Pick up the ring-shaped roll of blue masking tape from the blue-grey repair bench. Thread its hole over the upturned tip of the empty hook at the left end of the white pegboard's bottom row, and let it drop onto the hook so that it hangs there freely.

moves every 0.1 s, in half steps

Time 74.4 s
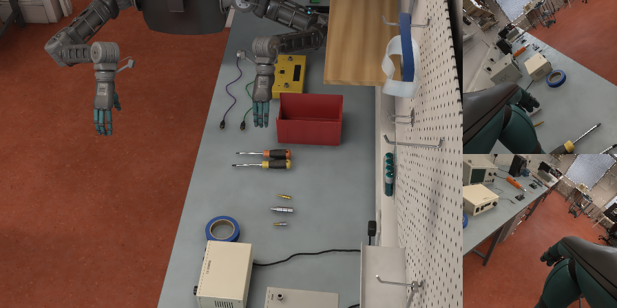C546 R372841626500600500483500401096t515488623i521606624m504606625r487607622e317828710 L493857642500600500517500599096t515512623i521394624m504394625r487393622e558839727

hold
B503500500
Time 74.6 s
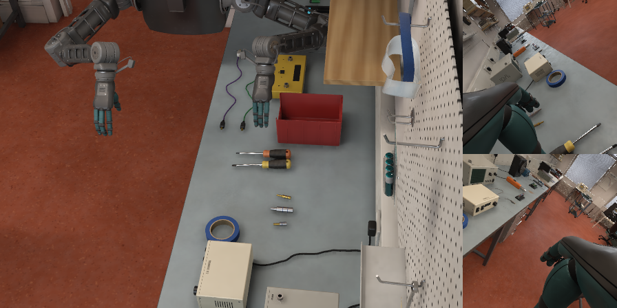C546 R372841626500600500483500401096t515488623i521606624m504606625r487607622e317828710 L493857642500600500517500599096t515512623i521394624m504394625r487393622e558839727

B509500500
B519500500
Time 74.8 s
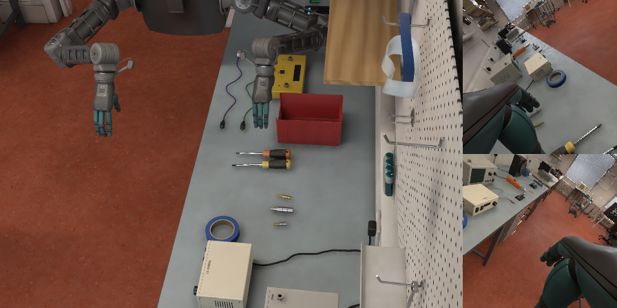C546 R372841625500600500483500401096t515488623i521606624m504606625r487607622e316828709 L493857641500600500517500599096t515512623i521394624m504394625r487393622e557839726

B529501500
B538501501
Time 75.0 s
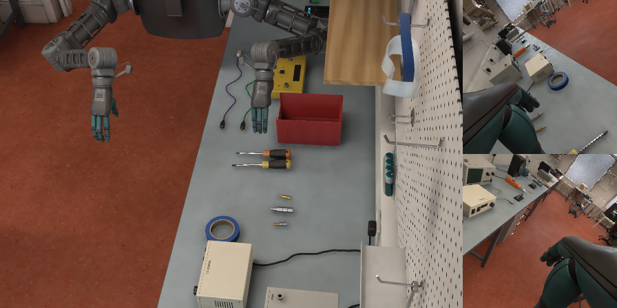C546 R371841619500600500483500401096t515488623i521606624m504606625r487607622e316828703 L492857635500600500517500599096t515512623i521394624m504394625r487393622e557839720

B546500501
B553501501
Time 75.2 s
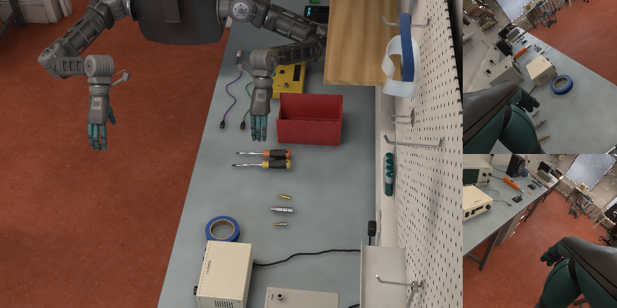C546 R369841607500600500483500401096t515488623i521606624m504606625r487607622e314828694 L490857623500600500517500599096t515512623i521394624m504394625r487393622e555839711

B558501500
B563501501
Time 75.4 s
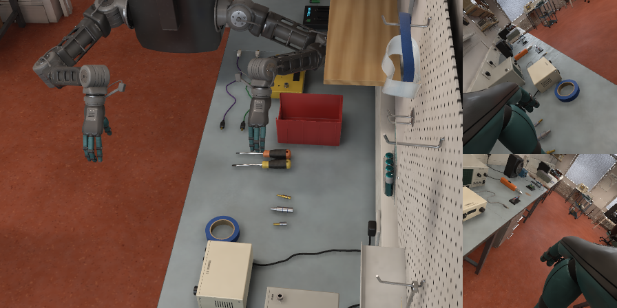C546 R367841594500600500483500401096t515488623i521606624m504606625r487607622e312828681 L489856610500600500517500599096t515512623i521394624m504394625r487393622e553839699

B567501501
B569501501
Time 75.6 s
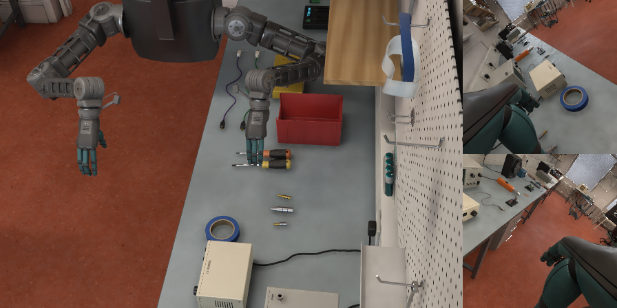C546 R366841583500600500483500401096t515488623i521606624m504606625r487607622e310828667 L487857599500600500517500599096t515512623i521394624m504394625r487393622e551839685

B570501501
B569501501
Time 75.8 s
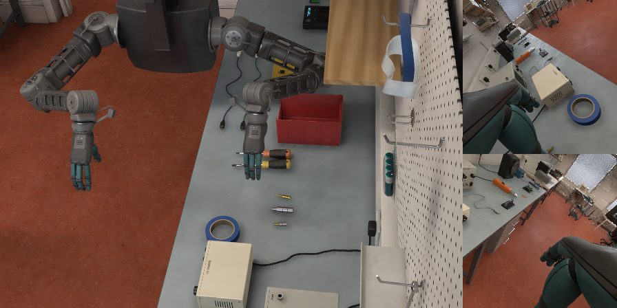C546 R363841564500600500484500401096t515488623i521606624m504606625r487607622e308828652 L484857580500600500516500599096t515512623i521394624m504394625r487393622e549839670

B567501501
B564501500
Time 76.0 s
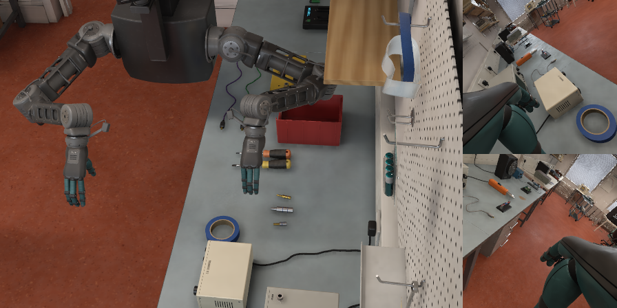C546 R361841550500600500484500401096t515488623i521606624m504606625r487607622e306828637 L482857566500600500516500599096t515512623i521394624m504394625r487393622e547839656

B559500500
B553500501
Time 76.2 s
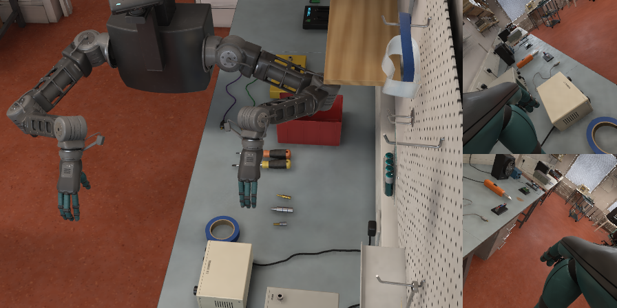C546 R359841537500600500484500401096t515488623i521606624m504606625r487607622e304828624 L480856554500600500516500599096t515512623i521394624m504394625r487393622e545839643

B547501501
B539501501
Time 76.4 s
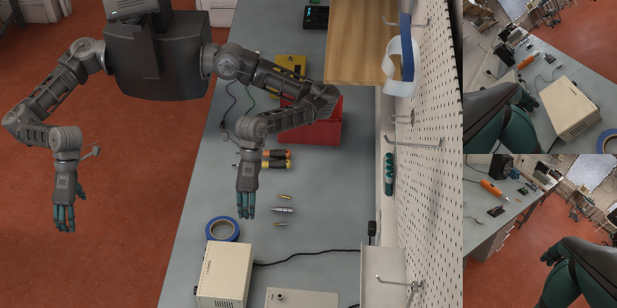C546 R358841530500600500484500401096t515488623i521606624m504606625r487607622e302828614 L479857546500600500516500599096t515512623i521394624m504394625r487393622e543839633

B530500500
B521500500
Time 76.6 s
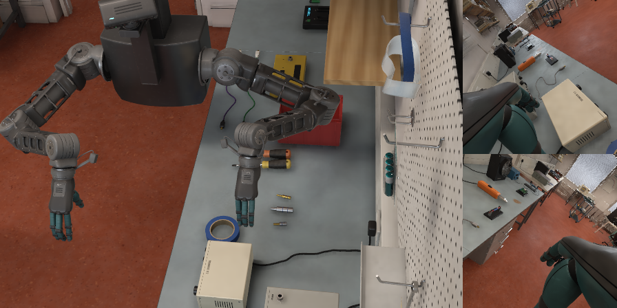C546 R357841521500600500484500401096t515488623i521606624m504606625r487607622e301828607 L478856538500600500516500599096t515512623i521394624m504394625r487393622e542839626

B512500500
hold
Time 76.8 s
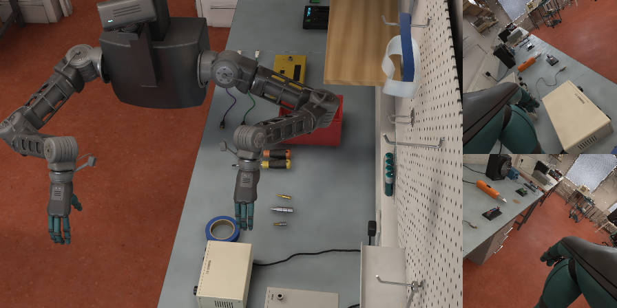C546 R357841519500600500484500401096t515488623i521606624m504606625r487607622e301828604 L478856536500600500516500599096t515512623i521394624m504394625r487393622e542839623

hold
hold
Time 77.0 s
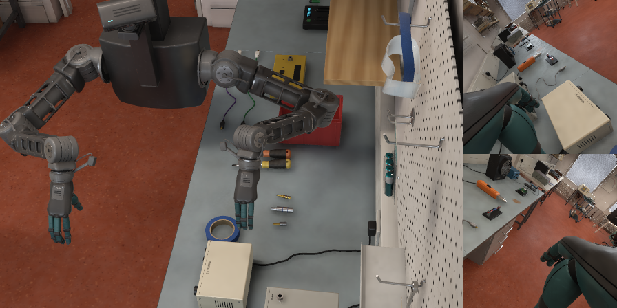C546 R357841520500600500484500401096t515488623i521606624m504606625r487607622e301828604 L478857537500600500516500599096t515512623i521394624m504394625r487393622e542839623

hold
hold
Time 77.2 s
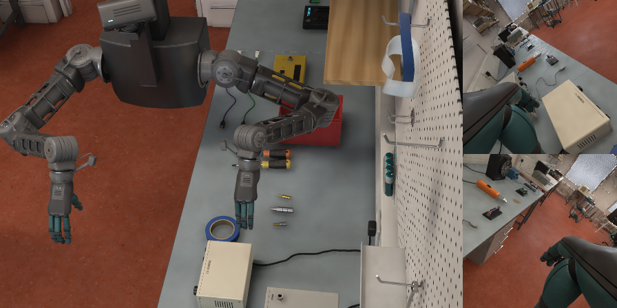C546 R357841520500600500484500401096t515488623i521606624m504606625r487607622e301828604 L478857537500600500516500599096t515512623i521394624m504394625r487393622e542839623

hold
hold
L497502503500502500500t500490501i500510501m500511500r500511500
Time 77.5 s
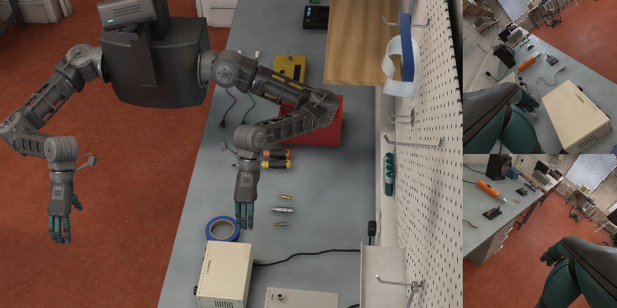C546 R357841520500600500484500401096t515488623i521606624m504606625r487607622e301828604 L478857537500600500516500599096t515512623i521394624m504394625r487393622e542839623

L492504506500506500500t500489501i500512501m500512500r500512500
L485508510500510500500t500487501i500513500m500512500r500511500
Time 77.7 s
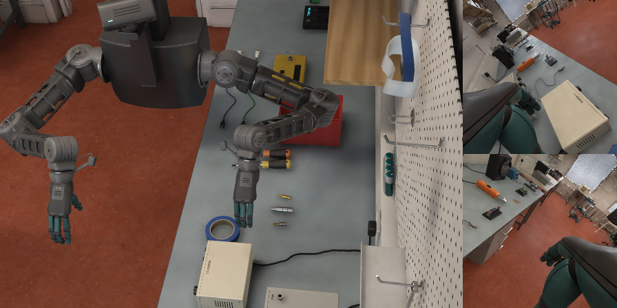C546 R357841520500600500484500401096t515488623i521606624m504606625r487607622e301828604 L477857538500600500518500598085t515503624i521404626m504403625r487403622e542839623

L479512515500514500500t500488500i500511500m500512500r500512500
L472516519500520500500t500488500i500512500m500512500r500512500
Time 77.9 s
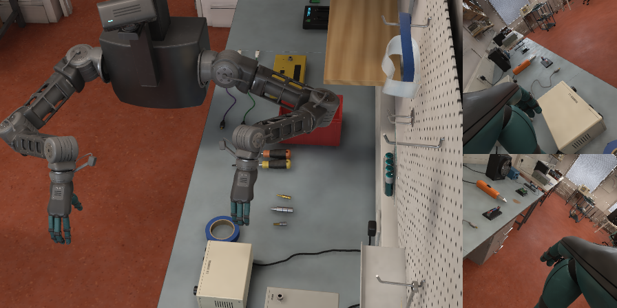C546 R357841520500600500484500401096t515488623i521606624m504606625r487607622e301828604 L476858539500600500521500598075t515499625i521409625m504408625r488407622e542839624

L465520524500526500500t500490500i500505500m500506500r500510500
L457524528500532500500t500496500i500505500m500505500
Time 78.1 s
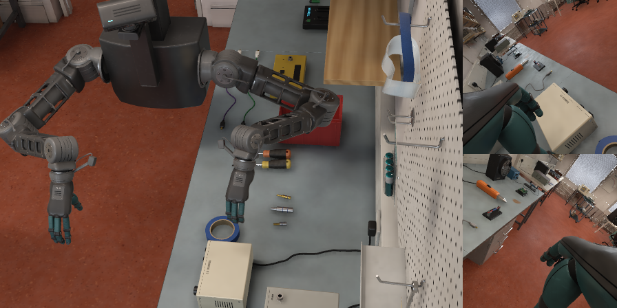C546 R357841520500600500484500401096t515488623i521606624m504606625r487607622e301828604 L472860541500600500529500596060t515491624i521417625m504416625r488415622e542840624

L454528531500536500500t500501500i500501500m500501500
L454530531500538500500t500491499i500507499m500504499
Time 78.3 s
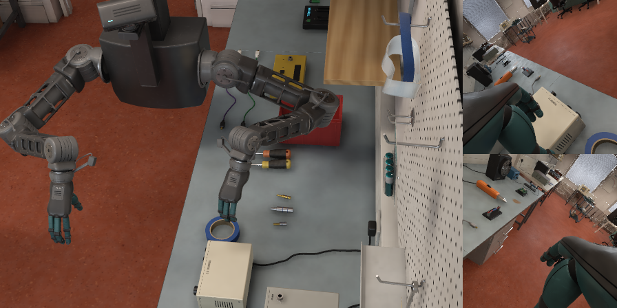C546 R357841520500600500484500401096t515488623i521606624m504606625r487607622e301828604 L466863545501600500544500590055t515489625i521419625m504418625r488419622e542841625

L457530530500536500500t500498500i500501500m500502500
L457530528501536502500t500489499i500506500m500505500
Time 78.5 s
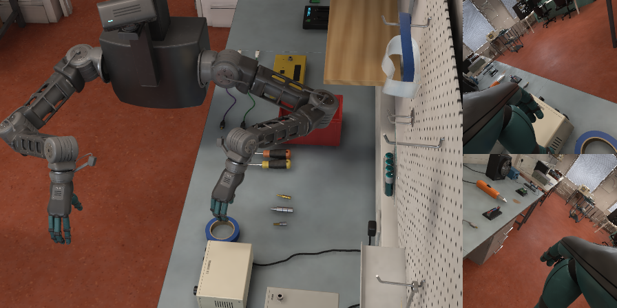C546 R357841520500600500484500401096t515488623i521606624m504606625r487607622e301828604 L462866548501600500556500583048t515484624i521422625m504420625r488419622e541843625

L459530528501538502500t500503500i500498500m500500501
L464532528500538500500m500499500
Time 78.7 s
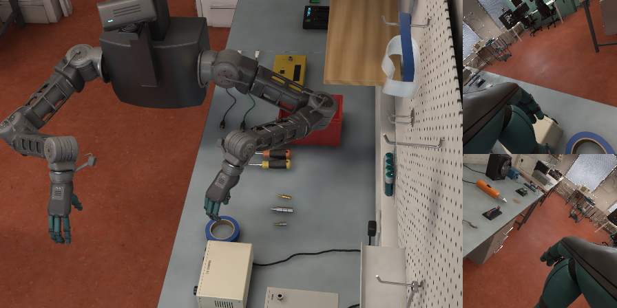C546 R357841520500600500484500401096t515488623i521606624m504606625r487607622e301828604 L457870551500600500567500574044t515481624i521423625m504422625r488419622e541844625

L466534526500538500500
L470536521500538500500
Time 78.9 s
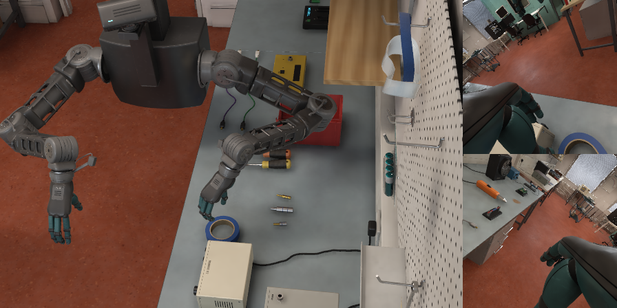C546 R357841520500600500484500401096t515488623i521606624m504606625r487607622e301828604 L454872553500600500575500566050t515485624i521421625m504420625r488419622e540846625

L473536517500538500500
L477536515500538500500
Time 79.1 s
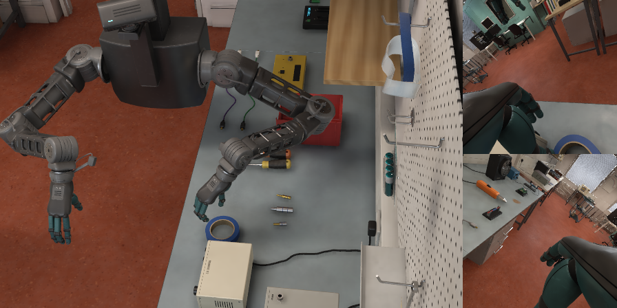C546 R357841520500600500484500401096t515488623i521606624m504606625r487607622e301828604 L451877556500600500585500552052t515486624i521420625m504420625r488419622e538849624

L482538512502536501500
L485540510500536500500
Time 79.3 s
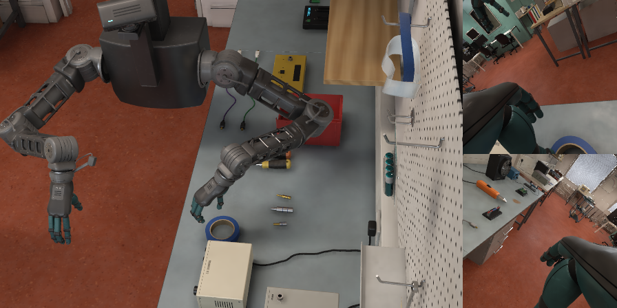C546 R357841520500600500484500401096t515488623i521606624m504606625r487607622e301828604 L449880557500600500591500543052t515486624i521420625m504420625r488419622e537851623

L485540510500538500500
L485540510500538500500
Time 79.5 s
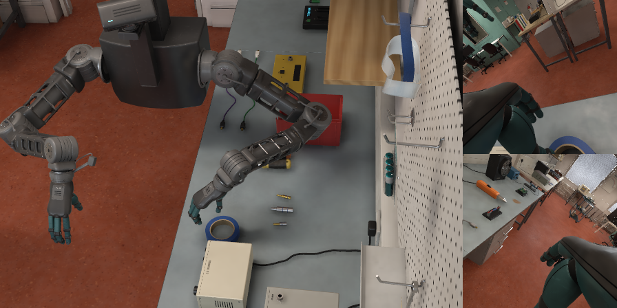C546 R357841520500600500484500401096t515488623i521606624m504606625r487607622e301828604 L447886559500600500596500526052t515486624i521420625m504420625r488419622e535853622

L487540509500536500500
L493538504500532500500
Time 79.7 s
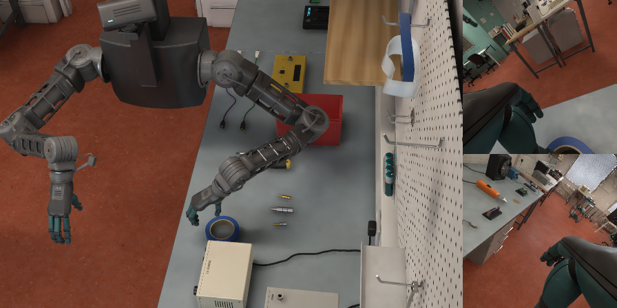C546 R357841520500600500484500401096t515488623i521606624m504606625r487607622e301828604 L445890560500600500599500513052t515486624i521420625m504420625r488419622e533856621

L498534501500528500500
L498526499500524500500
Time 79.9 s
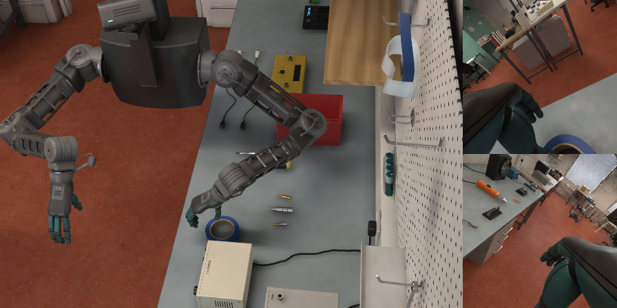C546 R357841520500600500484500401096t515488623i521606624m504606625r487607622e301828604 L445894560500600500600500502052t515486624i521420625m504420625r488419622e531858620

L499520498500518500500
L500514500502512501500
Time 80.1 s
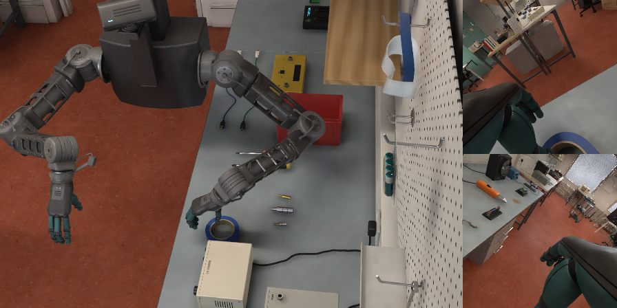C546 R357841520500600500484500401096t515488623i521606624m504606625r487607622e301828604 L445896560500600500600500495052t515486624i521420625m504420625r488419622e530859619

L502508501500506500500
hold
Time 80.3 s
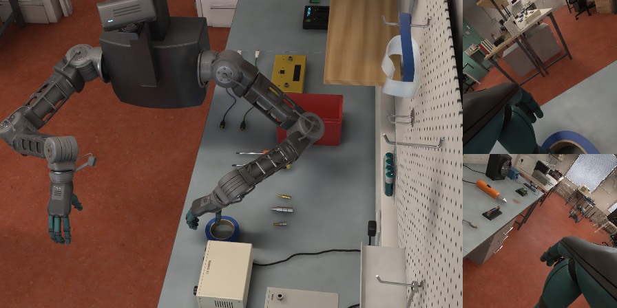C546 R357841520500600500484500401096t515488623i521606624m504606625r487607622e301828604 L445897560500600500600500492052t515486624i521420625m504420625r488419622e529859619

hold
hold
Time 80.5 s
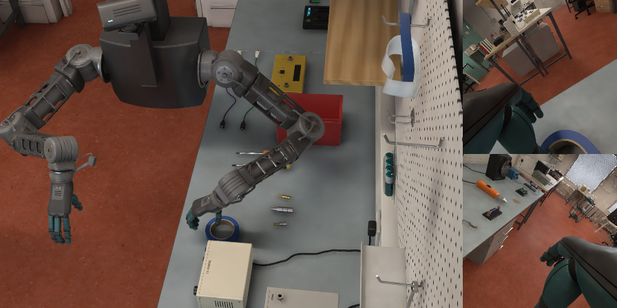C546 R357841520500600500484500401096t515488623i521606624m504606625r487607622e301828604 L445897560500600500600500492052t515486624i521420625m504420625r488419622e529859619

L500518500
L499536502
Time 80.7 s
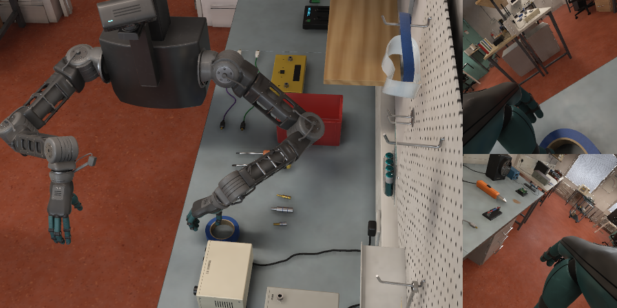C546 R357841520500600500484500401096t515488623i521606624m504606625r487607622e301828604 L445900560500600500600500492052t515486624i521420625m504420625r488419622e529860619

L497544503
L498544501
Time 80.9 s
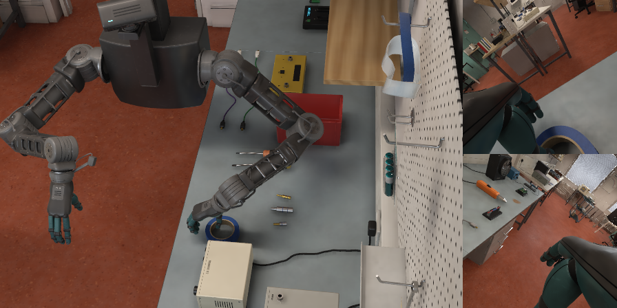C546 R357841520500600500484500401096t515488623i521606624m504606625r487607622e301828604 L445903560500600500600500492052t515486624i521420625m504420625r488419622e529861620

L501538498
L501528498
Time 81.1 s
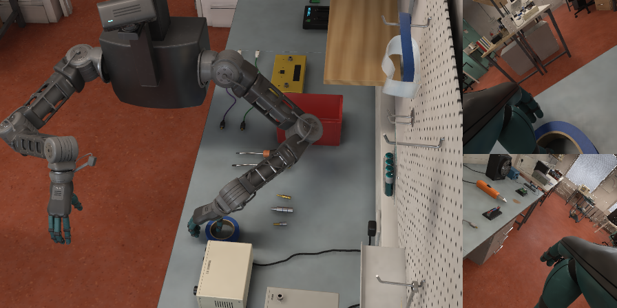C546 R357841520500600500484500401096t515488623i521606624m504606625r487607622e301828604 L445908560500600500600500492052t515486624i521420625m504420625r488419622e528862621

L500518500
L502510501
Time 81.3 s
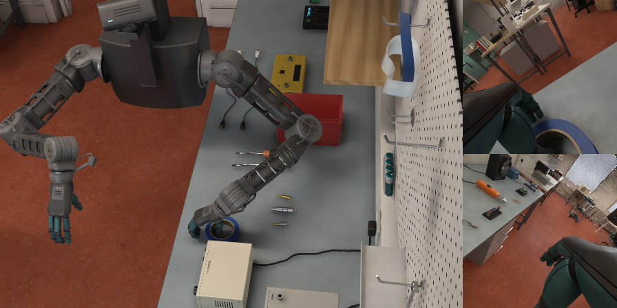C546 R357841520500600500484500401096t515488623i521606624m504606625r487607622e301828604 L445910560500600500600500492052t515486624i521420625m504420625r488419622e528863621

L502504501
hold
hold
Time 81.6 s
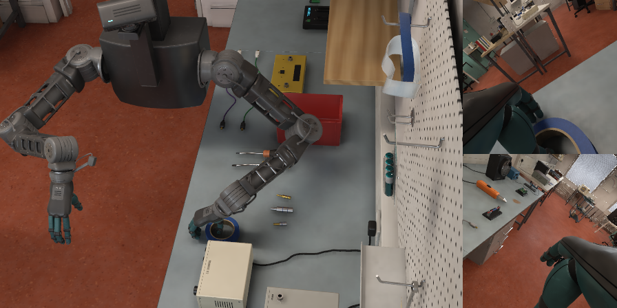C546 R357841520500600500484500401096t515488623i521606624m504606625r487607622e301828604 L445910560500600500600500492052t515486624i521420625m504420625r488419622e528863621

Lt500495500i500505500m500505500r500505500
hold
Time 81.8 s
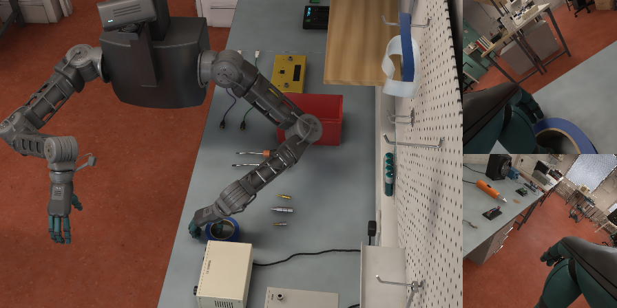C546 R357841520500600500484500401096t515488623i521606624m504606625r487607622e301828604 L445910560500600500600500492047t515484624i521423625m504423625r488421622e528863621

Lt500495500i500505500m500505500r500505500
Lt500496500i500504500m500505500r500505500
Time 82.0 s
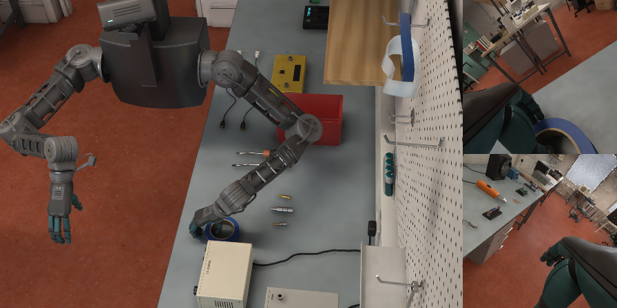C546 R357841520500600500484500401096t515488623i521606624m504606625r487607622e301828604 L445910560500600500600500492041t515481624i521426625m504425625r488424622e528863621

Lt500496500i500504500m500505500r500505500
Li500504500m500505500r500505500
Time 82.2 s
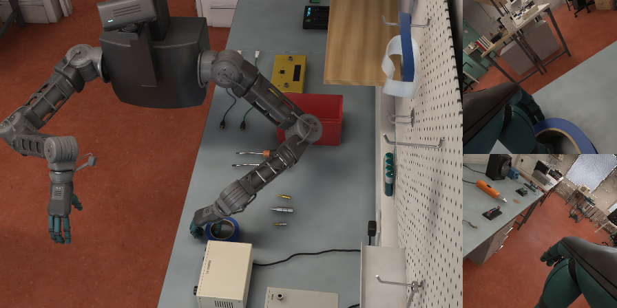C546 R357841520500600500484500401096t515488623i521606624m504606625r487607622e301828604 L445910560500600500600500492036t515479624i521428625m504429625r488428622e528863621

Lt500496500i500504500m500505500r500505500
Lt500496500i500504500m500505500r500505500
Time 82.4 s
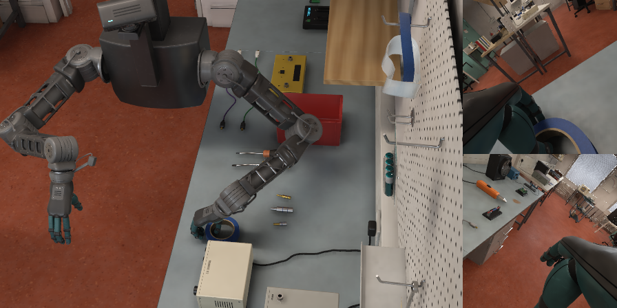C546 R357841520500600500484500401096t515488623i521606624m504606625r487607622e301828604 L445910560500600500600500492032t515478624i521430625m504431625r488430622e528863621

Lt500496500i500504500m500505500r500505500
Lt500496500i500504500m500505500r500505500
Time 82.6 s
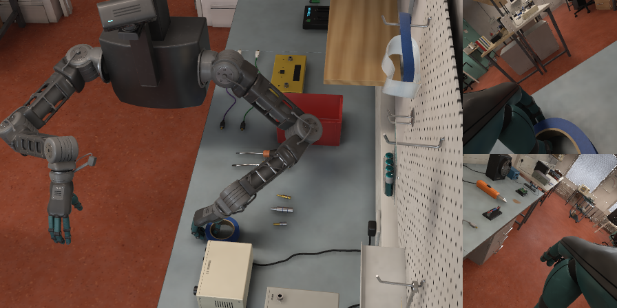C546 R357841520500600500484500401096t515488623i521606624m504606625r487607622e301828604 L445910560500600500600500492025t515475624i521433625m504435625r488434622e528863621

Lt500496500i500504500m500505500r500505500
Lt500496500i500504500m500505500r500505500
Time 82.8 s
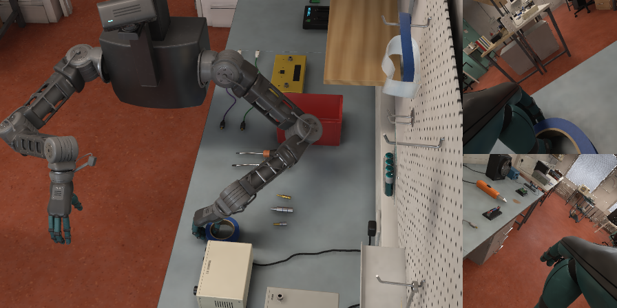C546 R357841520500600500484500401096t515488623i521606624m504606625r487607622e301828604 L445910560500600500600500492021t515473624i521435625m504438625r488437622e528863621

Lt500496500i500504500m500505500r500506500
Lt499496500i500504500m500503500r500506500
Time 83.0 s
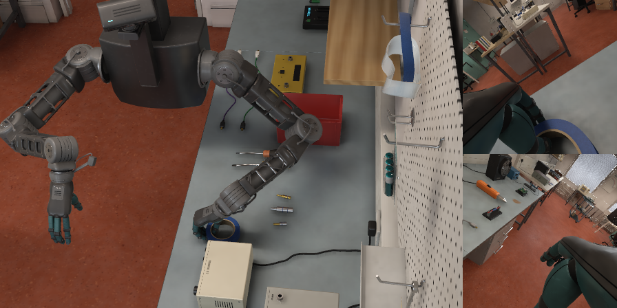C546 R357841520500600500484500401096t515488623i521606624m504606625r487607622e301828604 L445910560500600500600500492016t516470624i521438625m504441626r488440622e528863621

Lt499496500i500504500m500499500r500506500
Lt500498500i500504500r500506500
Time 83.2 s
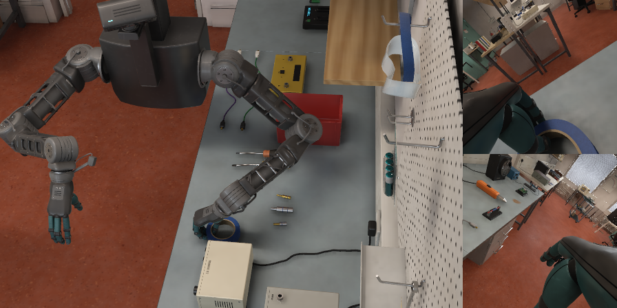C546 R357841520500600500484500401096t515488623i521606624m504606625r487607622e301828604 L445910560500600500600500492014t515469625i521440625m504441626r488444622e528863621

Li500500499m500501500r500502500
Lt502483495i500508497m500507498
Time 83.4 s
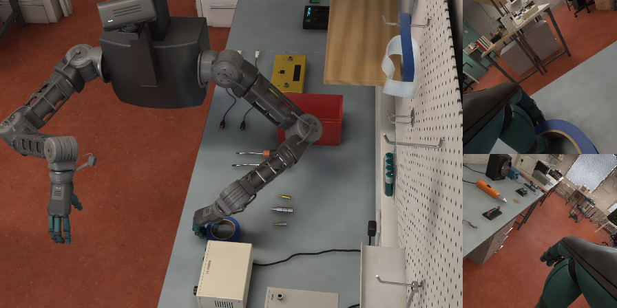C546 R357841520500600500484500401096t515488623i521606624m504606625r487607622e301828604 L445910560500600500600500492014t515469625i521440625m504440626r487446622e528863621

Lt504468486i499516493m500511495
Lt504465483i499519492m501511495
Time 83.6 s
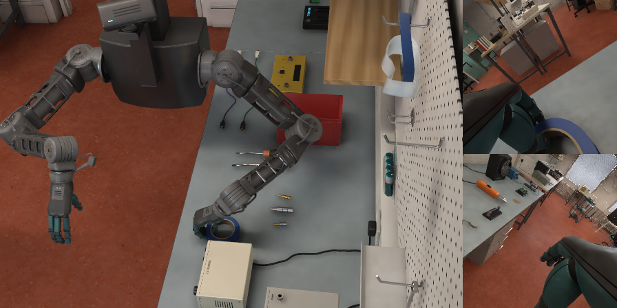C546 R357841520500600500484500401096t515488623i521606624m504606625r487607622e301828604 L445910560500600500600500492009t516465624i521440625m504442625r487446622e528863621

Lt502473488i499516494m501509496r500501499
Li499517493r500500499
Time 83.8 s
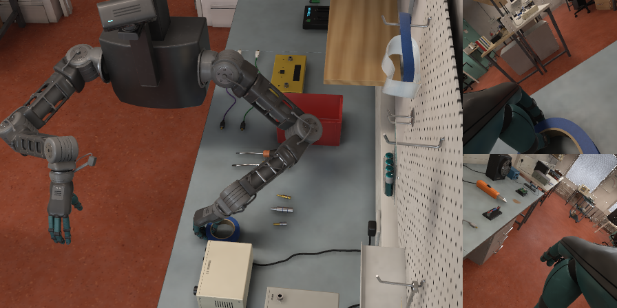C546 R357841520500600500484500401096t515488623i521606624m504606625r487607622e301828604 L445910560500600500600500492009t516465624i522440625m504442625r487446622e528863621

Lr501504498
Lm500510495
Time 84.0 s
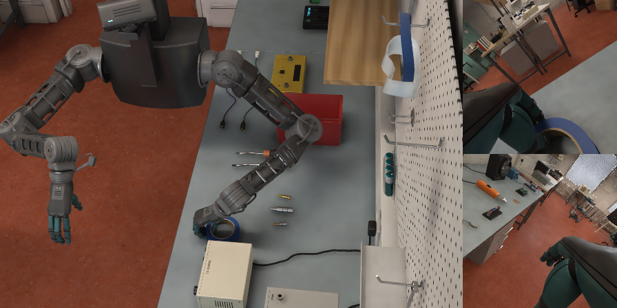C546 R357841520500600500484500401096t515488623i521606624m504606625r487607622e301828604 L445910560500600500600500492009t516465624i522441625m504442625r488446621e528863621

hold
L500498500
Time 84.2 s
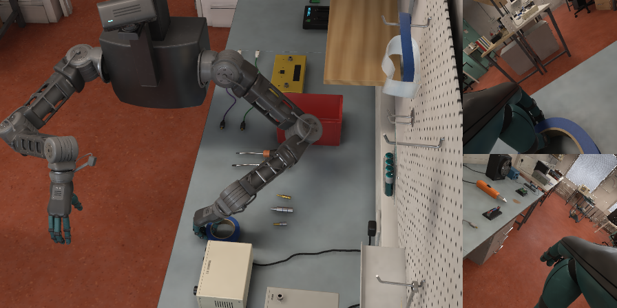C546 R357841520500600500484500401096t515488623i521606624m504606625r487607622e301828604 L445910560500600500600500492009t516465624i522441625m504442625r488447621e528863621

L500492500
L502482501
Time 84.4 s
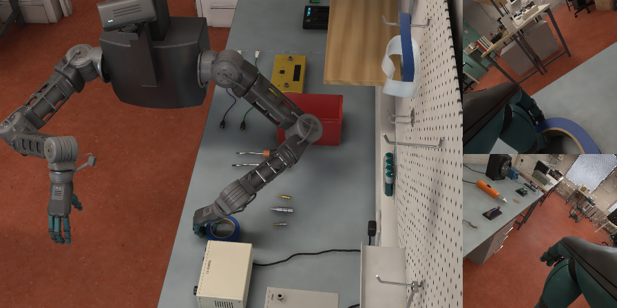C546 R357841520500600500484500401096t515488623i521606624m504606625r487607622e301828604 L445909560500600500600500492009t516465624i522441625m504442625r488447621e528863621

L502470499
L503458497
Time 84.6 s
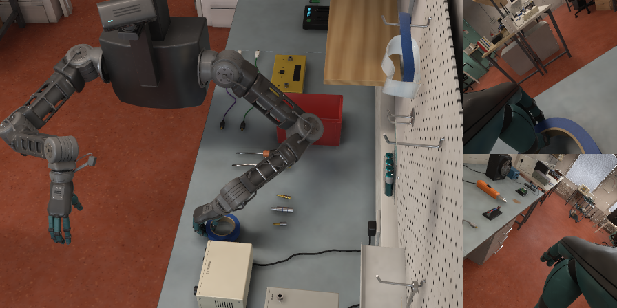C546 R357841520500600500484500401096t515488623i521606624m504606625r487607622e301828604 L445906560500600500600500492009t516465624i522441625m504442625r488447621e529862621

L501446496t502471487i498518493r500502499
L501438498t502467484i498520491m501511495
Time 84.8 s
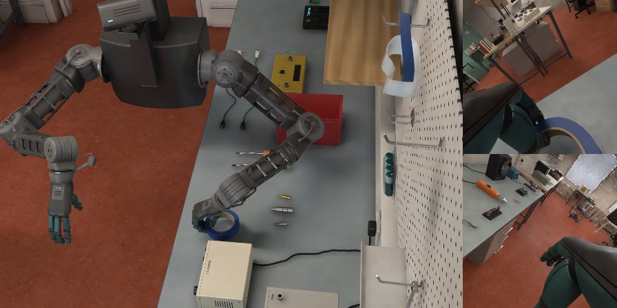C546 R357841520500600500484500401096t515488623i521606624m504606625r487607622e301828604 L445899559500600500600500492009t516465624i520440625m504443625r488448621e529860620

L501434496t503464481i499523490m501512494r500503499
L502434492t503462479i501524489m501512494
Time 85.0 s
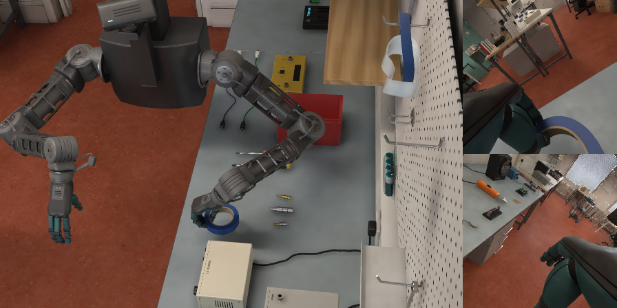C546 R357841520500600500484500401096t515488623i521606624m504606625r487607622e301828604 L446892559500600499600500492008t516465624i519440625m504443625r488449620e530858618

L503436490r500501500
L503442490r500500501
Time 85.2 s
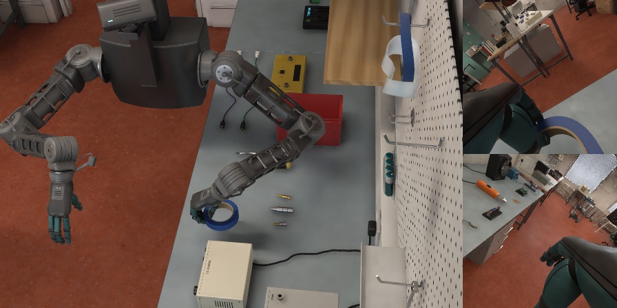C546 R357841520500600500484500401096t515488623i521606624m504606625r487607622e301828604 L446886558500600500600500492008t516465624i520440625m504443625r488448621e530857616

L502456492
L502472494t502463480r500499500
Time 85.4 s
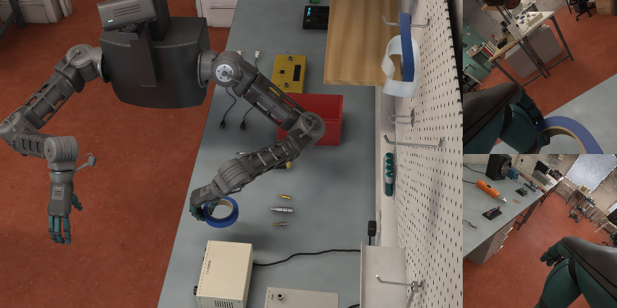C546 R357841520500600500484500401096t515488623i521606624m504606625r487607622e301828604 L446881557500600499600500492008t516464624i520440625m504443625r488448622e530856615

L501486498r500497500
Lr500499500
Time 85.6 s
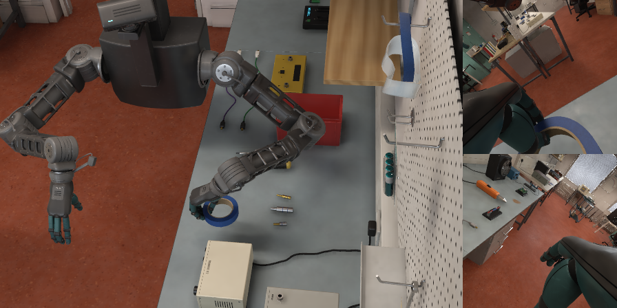C546 R357841520500600500484500401096t515488623i521606624m504606625r487607622e301828604 L446880557500600500600500492008t516464624i520440625m504442625r488446622e530855614

Lt502464480r501505498
hold
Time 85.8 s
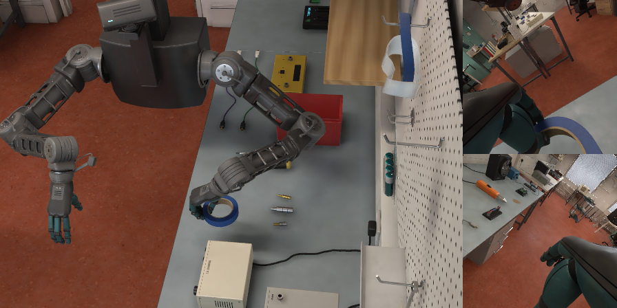C546 R357841520500600500484500401096t515488623i521606624m504606625r487607622e301828604 L446880557500600500600500492008t516465624i520440625m504443625r488448621e530855614

hold
L501496498r500501499
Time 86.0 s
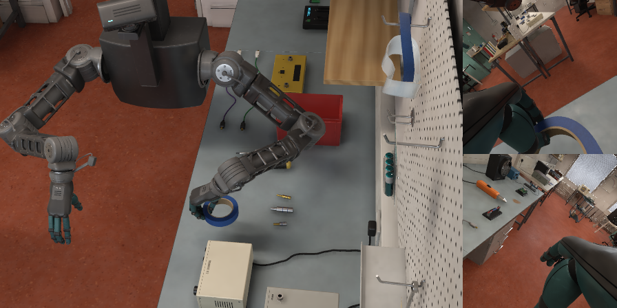C546 R357841520500600500484500401096t515488623i521606624m504606625r487607622e301828604 L446880557500600500600500492008t516464624i520440625m504443625r488448621e530855614

L501492498499500498500
L500488494495498497500
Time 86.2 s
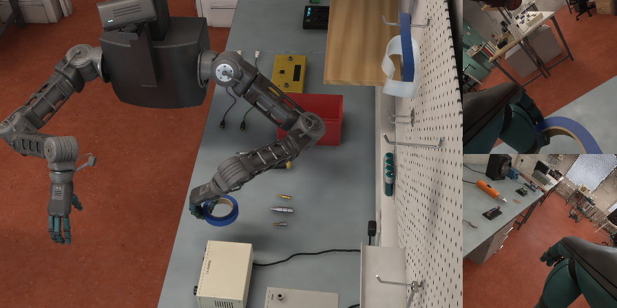C546 R357841520500600500484500401096t515488623i521606624m504606625r487607622e301828604 L446880557500600499600500492008t516464624i520440625m504443625r488448621e529855613

L500482492493498494500r500504498
L503476490489496493500
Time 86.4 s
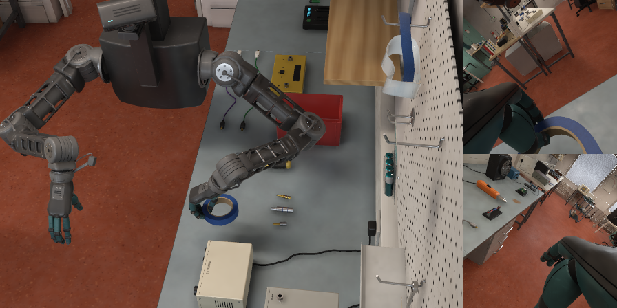C546 R357841520500600500484500401096t515488623i521606624m504606625r487607622e301828604 L446877555503600496600497493008t516464624i520440625m504443625r488448621e529854613

L503472488488496493500
L504466485484494490500
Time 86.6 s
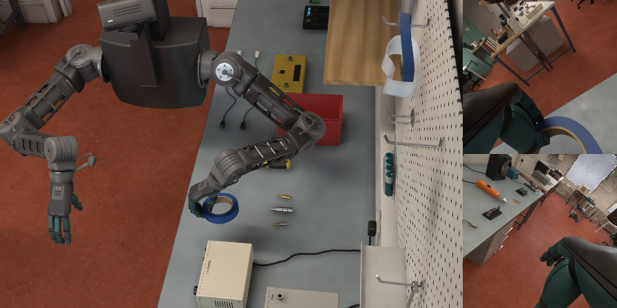C546 R357841520500600500484500401096t515488623i521606624m504606625r487607622e301828604 L447875554505600492600495495008t516464624i520440625m504443625r488448620e530853612

L504458478483492487500
L505448472481492487500t501464480r501502499
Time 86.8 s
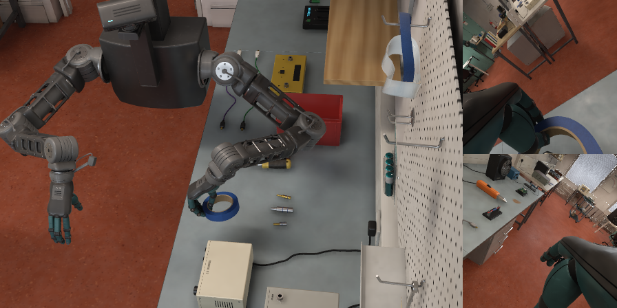C546 R357841520500600500484500401096t515488623i521606624m504606625r487607622e301828604 L447869551511598484599489499008t516464624i520440625m504443625r488448620e529851610

L509442467479492486500
L512440464477490486500
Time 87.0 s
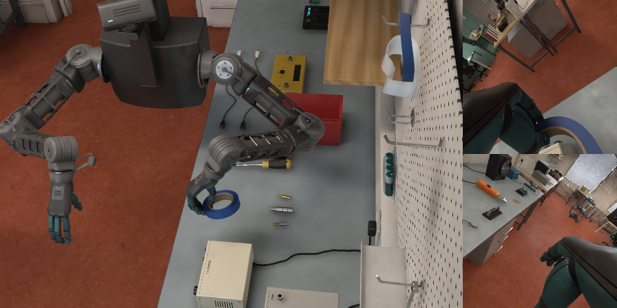C546 R357841520500600500484500401096t515488623i521606624m504606625r487607622e301828604 L449863547517596477599483503008t516464624i520440625m504443625r488448621e528849607

L515440460477490486500
L517440461479488486500
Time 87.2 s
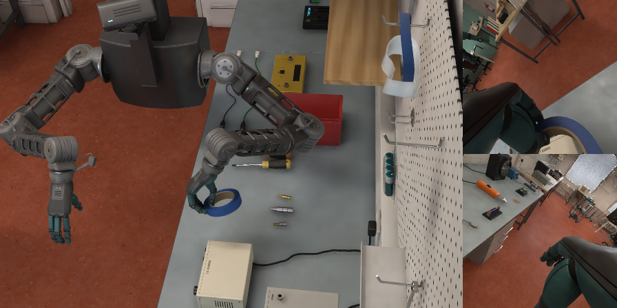C546 R357841520500600500484500401096t515488623i521606624m504606625r487607622e301828604 L451856542523593470597479509008t516464623i520440625m504443625r488448621e527847604

L519440460479488486500
L520438456479488484500
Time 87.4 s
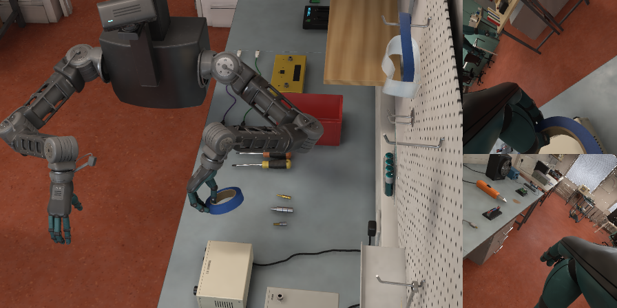C546 R357841520500600500484500401096t515488623i521606624m504606625r487607622e301828604 L453850538529589464596475515008t516464623i520440625m504443625r488448621e526845601

L523434452481488485500
L527430453481488487500
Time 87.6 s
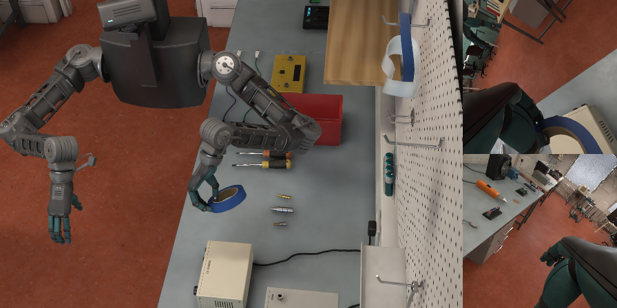C546 R357841520500600500484500401096t515488623i521606624m504606625r487607622e301828604 L456842532536584460593471521008t516464623i520440625m504443625r488448621e524842597

L530428456481488487500t500464481i499525488m501513494
L532428457483486485500
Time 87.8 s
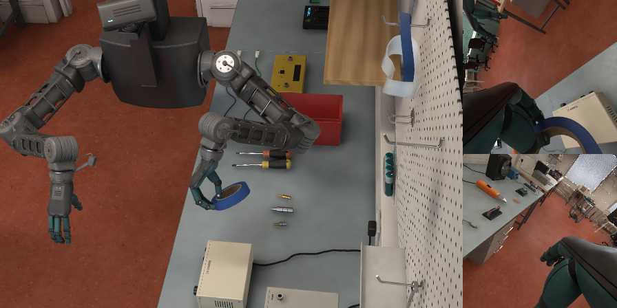C546 R357841520500600500484500401096t515488623i521606624m504606625r487607622e301828604 L460834528542579456591468528008t516465624i522441625m504443625r488447621e523838594

L535430455483486485500
L536428458483488485500i497523489
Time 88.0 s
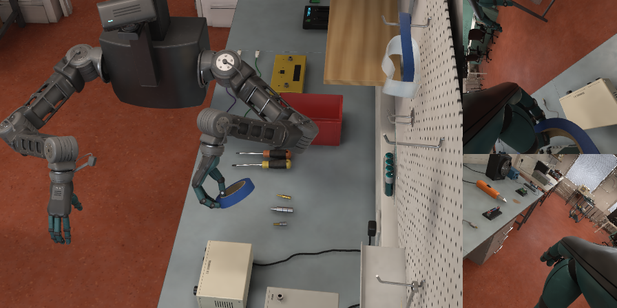C546 R357841520500600500484500401096t515488623i521606624m504606625r487607622e301828604 L464827523548574453587465535008t516465624i523441625m504442625r488447621e521835591

L539426463485488486500
L542428466487486486500
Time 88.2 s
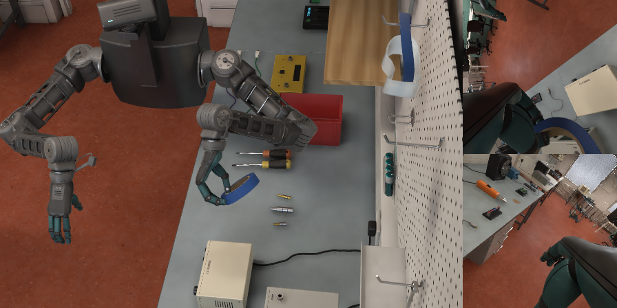C546 R357841520500600500484500401096t515488623i521606624m504606625r487607622e301828604 L467821520552571452585463539008t515465624i520441625m504442625r488447621e520831589

L545428464488486484500
L549428465488486484500i501525488
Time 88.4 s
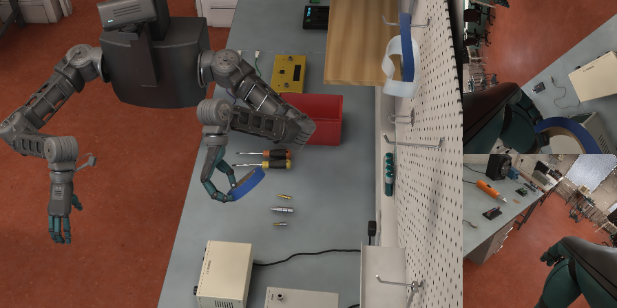C546 R357841520500600500484500401096t515488623i521606624m504606625r487607622e301828604 L473811515560564452579460546008t515465624i519440625m504443625r488448621e519826587

L552428466488486484500
L556430469490486485500
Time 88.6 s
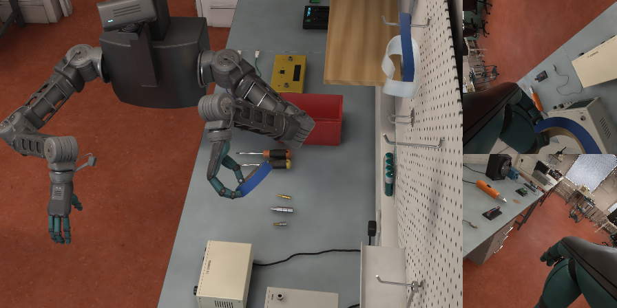C546 R357841520500600500484500401096t515488623i521606624m504606625r487607622e301828604 L478805512565560453575459551008t515465624i519441625m504443625r488448621e518822586

L556430469492488485500
L555430473492488485500
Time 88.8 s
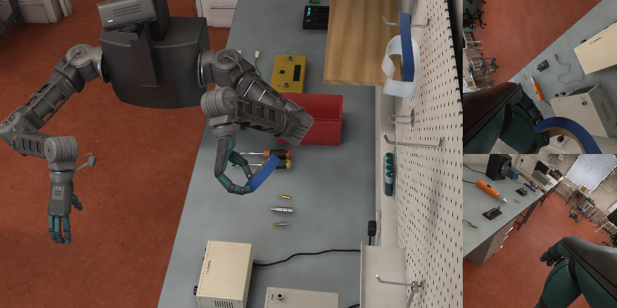C546 R357841520500600500484500401096t515488623i521606624m504606625r487607622e301828604 L486795508571554455570456557008t515465624i520441625m504443625r488448621e517818585

L554430475492486483500
L558432478494486484500
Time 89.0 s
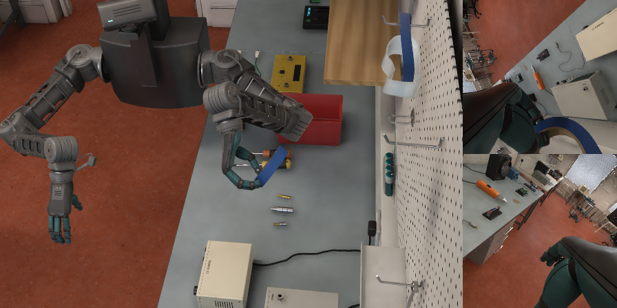C546 R357841520500600500484500401096t515488623i521606624m504606625r487607622e301828604 L491790506575550457565454561008t515465624i520441625m504443625r488448621e516814584

L561434479494488484500
L565436482494488482500
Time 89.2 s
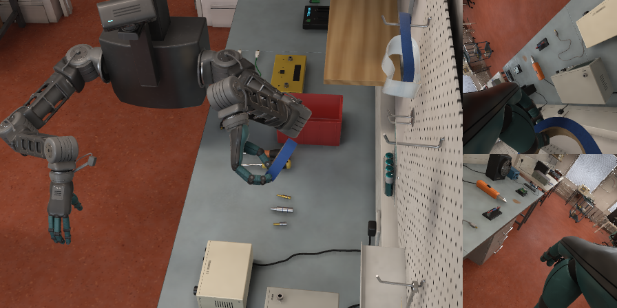C546 R357841520500600500484500401096t515488623i521606624m504606625r487607622e301828604 L499780504581543460558451565008t515465624i520441625m504443625r488448621e515809583

L566436487496488482500
L569438491496488482500
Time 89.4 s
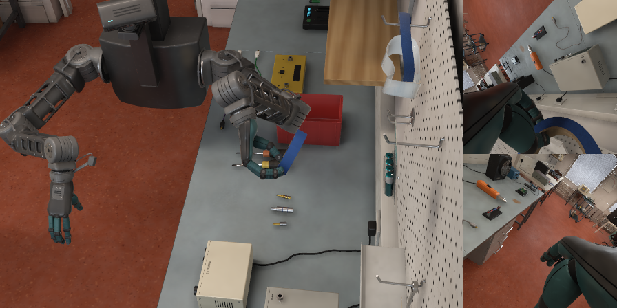C546 R357841520500600500484500401096t515488623i521606624m504606625r487607622e301828604 L507773503585538464552449568008t515465624i520441625m504443625r488448621e514805583

L570442492496488482500
L572448494499488481500
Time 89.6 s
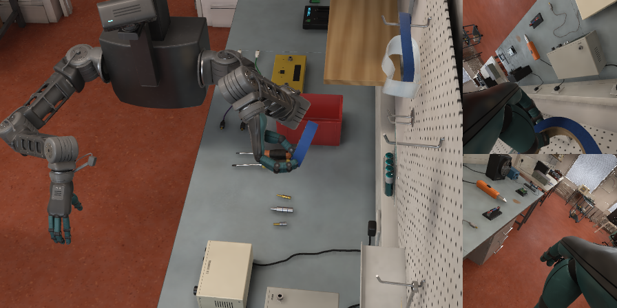C546 R357841520500600500484500401096t515488623i521606624m504606625r487607622e301828604 L515767502589532467545446571008t515465624i520441625m504443625r488448621e514801584

L572450494499488481500t499464481m501513493r500502499
L571454496499488481500
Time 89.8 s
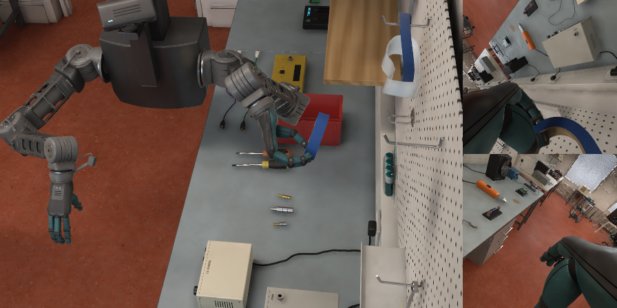C546 R357841520500600500484500401096t515488623i521606624m504606625r487607622e301828604 L523762502592525471538443573008t515465624i520441625m504443625r488448621e514798585

L567458497499488481500
L567460497501490482500
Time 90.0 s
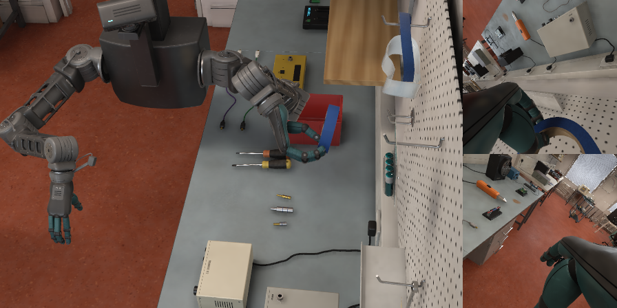C546 R357841520500600500484500401096t515488623i521606624m504606625r487607622e301828604 L530757501595519476531441575008t515465624i520441625m504443625r488448621e514796585

L566464495501490482500
L559472497501492482500
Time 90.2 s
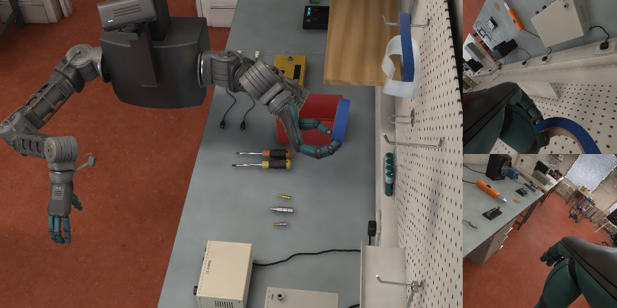C546 R357841520500600500484500401096t515488623i521606624m504606625r487607622e301828604 L537753501597513479524439575008t515465624i520441625m504443625r488448621e514793586

L552482499500492484500
L545490502502494486500
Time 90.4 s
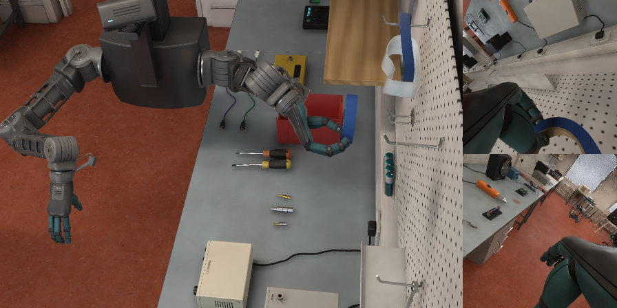C546 R357841520500600500484500401096t515488623i521606624m504606625r487607622e301828604 L543752501598507482519437576008t515465624i520441625m504443625r488448621e514792586

L539492500501496488500
L532496498501496490500
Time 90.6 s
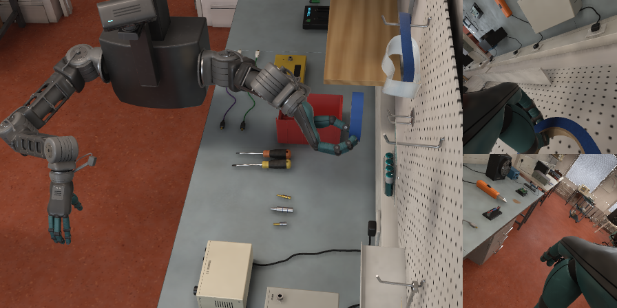C546 R357841520500600500484500401096t515488623i521606624m504606625r487607622e301828604 L547751501599503483515436576008t515465624i520441625m504443625r488448621e515792587

L525500498500496492500
L515500498
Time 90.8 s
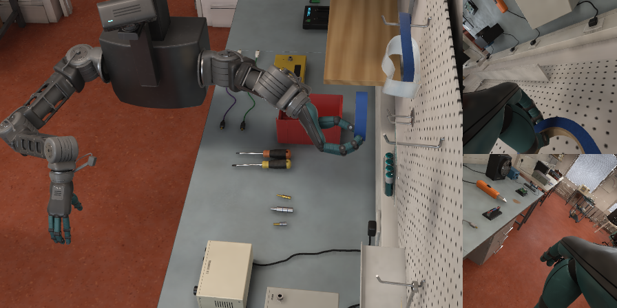C546 R357841520500600500484500401096t515488623i521606624m504606625r487607622e301828604 L549751501599501485512436576008t515465624i520441625m504443625r488448621e515793587

L509500498501500496500
L502500501501500498500
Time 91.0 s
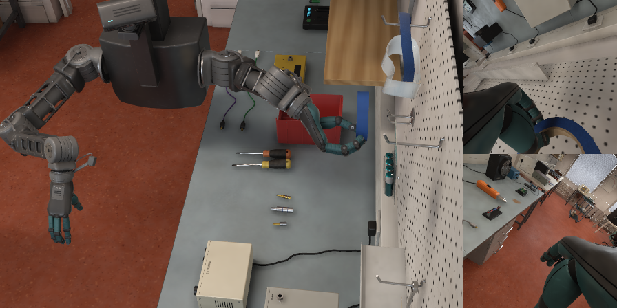C546 R357841520500600500484500401096t515488623i521606624m504606625r487607622e301828604 L550751501599500485512436576008t515465624i520441625m504443625r488448621e516793587

hold
hold
hold
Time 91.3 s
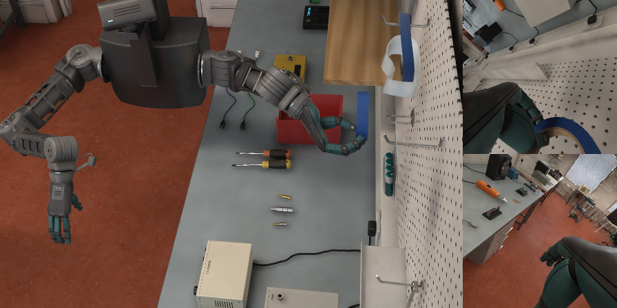C546 R357841520500600500484500401096t515488623i521606624m504606625r487607622e301828604 L550751501599500485512436576008t515465624i520441625m504443625r488448621e516793587

L503500497
L505500495
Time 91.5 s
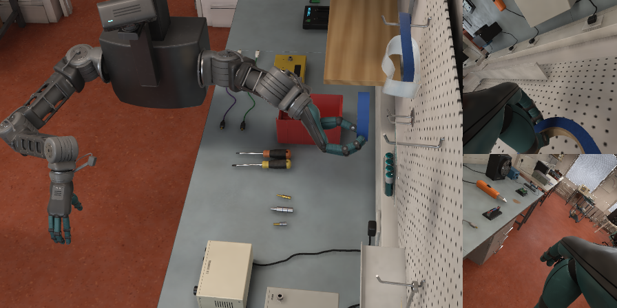C546 R357841520500600500484500401096t515488623i521606624m504606625r487607622e301828604 L550751501599500485512436576008t515465624i520441625m504443625r488448621e516793587

L508500494501500502500
L510502492
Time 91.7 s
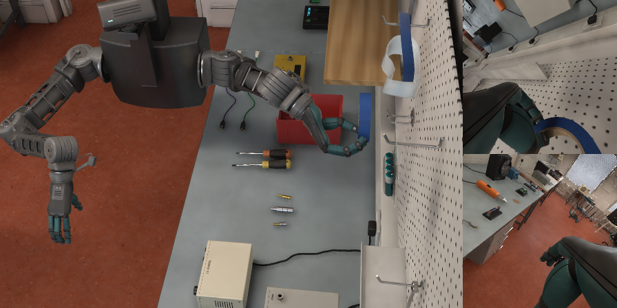C546 R357841520500600500484500401096t515488623i521606624m504606625r487607622e301828604 L551751500599501485512435575008t515465624i520441625m504443625r488448621e515793587

L515504490501500504500
L521504491
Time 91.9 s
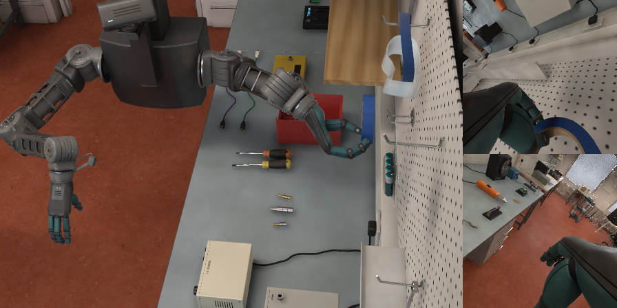C546 R357841520500600500484500401096t515488623i521606624m504606625r487607622e301828604 L553751499599503485513436575008t515465624i520441625m504443625r488448621e514792587

L525502492499500502500
L526502495
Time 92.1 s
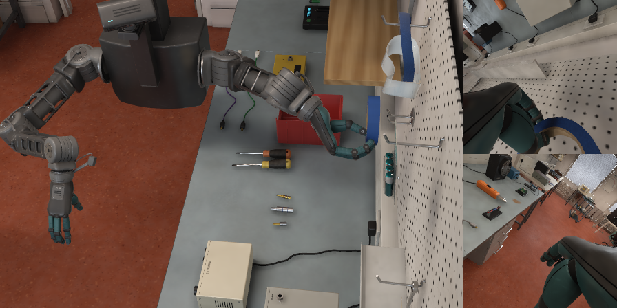C546 R357841520500600500484500401096t515488623i521606624m504606625r487607622e301828604 L555752498599503485513436575008t515465624i520441625m504443625r488448621e514791587

L528502495
L530500496r500501500
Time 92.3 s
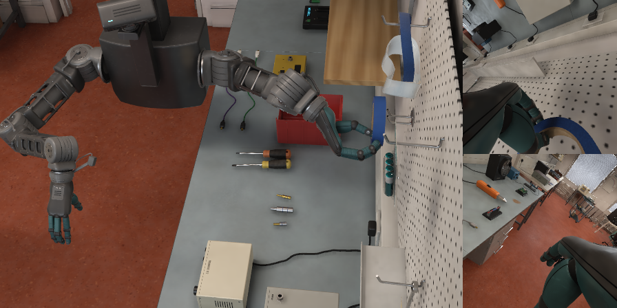C546 R357841520500600500484500401096t515488623i521606624m504606625r487607622e301828604 L559752498599503485513436576008t515465624i520441625m504443625r488448621e514791587

L530498496
L528498495
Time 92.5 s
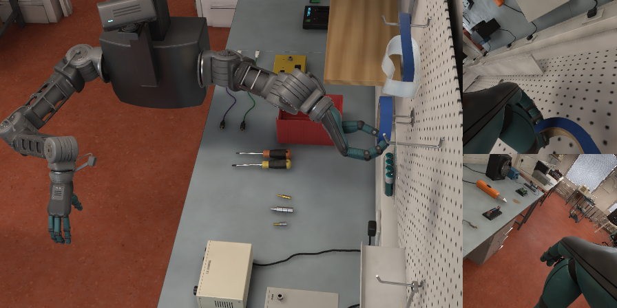C546 R357841520500600500484500401096t515488623i521606624m504606625r487607622e301828604 L562752497599503485513436576008t515465624i520441625m504442625r488447621e514790587

L528500495
L528500495
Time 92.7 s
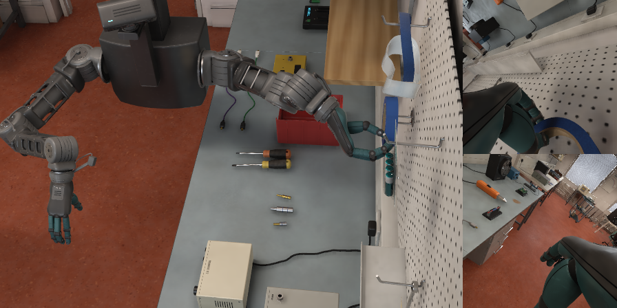C546 R357841520500600500484500401096t515488623i521606624m504606625r487607622e301828604 L564752497599503485513436576008t515465624i520441625m504442625r488447621e513789587

L526500497
L521498497
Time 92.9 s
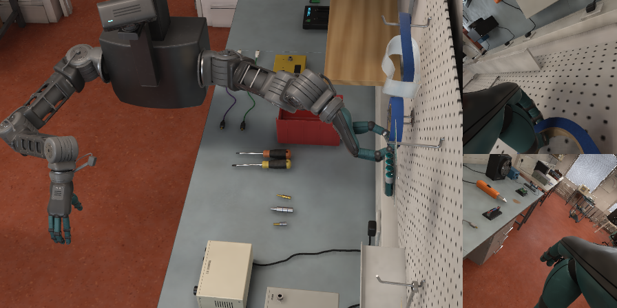C546 R357841520500600500484500401096t515488623i521606624m504606625r487607622e301828604 L568752496599503485513436576008t515465624i520441625m504442625r488447621e513789587

L518498496
L513500497
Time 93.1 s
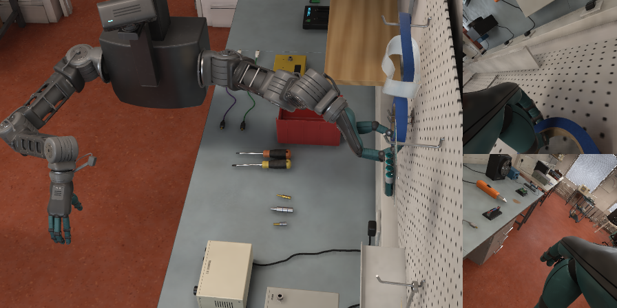C546 R357841520500600500484500401096t515488623i521606624m504606625r487607622e301828604 L569752496599503485513436576008t515465624i520441625m504442625r488447621e512788587

L509500498
hold
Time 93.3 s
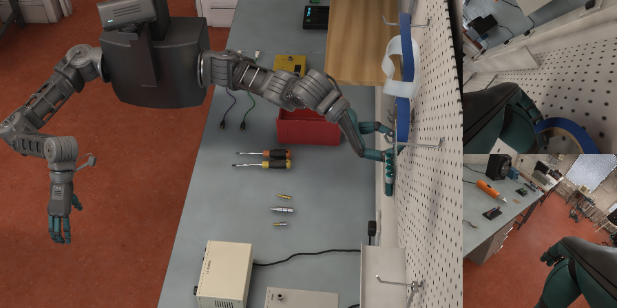C546 R357841520500600500484500401096t515488623i521606624m504606625r487607622e301828604 L570752496599503485513436576008t515465624i520441625m504442625r488447621e512787587

hold
L500500500
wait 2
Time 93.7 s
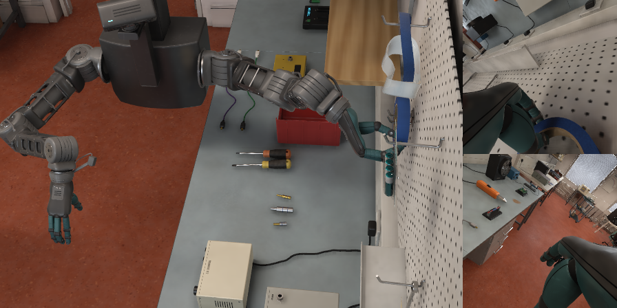C546 R357841520500600500484500401096t515488623i521606624m504606625r487607622e301828604 L570752496599503485513436576008t515465624i520441625m504442625r488447621e512787587

L501506502t499465481r500503499
L502512507
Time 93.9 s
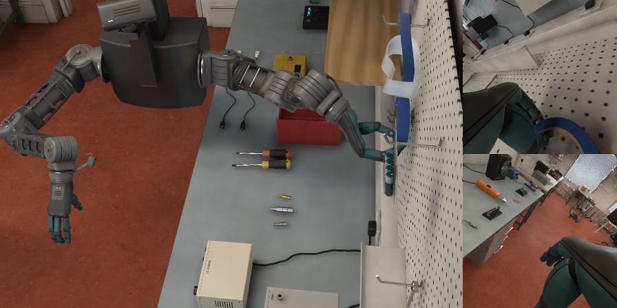C546 R357841520500600500484500401096t515488623i521606624m504606625r487607622e301828604 L570753496599503485513436576008t515465624i520441625m504442625r487447621e513788587

L504522509
L502526509r500501500
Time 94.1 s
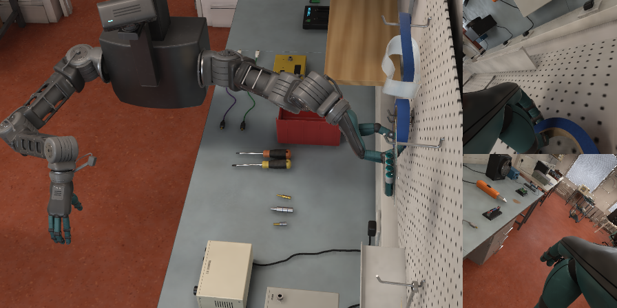C546 R357841520500600500484500401096t515488623i521606624m504606625r487607622e301828604 L571755497599503485513436576008t514465624i520441625m504442625r487447621e515791588

L502530509e531524515
L502526507r501500500
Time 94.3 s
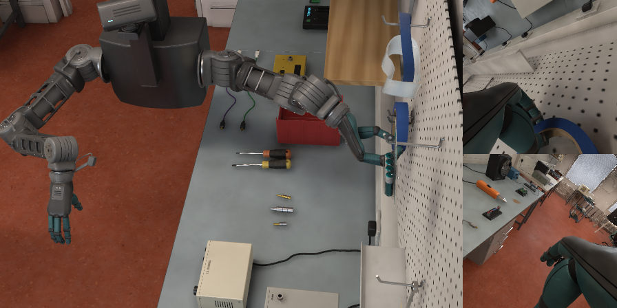C546 R357841520500600500484500401096t515488623i521606624m504606625r487607622e301828604 L571758498599503485513436576008t514465623i520441625m504442625r487447622e519794589

L503522505
L499514502
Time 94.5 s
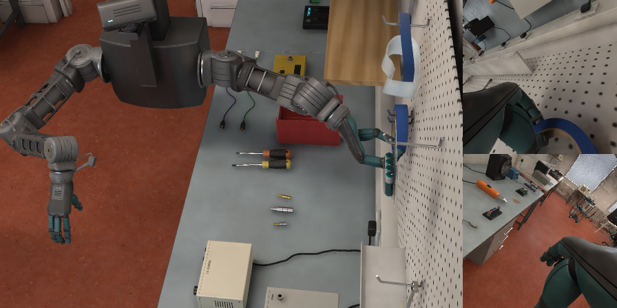C546 R357841520500600500484500401096t515488623i521606624m504606625r487607622e301828604 L571760499599503485513436576008t514465623i520441625m504442625r488446622e521796591

Lt500465482r500504498
hold
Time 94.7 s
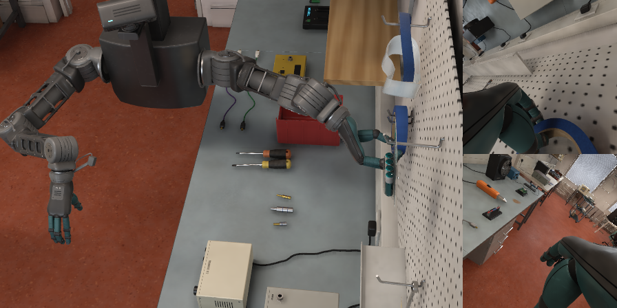C546 R357841520500600500484500401096t515488623i521606624m504606625r487607622e301828604 L571761499599503485513436576008t514465623i520441625m504442625r487446621e522796591

L500500500
hold
Lt499473488i500519492m501510495r500502499
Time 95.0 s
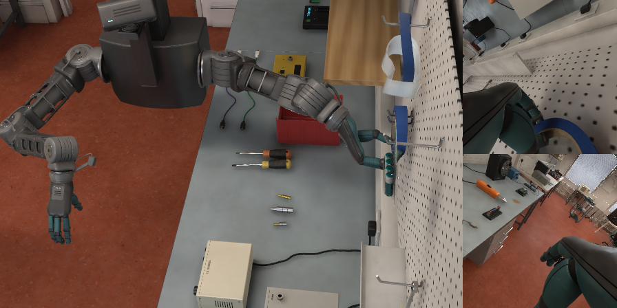C546 R357841520500600500484500401096t515488623i521606624m504606625r487607622e301828604 L571761499599503485513436576008t514465623i520441625m504442625r487447621e522796591

Lt499490497i500507498m500504499r500501500
Lt500501500i500499500m500499500r500499500
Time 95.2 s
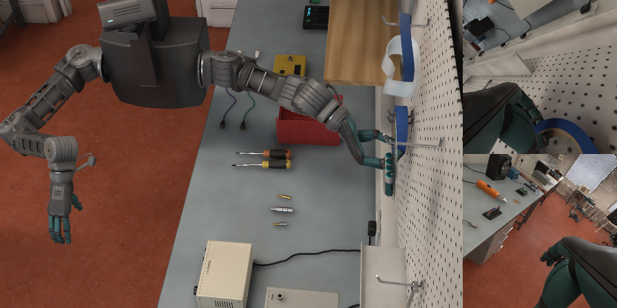C546 R357841520500600500484500401096t515488623i521606624m504606625r487607622e301828604 L571761499599503485513436576010t514466624i519440625m503442626r487447621e522796591

Lt500503500i500497500m500497500r500496500
Lt499504500i500495500m500495500r500494500
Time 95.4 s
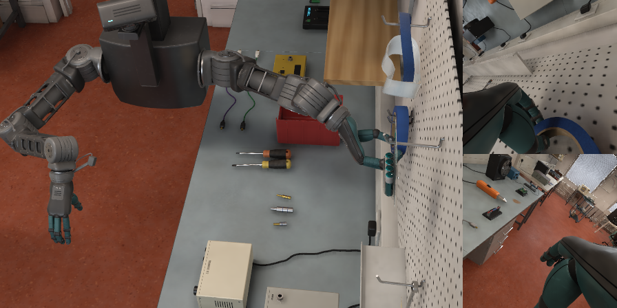C546 R357841520500600500484500401096t515488623i521606624m504606625r487607622e301828604 L571761499599503485513436576014t514468624i519438625m504440625r487444621e522796591

Lt500517500i501483500m500485500r500480500
Lm500484500
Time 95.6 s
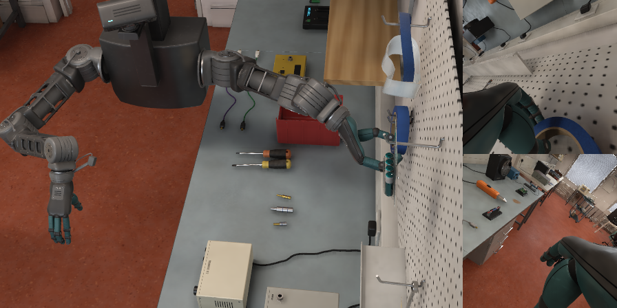C546 R357841520500600500484500401096t515488623i521606624m504606625r487607622e301828604 L571761499599503485513436576033t514477624i520428625m503430626r487432622e522796591

Lt501510500i501492500r501487500
Li501499500m500496500r501494500
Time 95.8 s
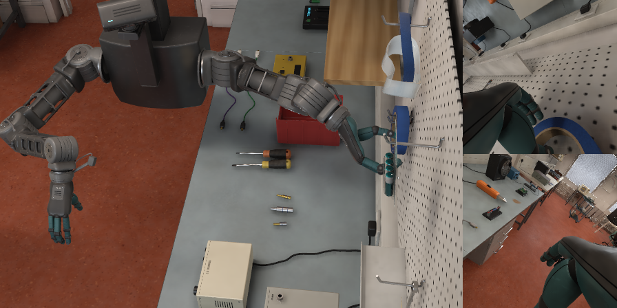C546 R357841520500600500484500401096t515488623i521606624m504606625r487607622e301828604 L571761499599503485513436575045t515483624i520423625m503423625r488425621e521796591

Lr500497500
hold
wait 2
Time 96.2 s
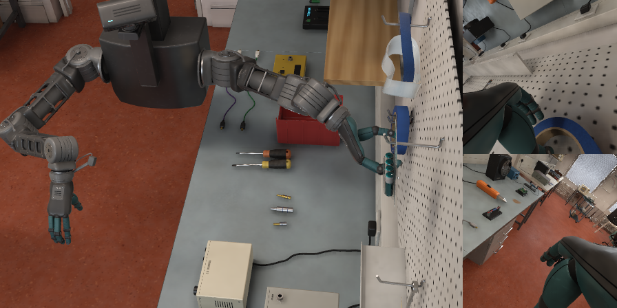C546 R357841520500600500484500401096t515488623i521606624m504606625r487607622e301828604 L571761499599503485513436575045t515483624i521423625m503423625r487423621e521796591

L485498502t500512500i500488500m501488500r500488500
L468498502t500524500i500476500m501477500r500479501
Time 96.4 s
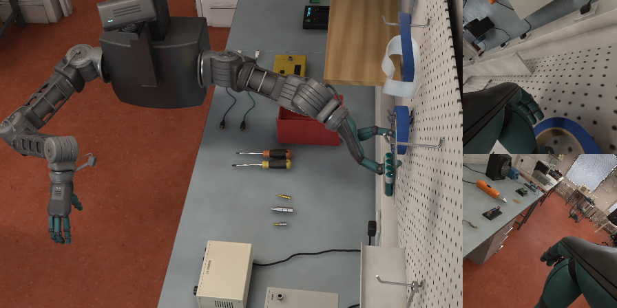C546 R357841520500600500484500401096t515488623i521606624m504606625r487607622e301828604 L570761499599503485513436575051t515486624i521420626m504420626r487420622e522796591

L453500498t500525499i500474499m500473500r500476500
L442502493t500517498m500483499
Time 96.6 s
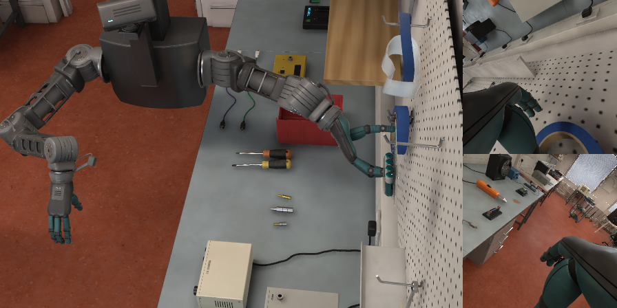C546 R357841520500600500484500401096t515488623i521606624m504606625r487607622e301828604 L566761499599503485513436575081t515501625i521404626m504406626r487406623e521797590

L435500489r500491499
L433498486
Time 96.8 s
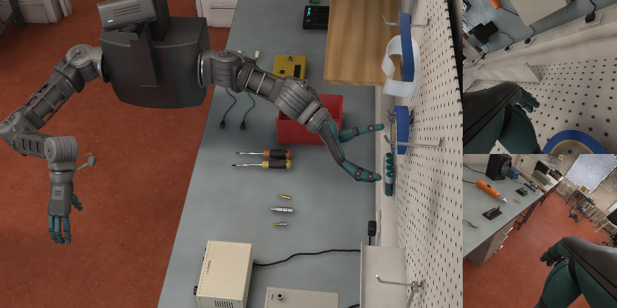C546 R357841520500600500484500401096t515488623i521606624m504606625r487607622e301828604 L558761498599503485513436575096t515511623i521394624m504394625r487395622e519797589

L427496480
L424498475
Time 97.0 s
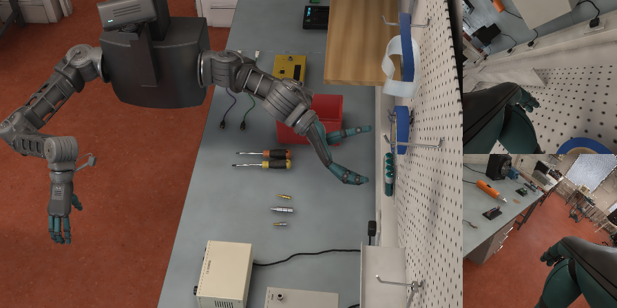C546 R357841520500600500484500401096t515488623i521606624m504606625r487607622e301828604 L550760496599503485513436575096t515512623i521394624m504394625r487394622e516797587

L422500475
L423500477
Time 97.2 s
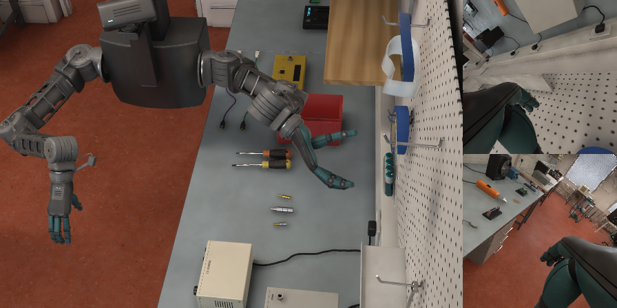C546 R357841520500600500484500401096t515488623i521606624m504606625r487607622e301828604 L542760493599503485513436575096t515512623i521394624m504394625r487393622e512796584

L428498474
L435498472
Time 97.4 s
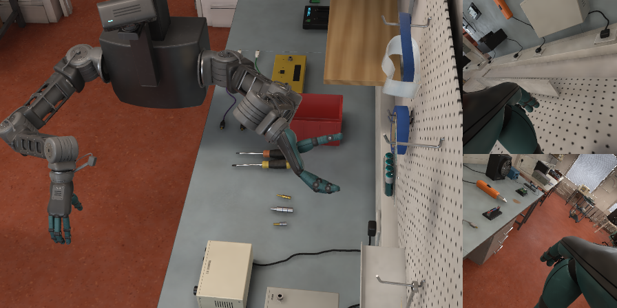C546 R357841520500600500484500401096t515488623i521606624m504606625r487607622e301828604 L534760490599503485513436575096t515512623i521394624m504394625r487393622e507795581

L450500476
L465502484
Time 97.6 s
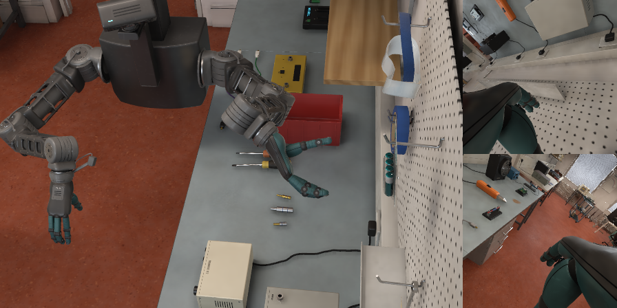C546 R357841520500600500484500401096t515488623i521606624m504606625r487607622e301828604 L528760488599503485513436576096t515512623i521394624m504394625r487393622e502793579

L483502493
L494500498
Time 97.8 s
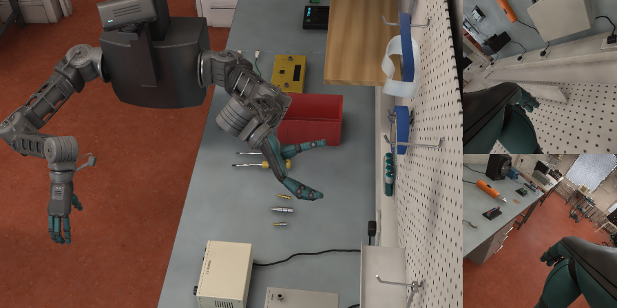C546 R357841520500600500484500401096t515488623i521606624m504606625r487607622e301828604 L526760487599503485513436575096t515512623i521394624m504394625r487393622e501793579

hold
hold
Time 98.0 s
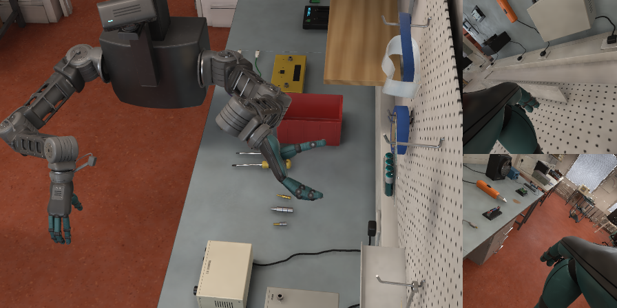C546 R357841520500600500484500401096t515488623i521606624m504606625r487607622e301828604 L526760487599503485513436575096t515512623i521394624m504394625r487393622e501793579

hold
hold
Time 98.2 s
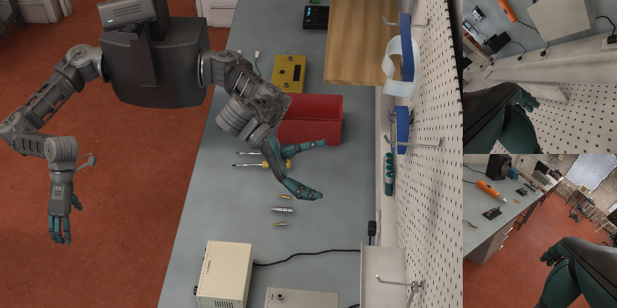C546 R357841520500600500484500401096t515488623i521606624m504606625r487607622e301828604 L526760487599503485513436575096t515512623i521394624m504394625r487393622e501793579

hold
hold
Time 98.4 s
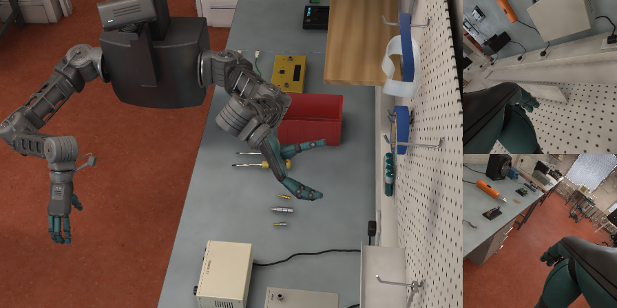C546 R357841520500600500484500401096t515488623i521606624m504606625r487607622e301828604 L526760487599503485513436575096t515512623i521394624m504394625r487393622e501793579

hold
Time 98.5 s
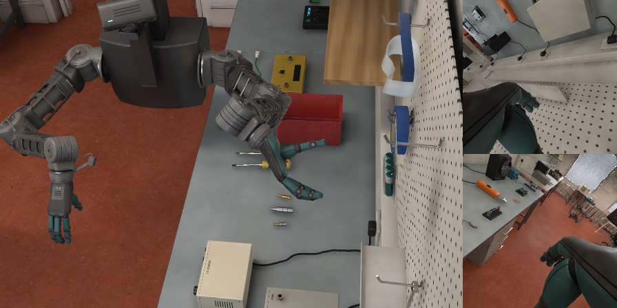C546 R357841520500600500484500401096t515488623i521606624m504606625r487607622e301828604 L526760487599503485513436575096t515512623i521394624m504394625r487393622e501793579

hold
hold
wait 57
done
